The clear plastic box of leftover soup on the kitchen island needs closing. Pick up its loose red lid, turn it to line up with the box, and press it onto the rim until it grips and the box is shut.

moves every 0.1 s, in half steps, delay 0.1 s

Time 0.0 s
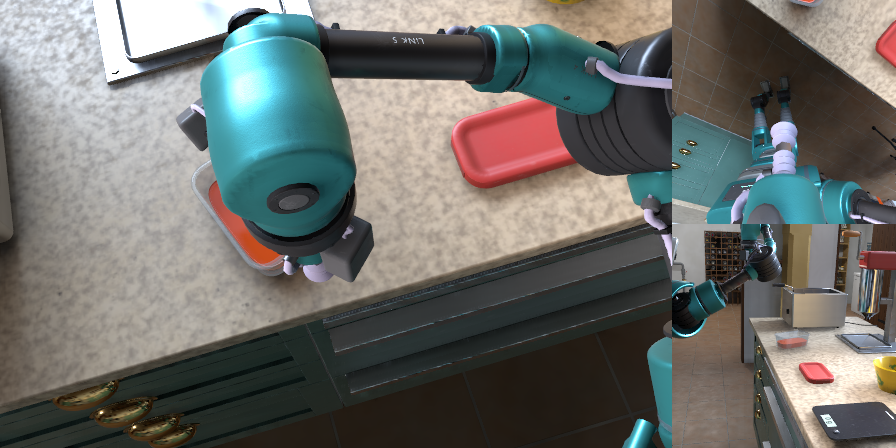C566 R485631299500600500549500587040e543618322

hold
R508506512500502500500
R523514529500506500500
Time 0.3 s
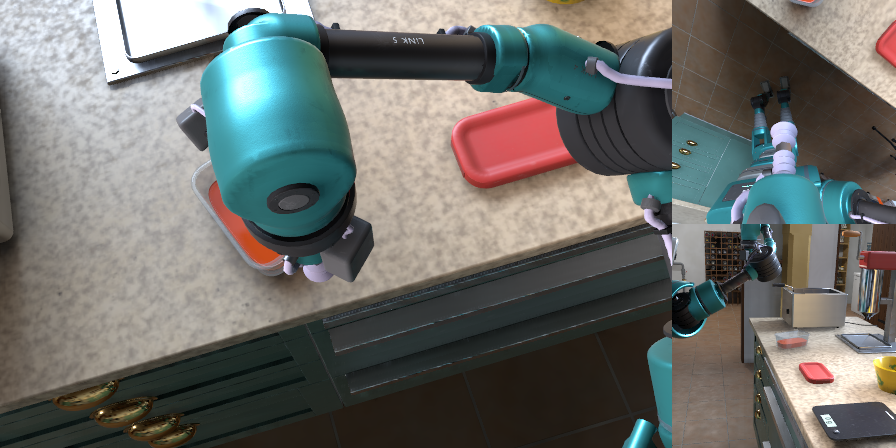C566 R485631300500600500549500587040e543618322

R538524550500510500500
R549534565500512500500e562530528
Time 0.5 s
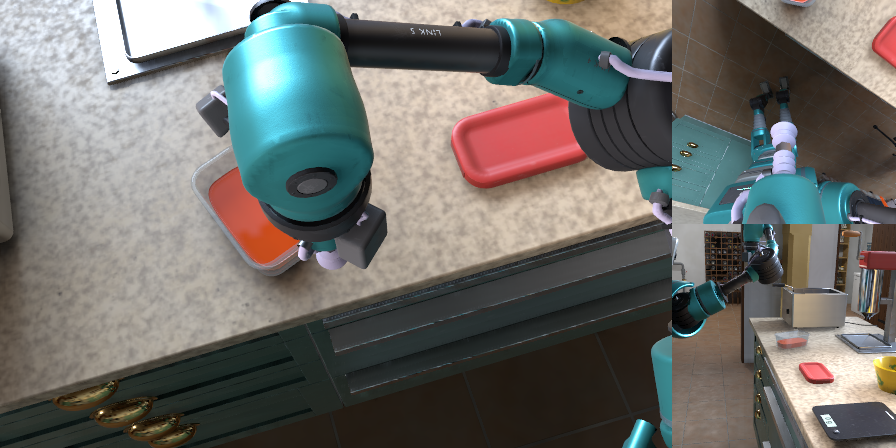C566 R488633304500600500552500586040e545619324

R555538572500512500500e569532526
R557538573500512500500e571536522
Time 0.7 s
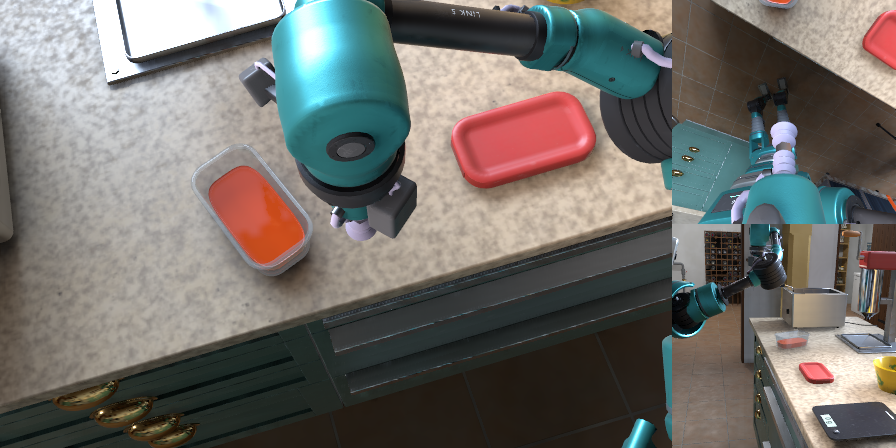C566 R494637311500600500556500583040e552623327

R555542572500514500500e564538518
R555544572501514498500e564540513
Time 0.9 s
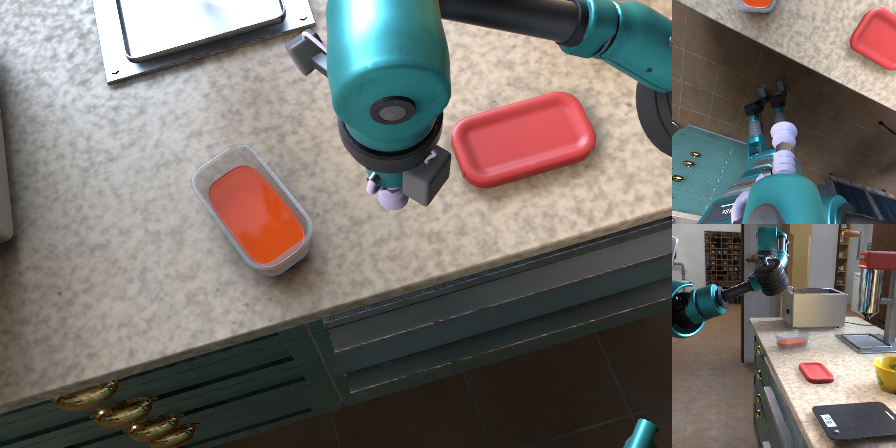C566 R500641319499600500559501580040e560627330

R556542570501514498500e559538509
R556544570500514500500e558542506
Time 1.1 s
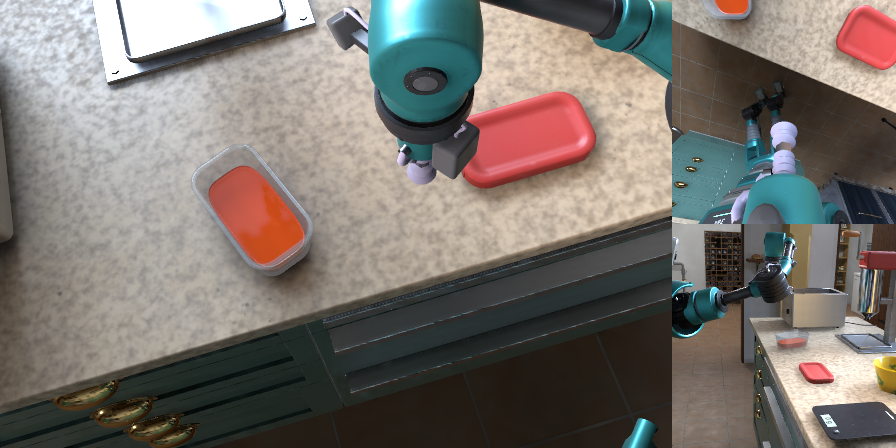C566 R506646327500600500564500577040e567631331

R554550569500514500500e555542503
R552550569501514498500
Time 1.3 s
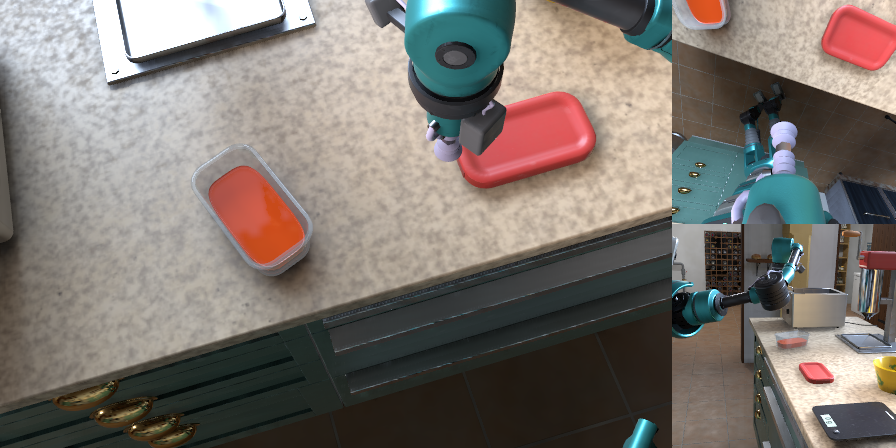C566 R512651335499600500568501573040e574636332

R550552568501514498500
R551556566500514500500
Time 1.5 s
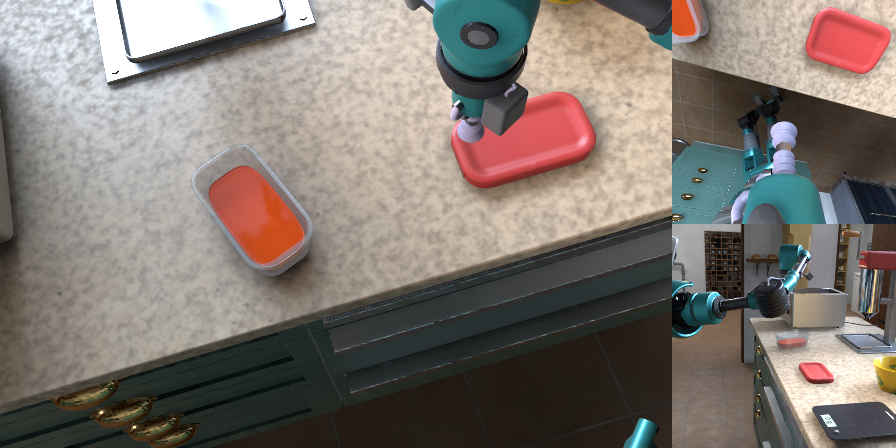C566 R518657343500600500572500570040e579640332

R550558563502514501500
R548562563502514501500
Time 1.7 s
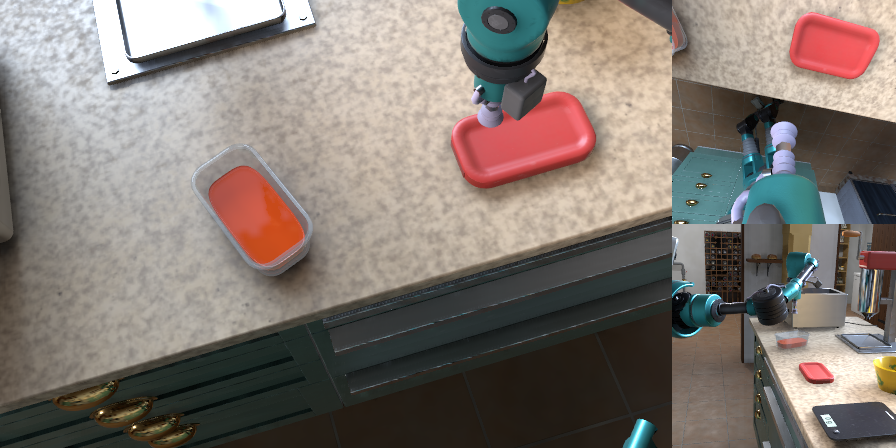C566 R524664350500600499575501566040e584645332

R545566559501514498500
R542570556501514498500
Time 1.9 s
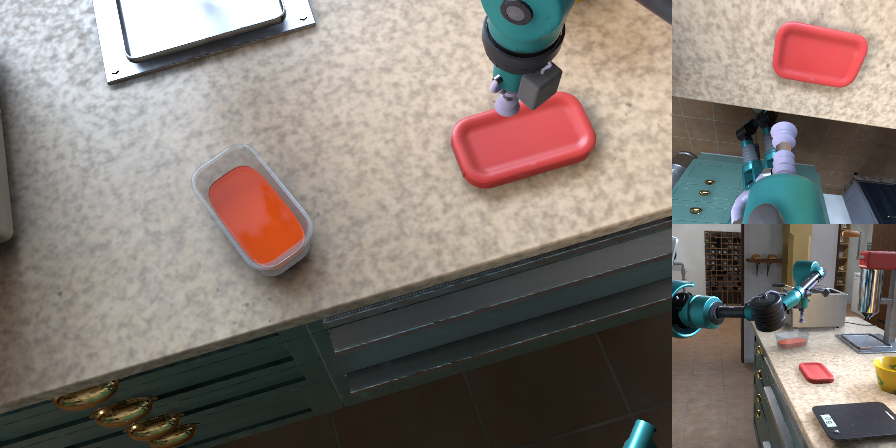C566 R529671357500600500579501562040e588649331

R538576550502514501500
R535582542502514501500
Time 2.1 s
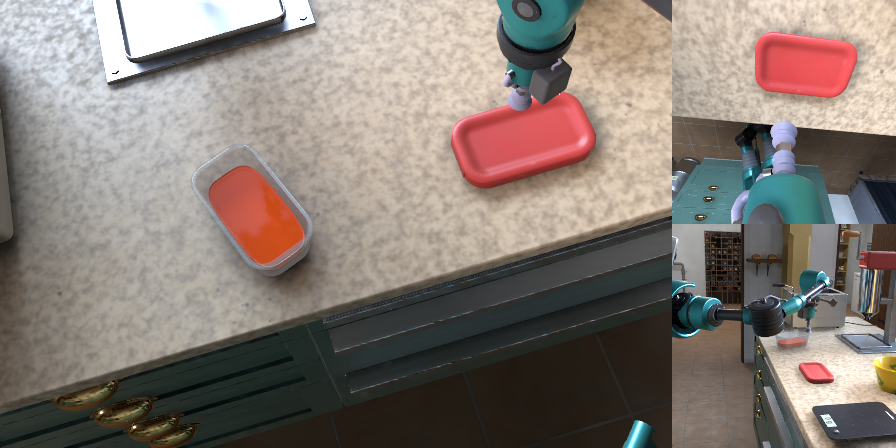C566 R533679363500600500582500557040e591652330

R526580532500512500500
R515570521500510500500
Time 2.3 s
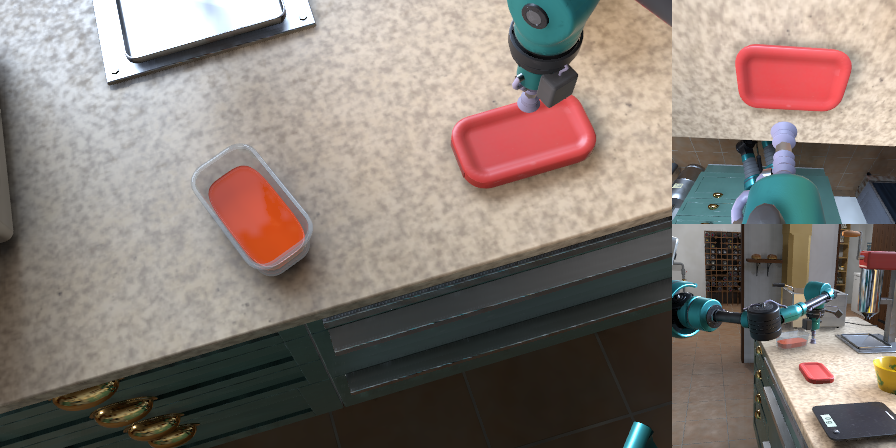C566 R537688367500600500585500553040e593655329

R507554509502508501500
R503540503502506501500
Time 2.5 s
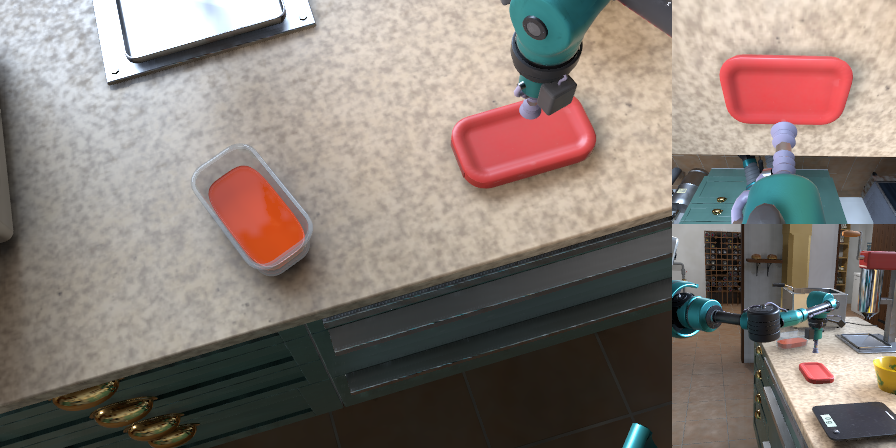C566 R538695369500600500587500550040e594656328

R502524501
hold
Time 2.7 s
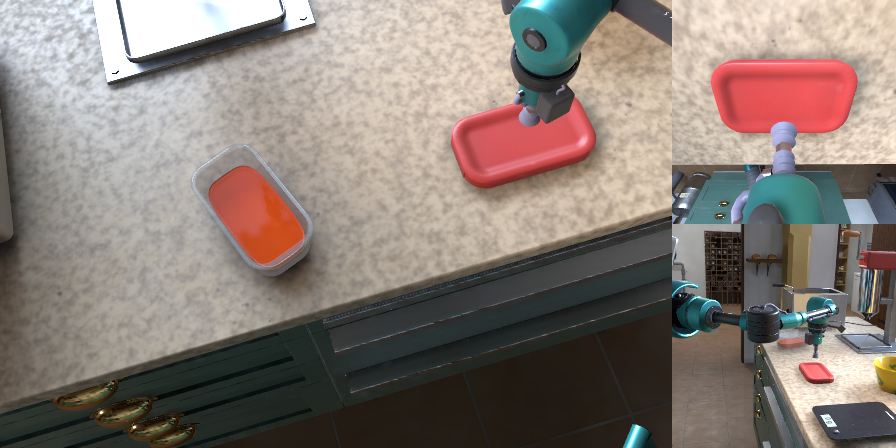C566 R538699369500600500587500549040e595657328

hold
R500502500500500500460
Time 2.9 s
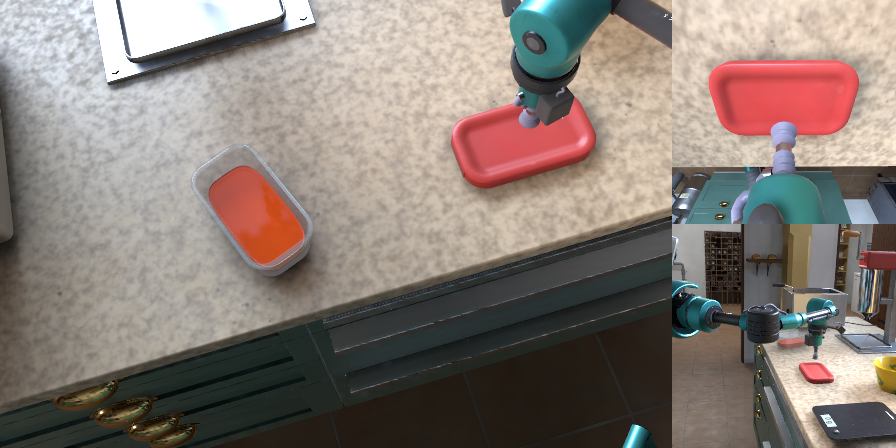C566 R538699369500600500587500549040e595657328

R507524503
R516546504
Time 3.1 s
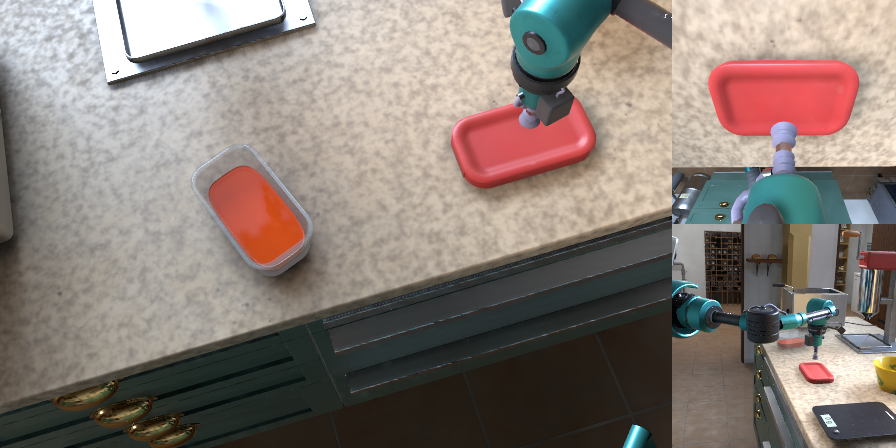C566 R539700369500600500587500549040e595657328

R514552503
R506546500
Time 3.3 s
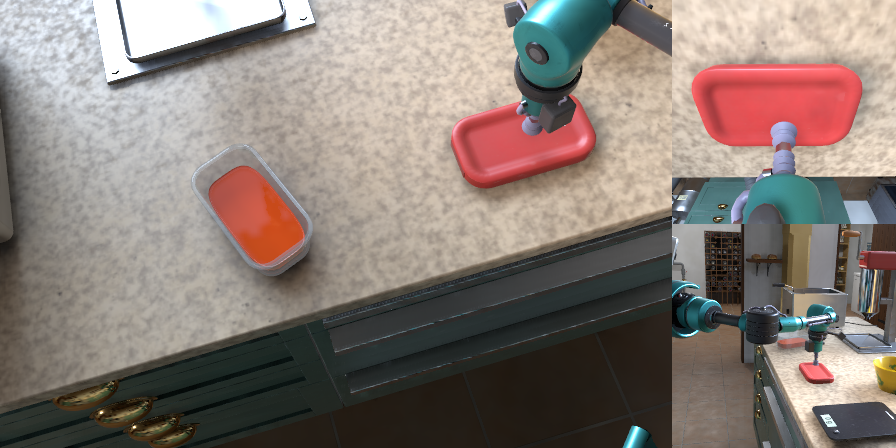C566 R540706370500600500587500549000e596657328

R500534500
R500522500
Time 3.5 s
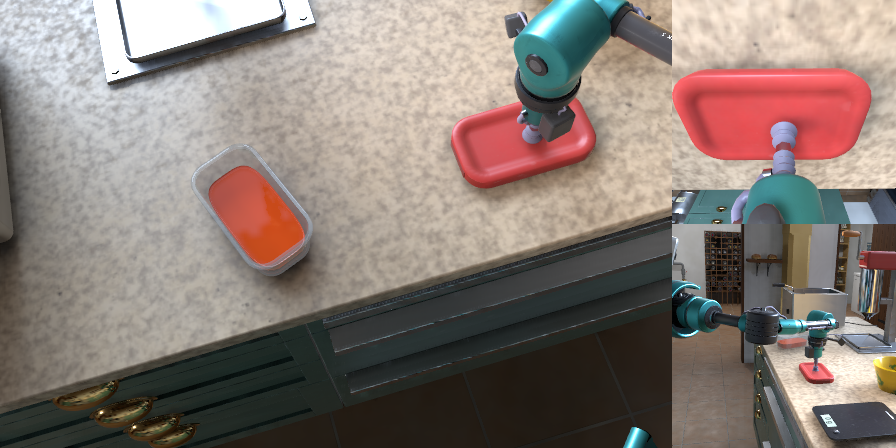C566 R541711370500600500587500549000e596658328

R500512500
R500508500
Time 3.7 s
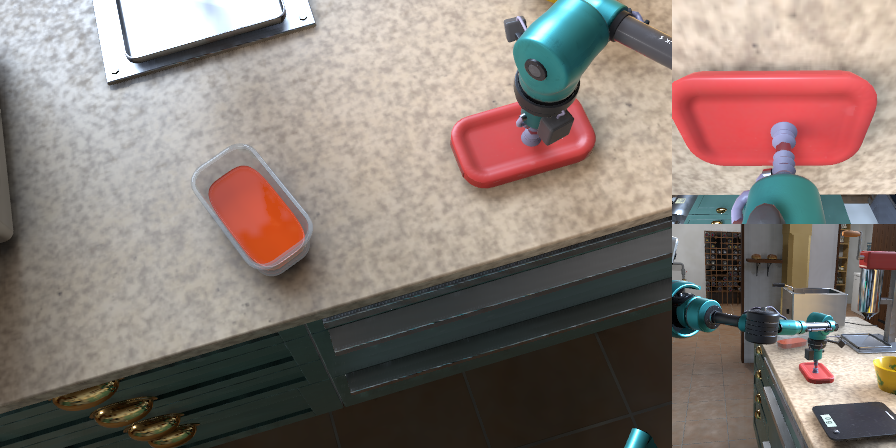C566 R541712370500600500587500549000e596658328

R500496500
R500478500
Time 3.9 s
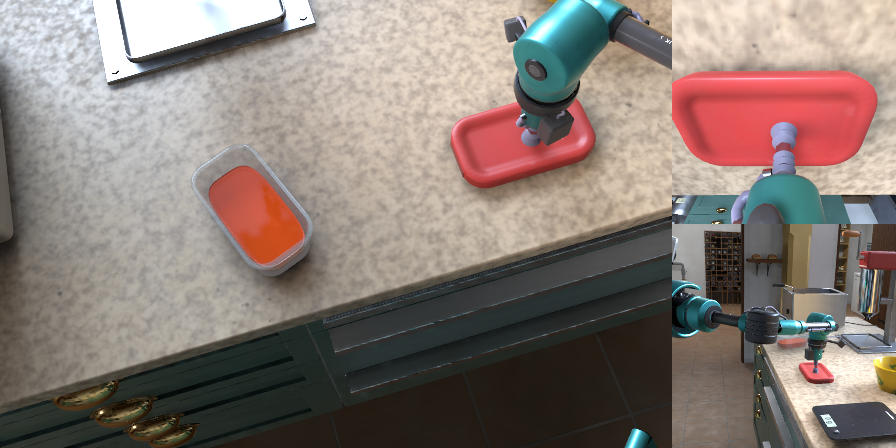C566 R541712370500600500587500549000e596658328

R498450499
R494432498
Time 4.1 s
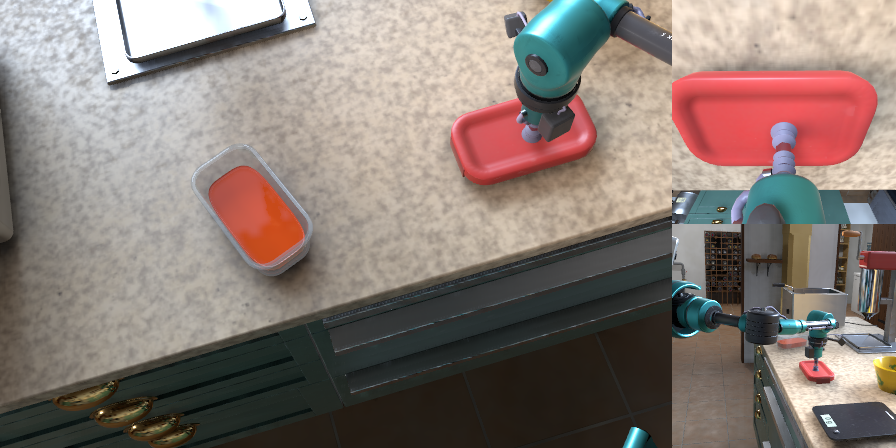C566 R541708370500600500587500549000e596658328

R488424497
R483428495
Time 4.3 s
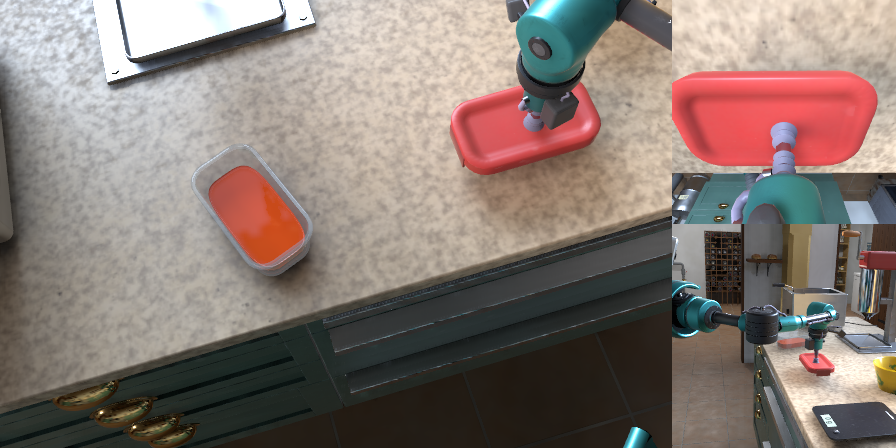C566 R540700370500600500587500548000e596657328

R475442492
R473458491
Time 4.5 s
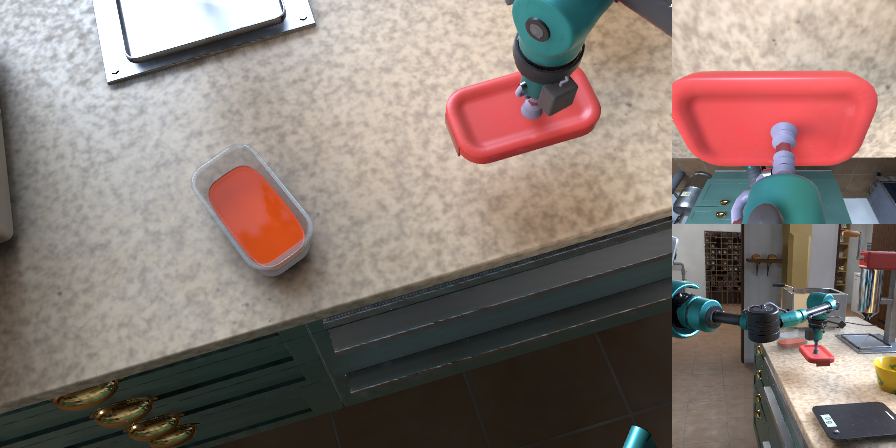C566 R538693369500600500587500548000e595656328

R483476495
hold
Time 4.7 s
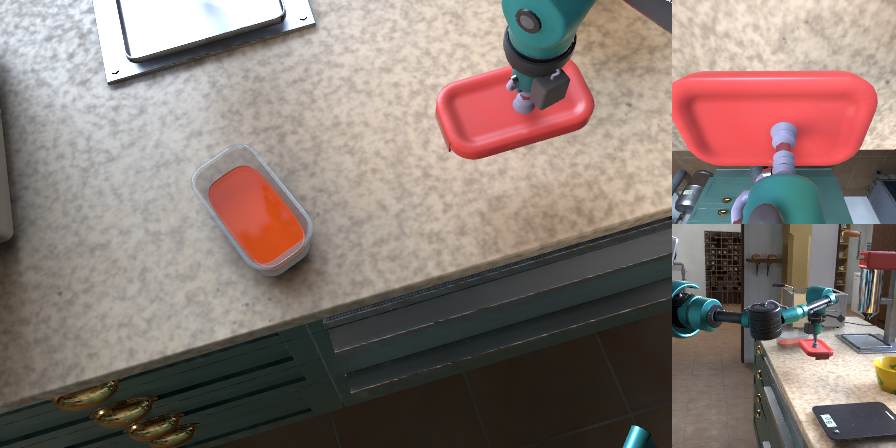C566 R535689368500600500587500549000e593655329

hold
hold
R479494494500514500500
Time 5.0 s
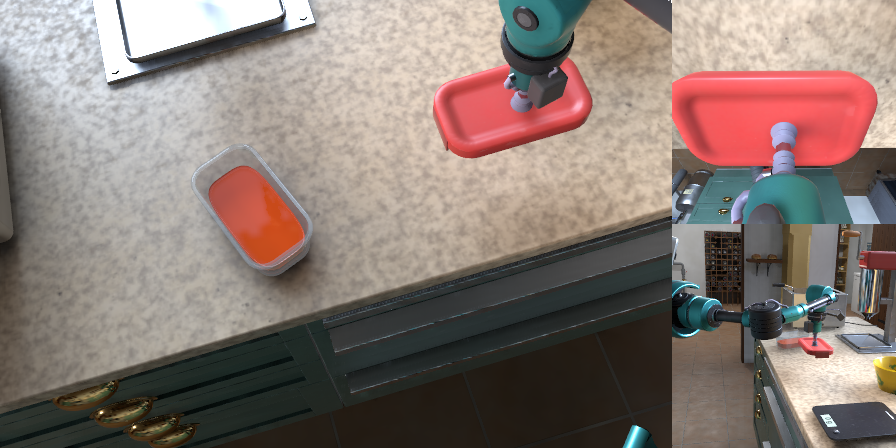C566 R535688368500600500587500549000e592654329

R452488485500528500500
R429484478500534500500
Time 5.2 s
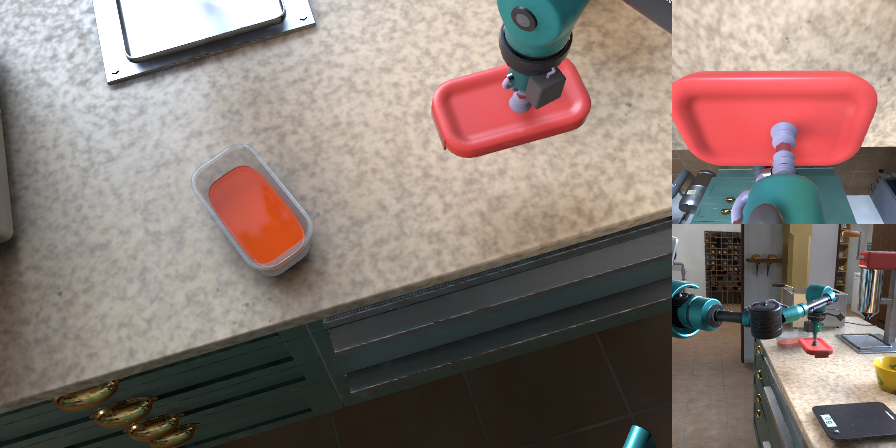C566 R533688368500600500589500545000e591654330

R414482472500536500500
R407482469499538502500
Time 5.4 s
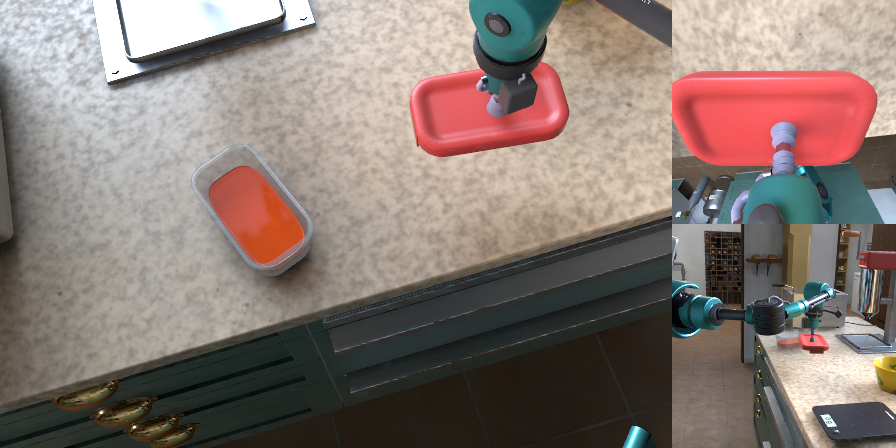C566 R525686365500600500594500533000e586652332

R406486470499538502500
R407490469500538500500
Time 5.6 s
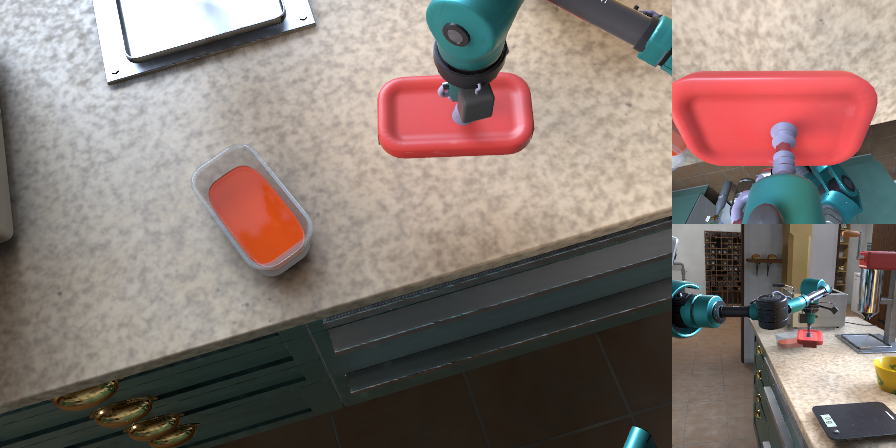C566 R515684362500600500598500519000e578649334

R407492469500538500500
R404492470502540501500e420478500
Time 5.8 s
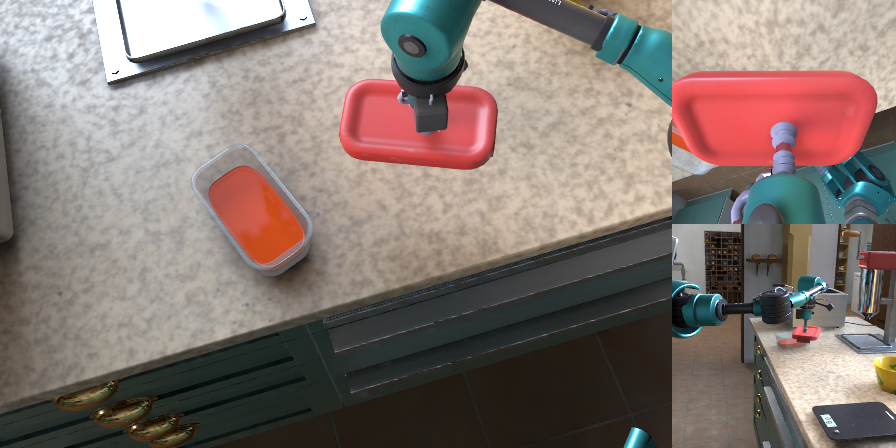C566 R505683358501600500600499504000e570647335

R404494470502540501500e416476494
R407496469499538502500
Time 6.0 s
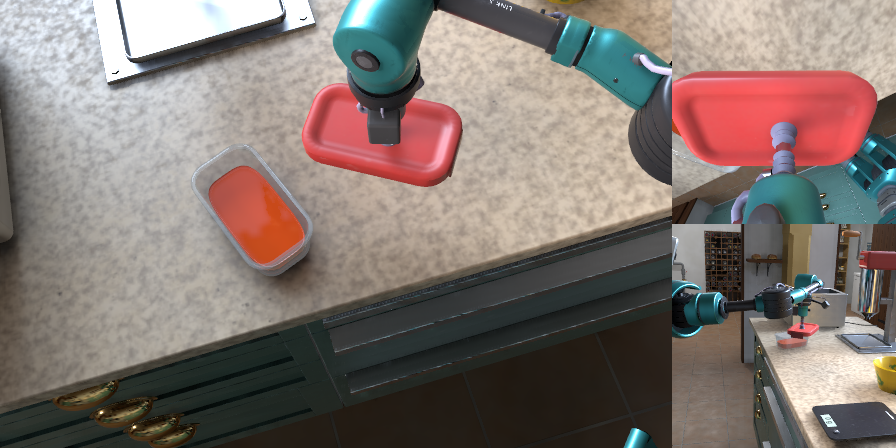C566 R494682355501600500599499489000e561645335

R407500469499538502500
R406502470502538501500
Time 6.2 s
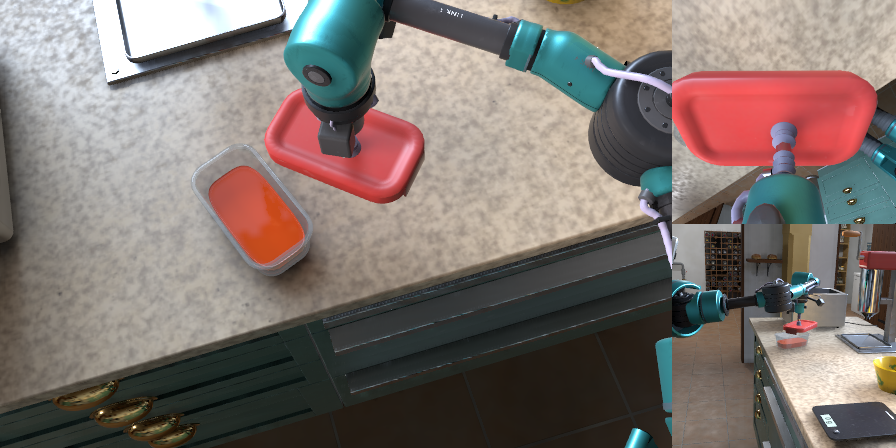C566 R484682351501600500597499475000e551643334

R409504469502538501500
R420506474501536503500
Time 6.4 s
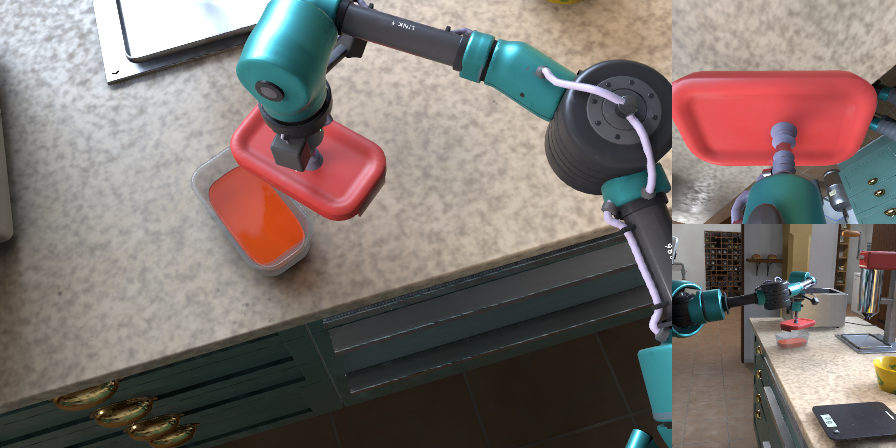C566 R474682348501600500592499461000e541643331

R435506480501534503500
R454506486500528500500
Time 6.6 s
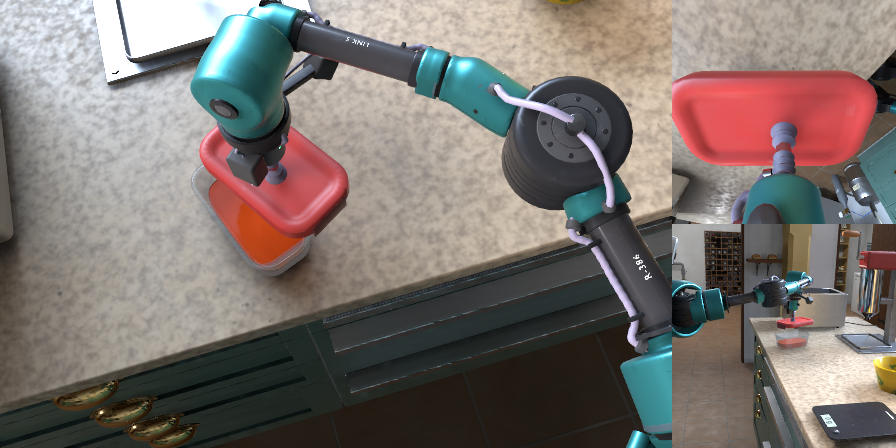C566 R464683345500600500585500448000e532643328

R470506490500518500500
R485502494502508501500
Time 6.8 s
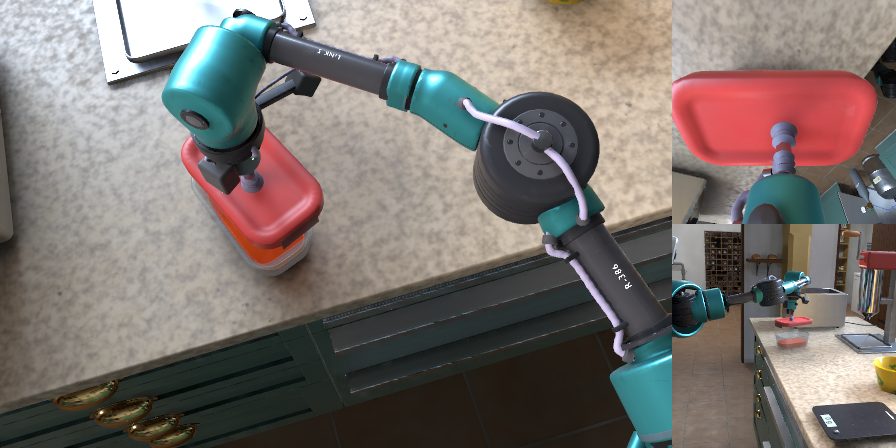C566 R459683343500600500579499439000e526643325

hold
R500500500500500500500
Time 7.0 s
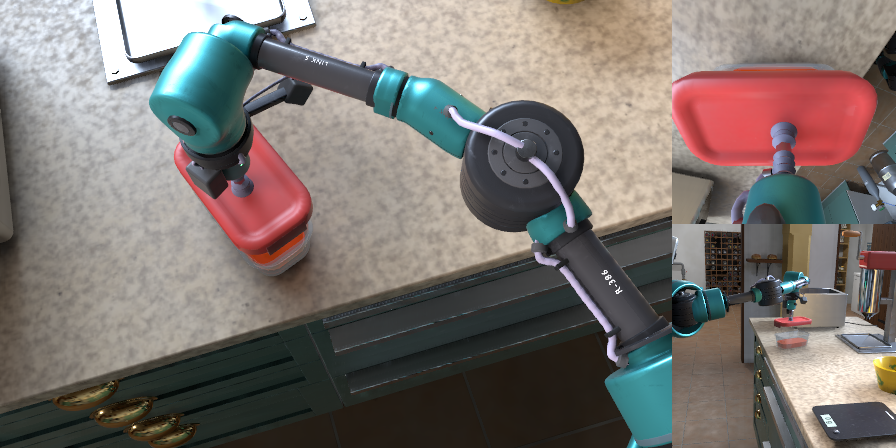C566 R457684342500600500577500436000e524644324

hold
hold
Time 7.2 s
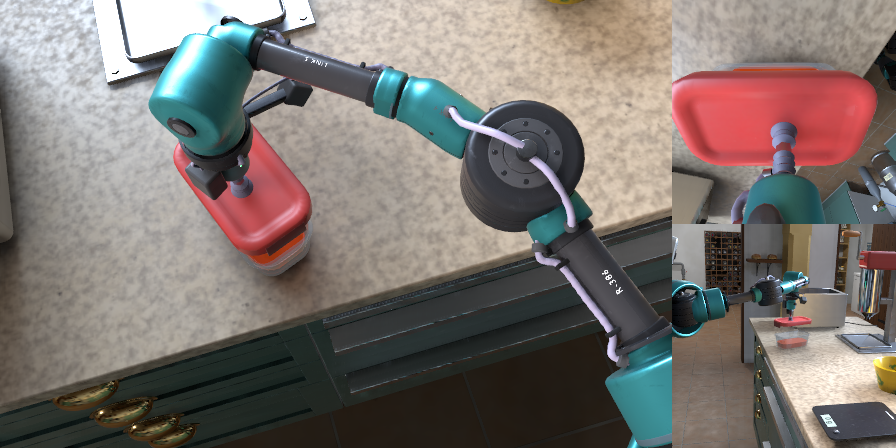C566 R457684342500600500577500436000e524644324

R503520499498500506500
R504542500498500510500
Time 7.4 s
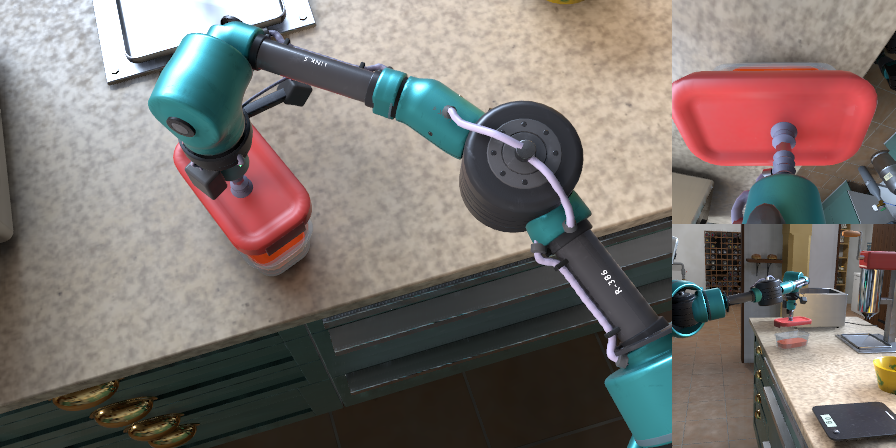C566 R457684342500600500577500436000e524644324

R504548502498500510500
R502542501499500508500
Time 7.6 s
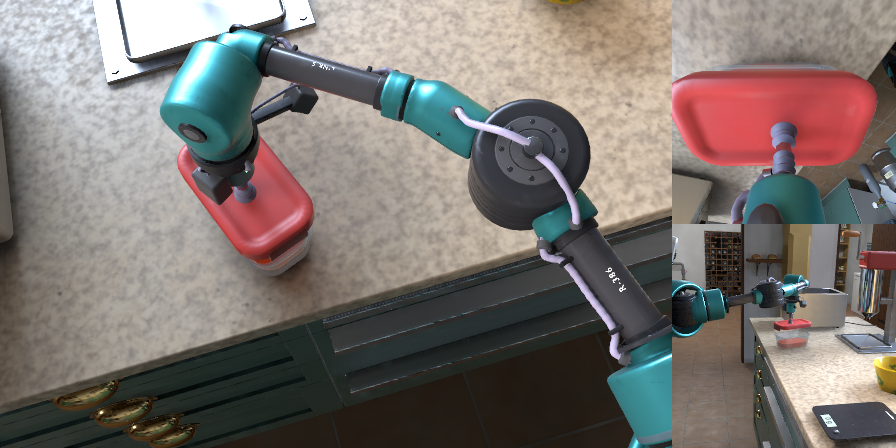C566 R457688342497600499577502436000e527646326

R501534498
R500522500
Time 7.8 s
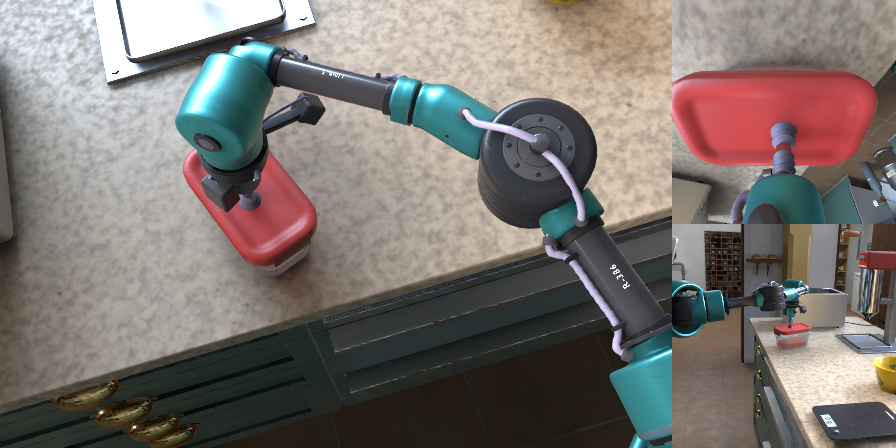C566 R458693342494600499576504436000e529648327

R493512501
R488506502
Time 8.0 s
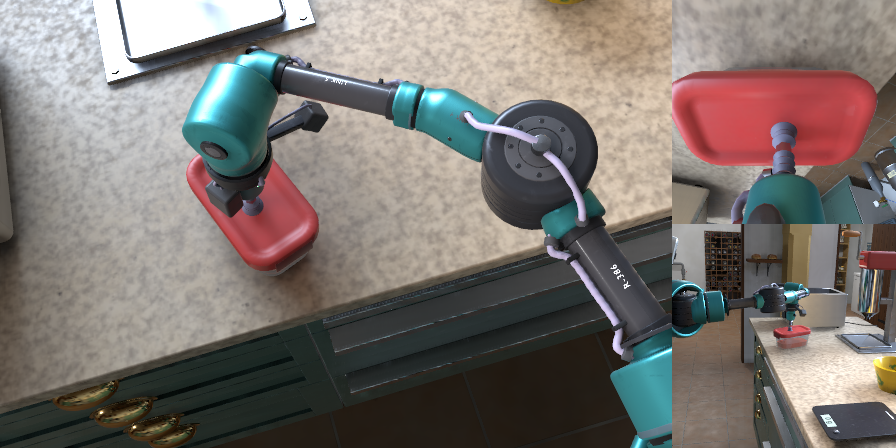C566 R458696342493600499576504436000e529650328

R491508501501500492500
R496512500503500486500
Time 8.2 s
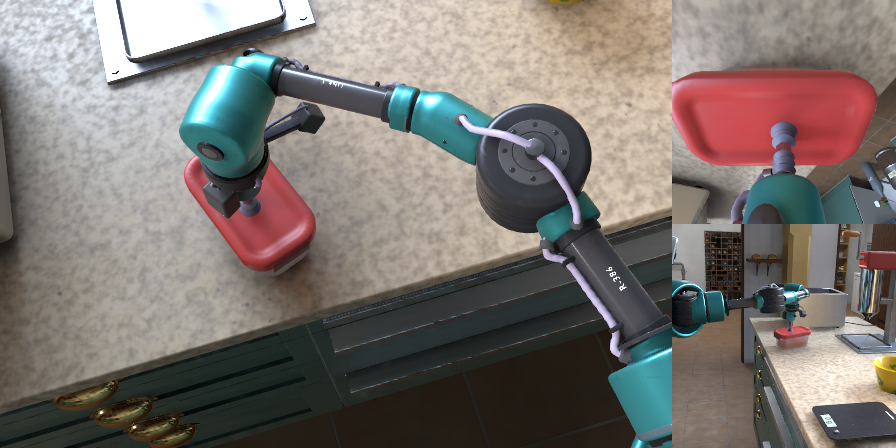C566 R456696343493600499576504436000e528650327

R498508499502500490500
hold
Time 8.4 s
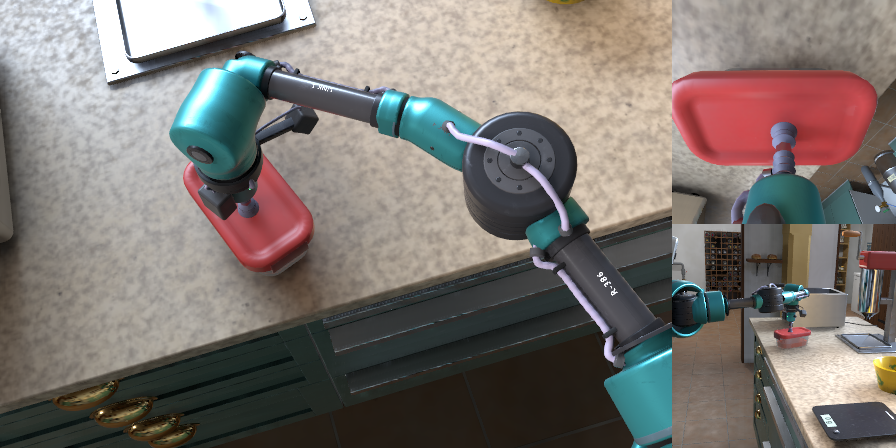C566 R456698343499600500576501436000e524650325

R500500500
hold
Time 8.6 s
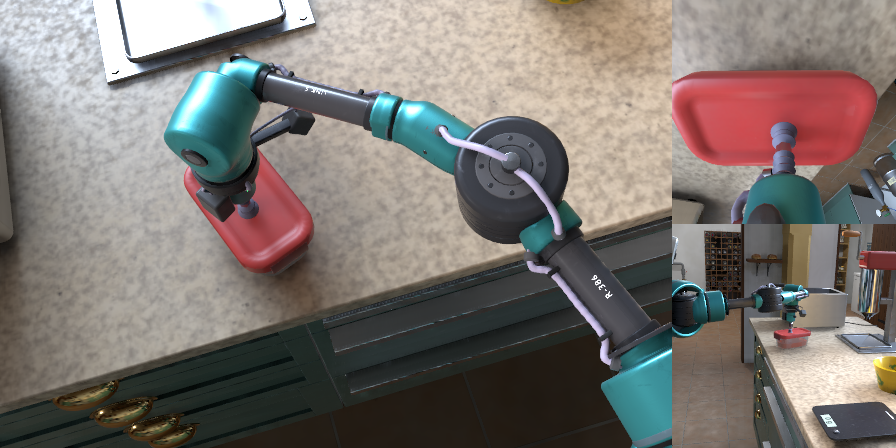C566 R456698343500600500576500436000e524650325

R500502500
R500508500
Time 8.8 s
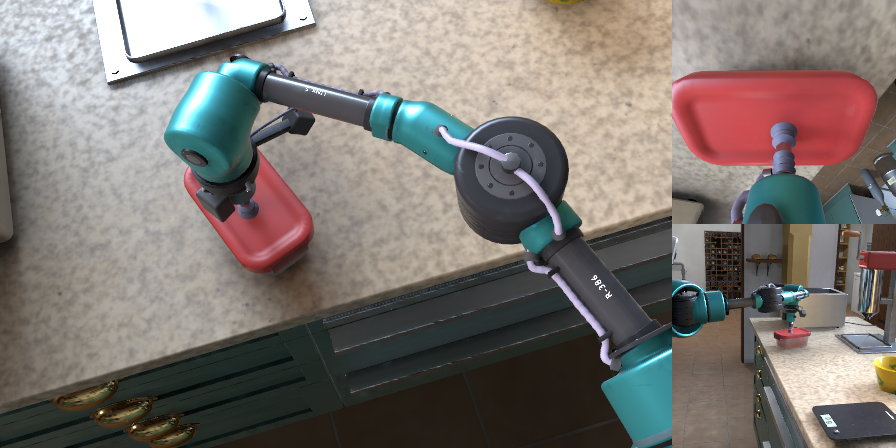C566 R456698343500600500576500436000e523651325

R500516500
R500518500
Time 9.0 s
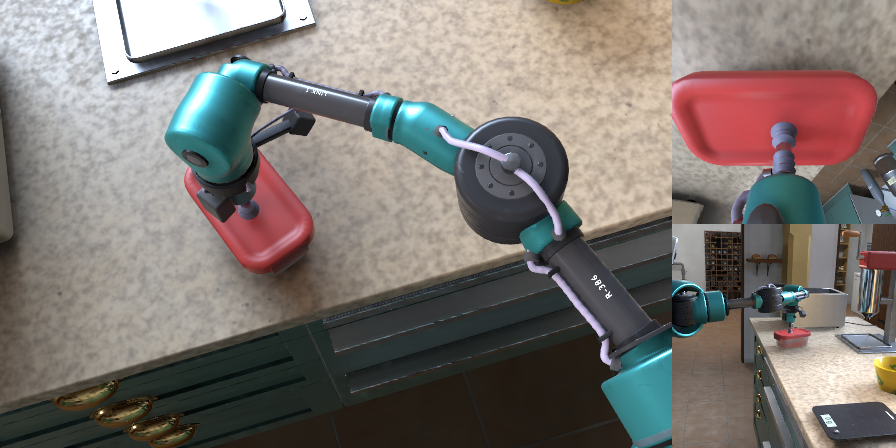C566 R456699343500600500576500436000e523651325

R500524500
hold
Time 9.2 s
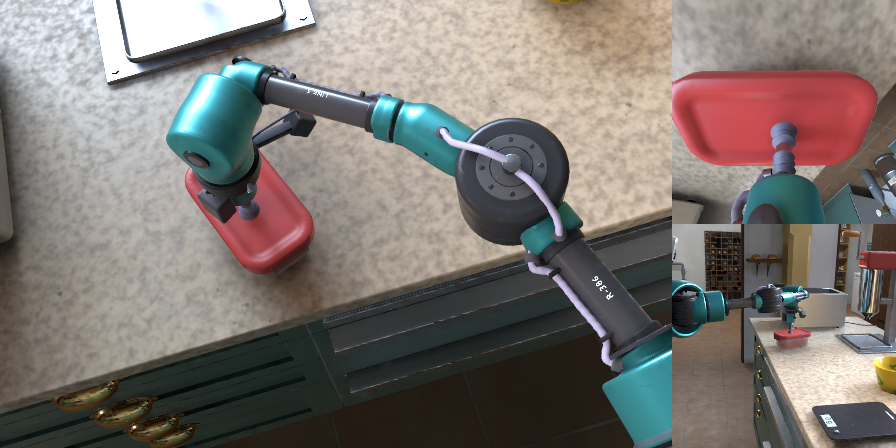C566 R456699343499600500576500436000e523651325

hold
hold
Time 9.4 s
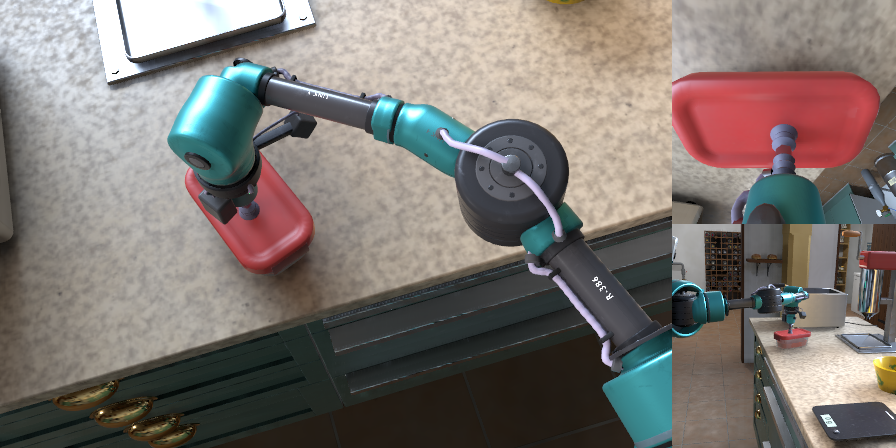C566 R456700343499600500576500436000e523651325

R500506500
R500496500
R500488500
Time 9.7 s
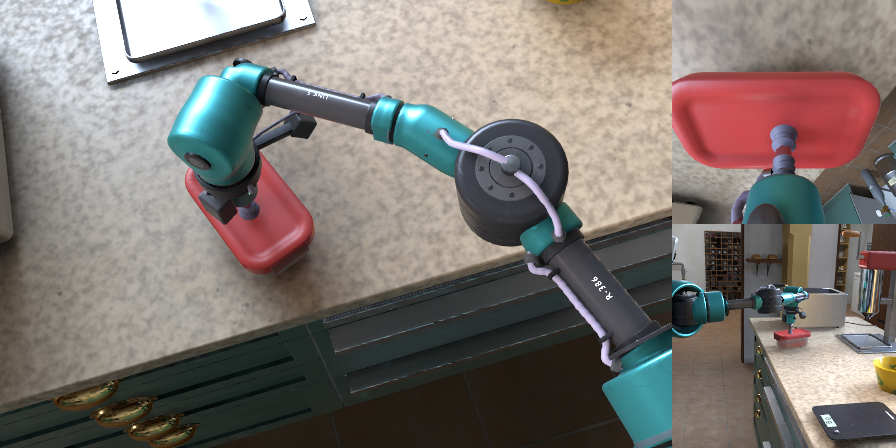C566 R456700343500600500576500436000e523652325

R500484500
R501486498
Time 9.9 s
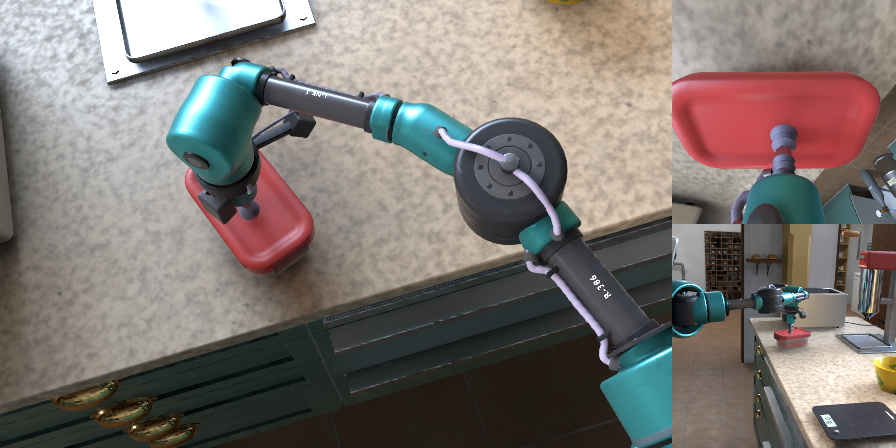C566 R456699343500600500577500436000e524651325

hold
R500498500
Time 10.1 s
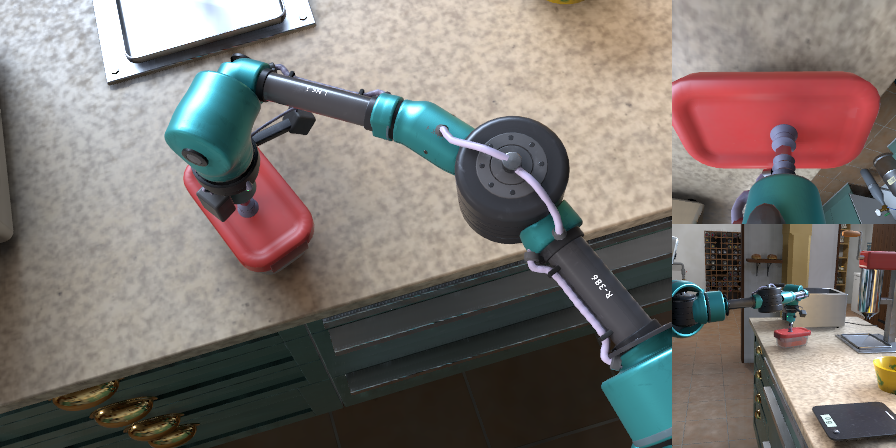C566 R456698342500600500577500436000e524651325

hold
hold
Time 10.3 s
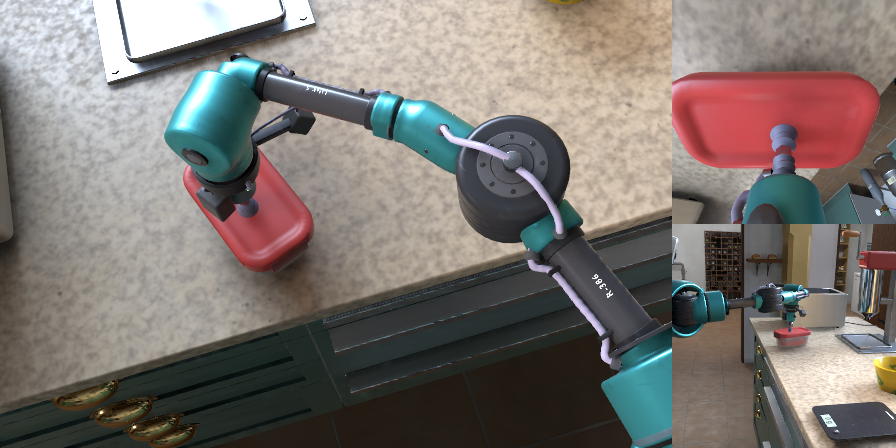C566 R456698343500600500576500436000e524650325

R500506500
R500514500500500500530
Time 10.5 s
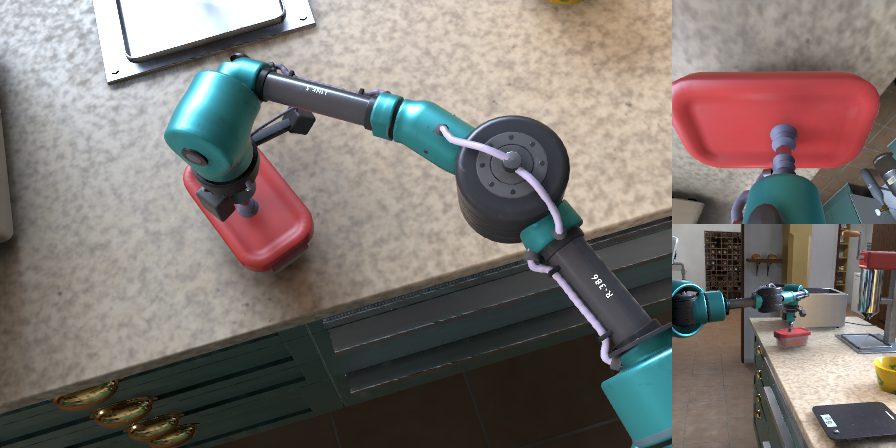C566 R456698343500600500576500436000e524650325

R500510500
hold
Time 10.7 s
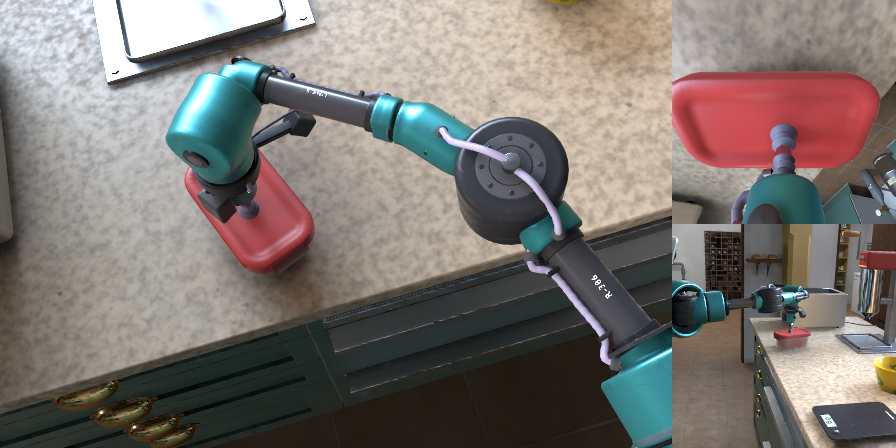C566 R456700343500600499576500436000e524651325

hold
R500500500
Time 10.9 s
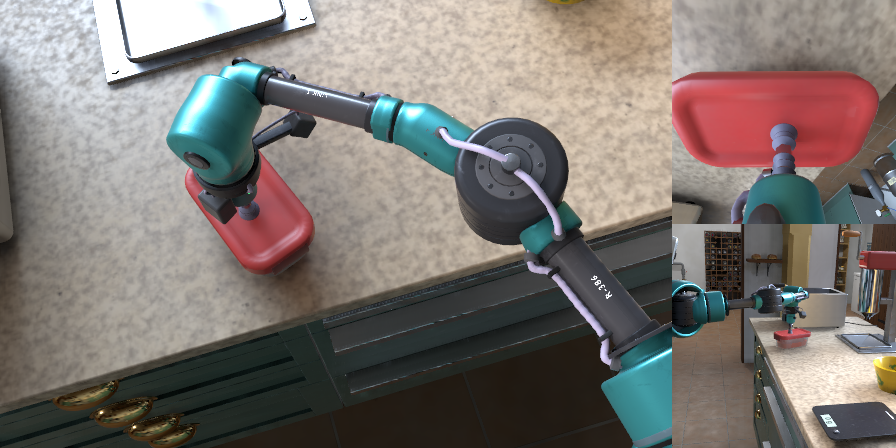C566 R456699343500600500576500436040e524651325

R500488500
R500472500
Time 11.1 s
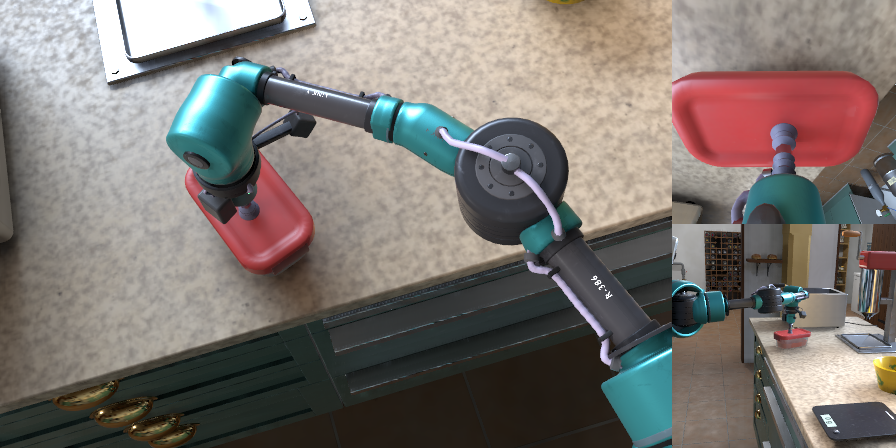C566 R456699343500600500576500436040e524651325

R506452496
R513436490
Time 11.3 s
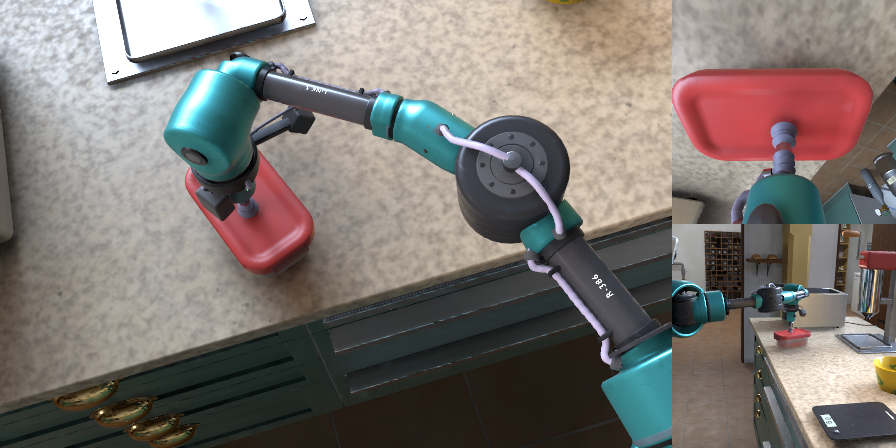C566 R456696343500600500576500436040e524650325

R522430483
R529436477
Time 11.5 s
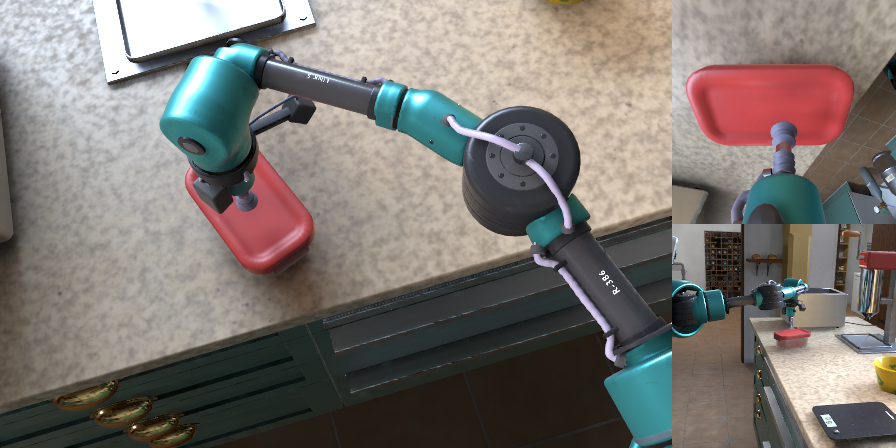C566 R457689342500600500576500436040e525646325

R531450478
R525466480
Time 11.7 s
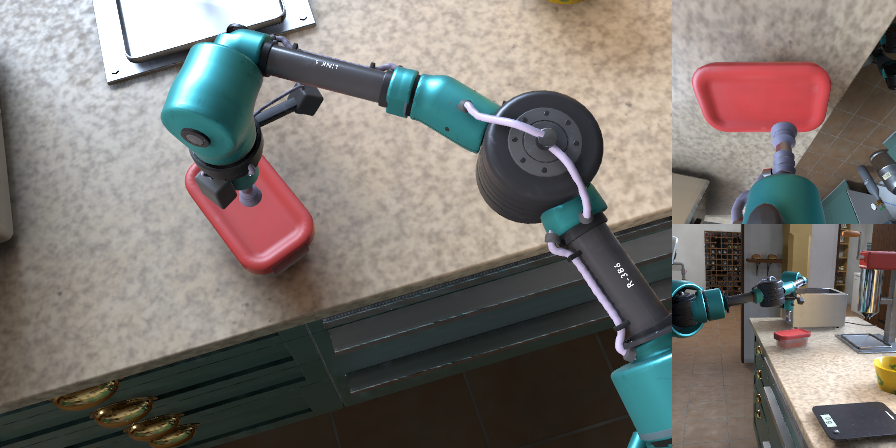C566 R460682339500600500577500436040e529643327

R513484488
hold
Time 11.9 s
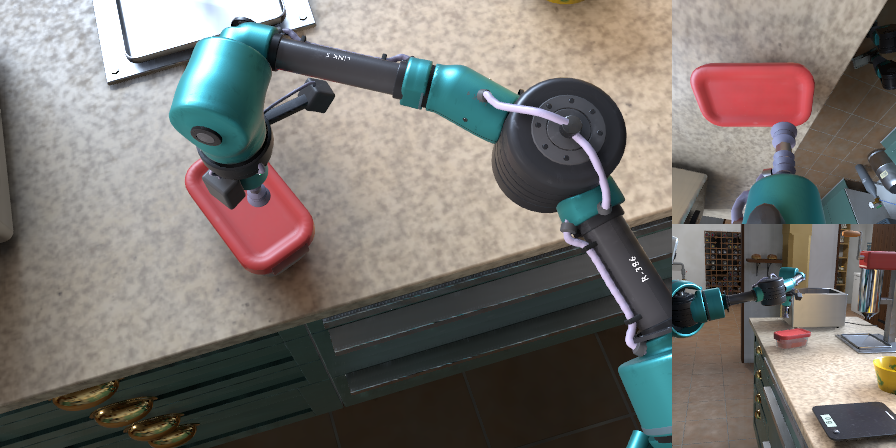C566 R463678337500600500577500436040e532641328

hold
hold
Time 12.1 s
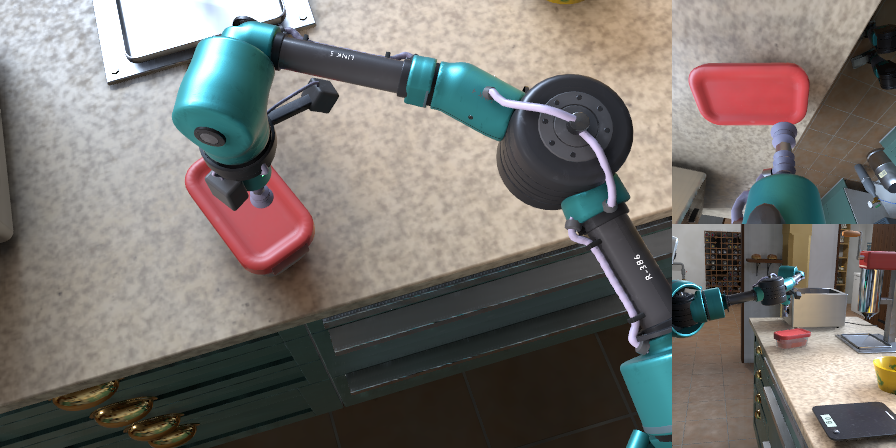C566 R464678336500600500576500436040e533641328

hold
R500500500
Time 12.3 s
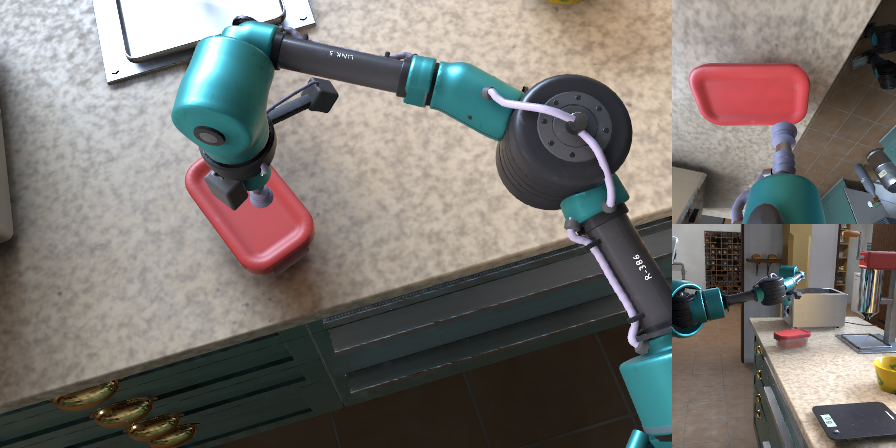C566 R464678336500600500576500436040e533641328

hold
hold
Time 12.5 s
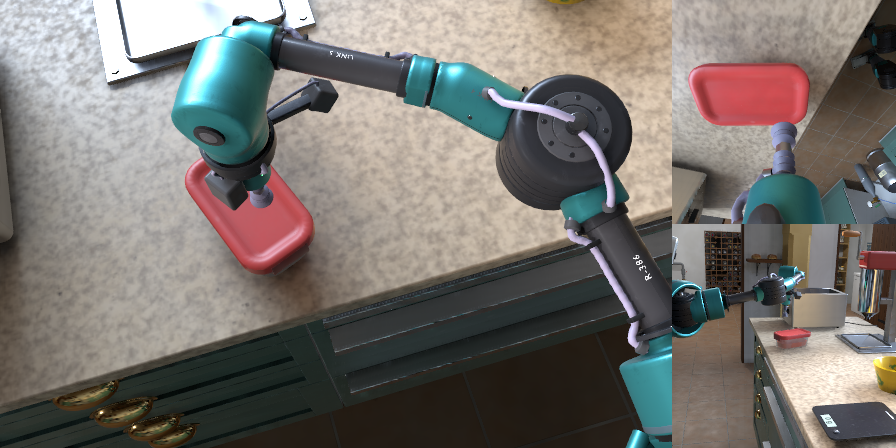C566 R464678336500600500576500436040e533641328

hold
hold
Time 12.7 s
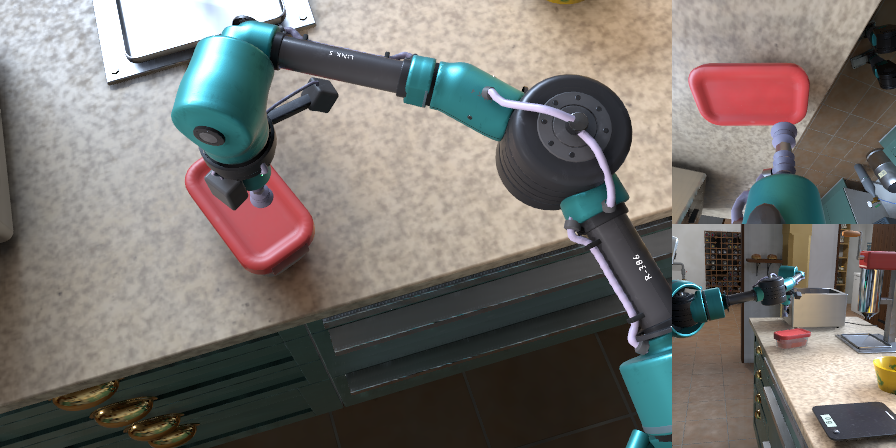C566 R464678336500600500577500436040e533641328

hold
hold
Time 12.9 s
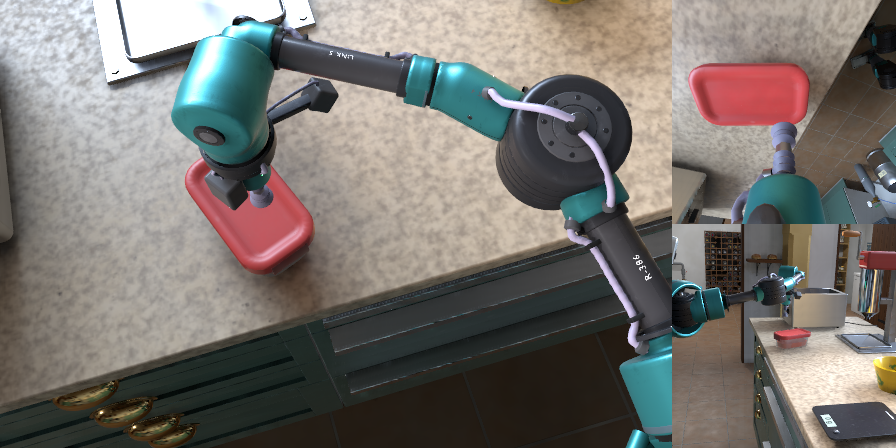C566 R464678336500600500577500436040e533641328

done
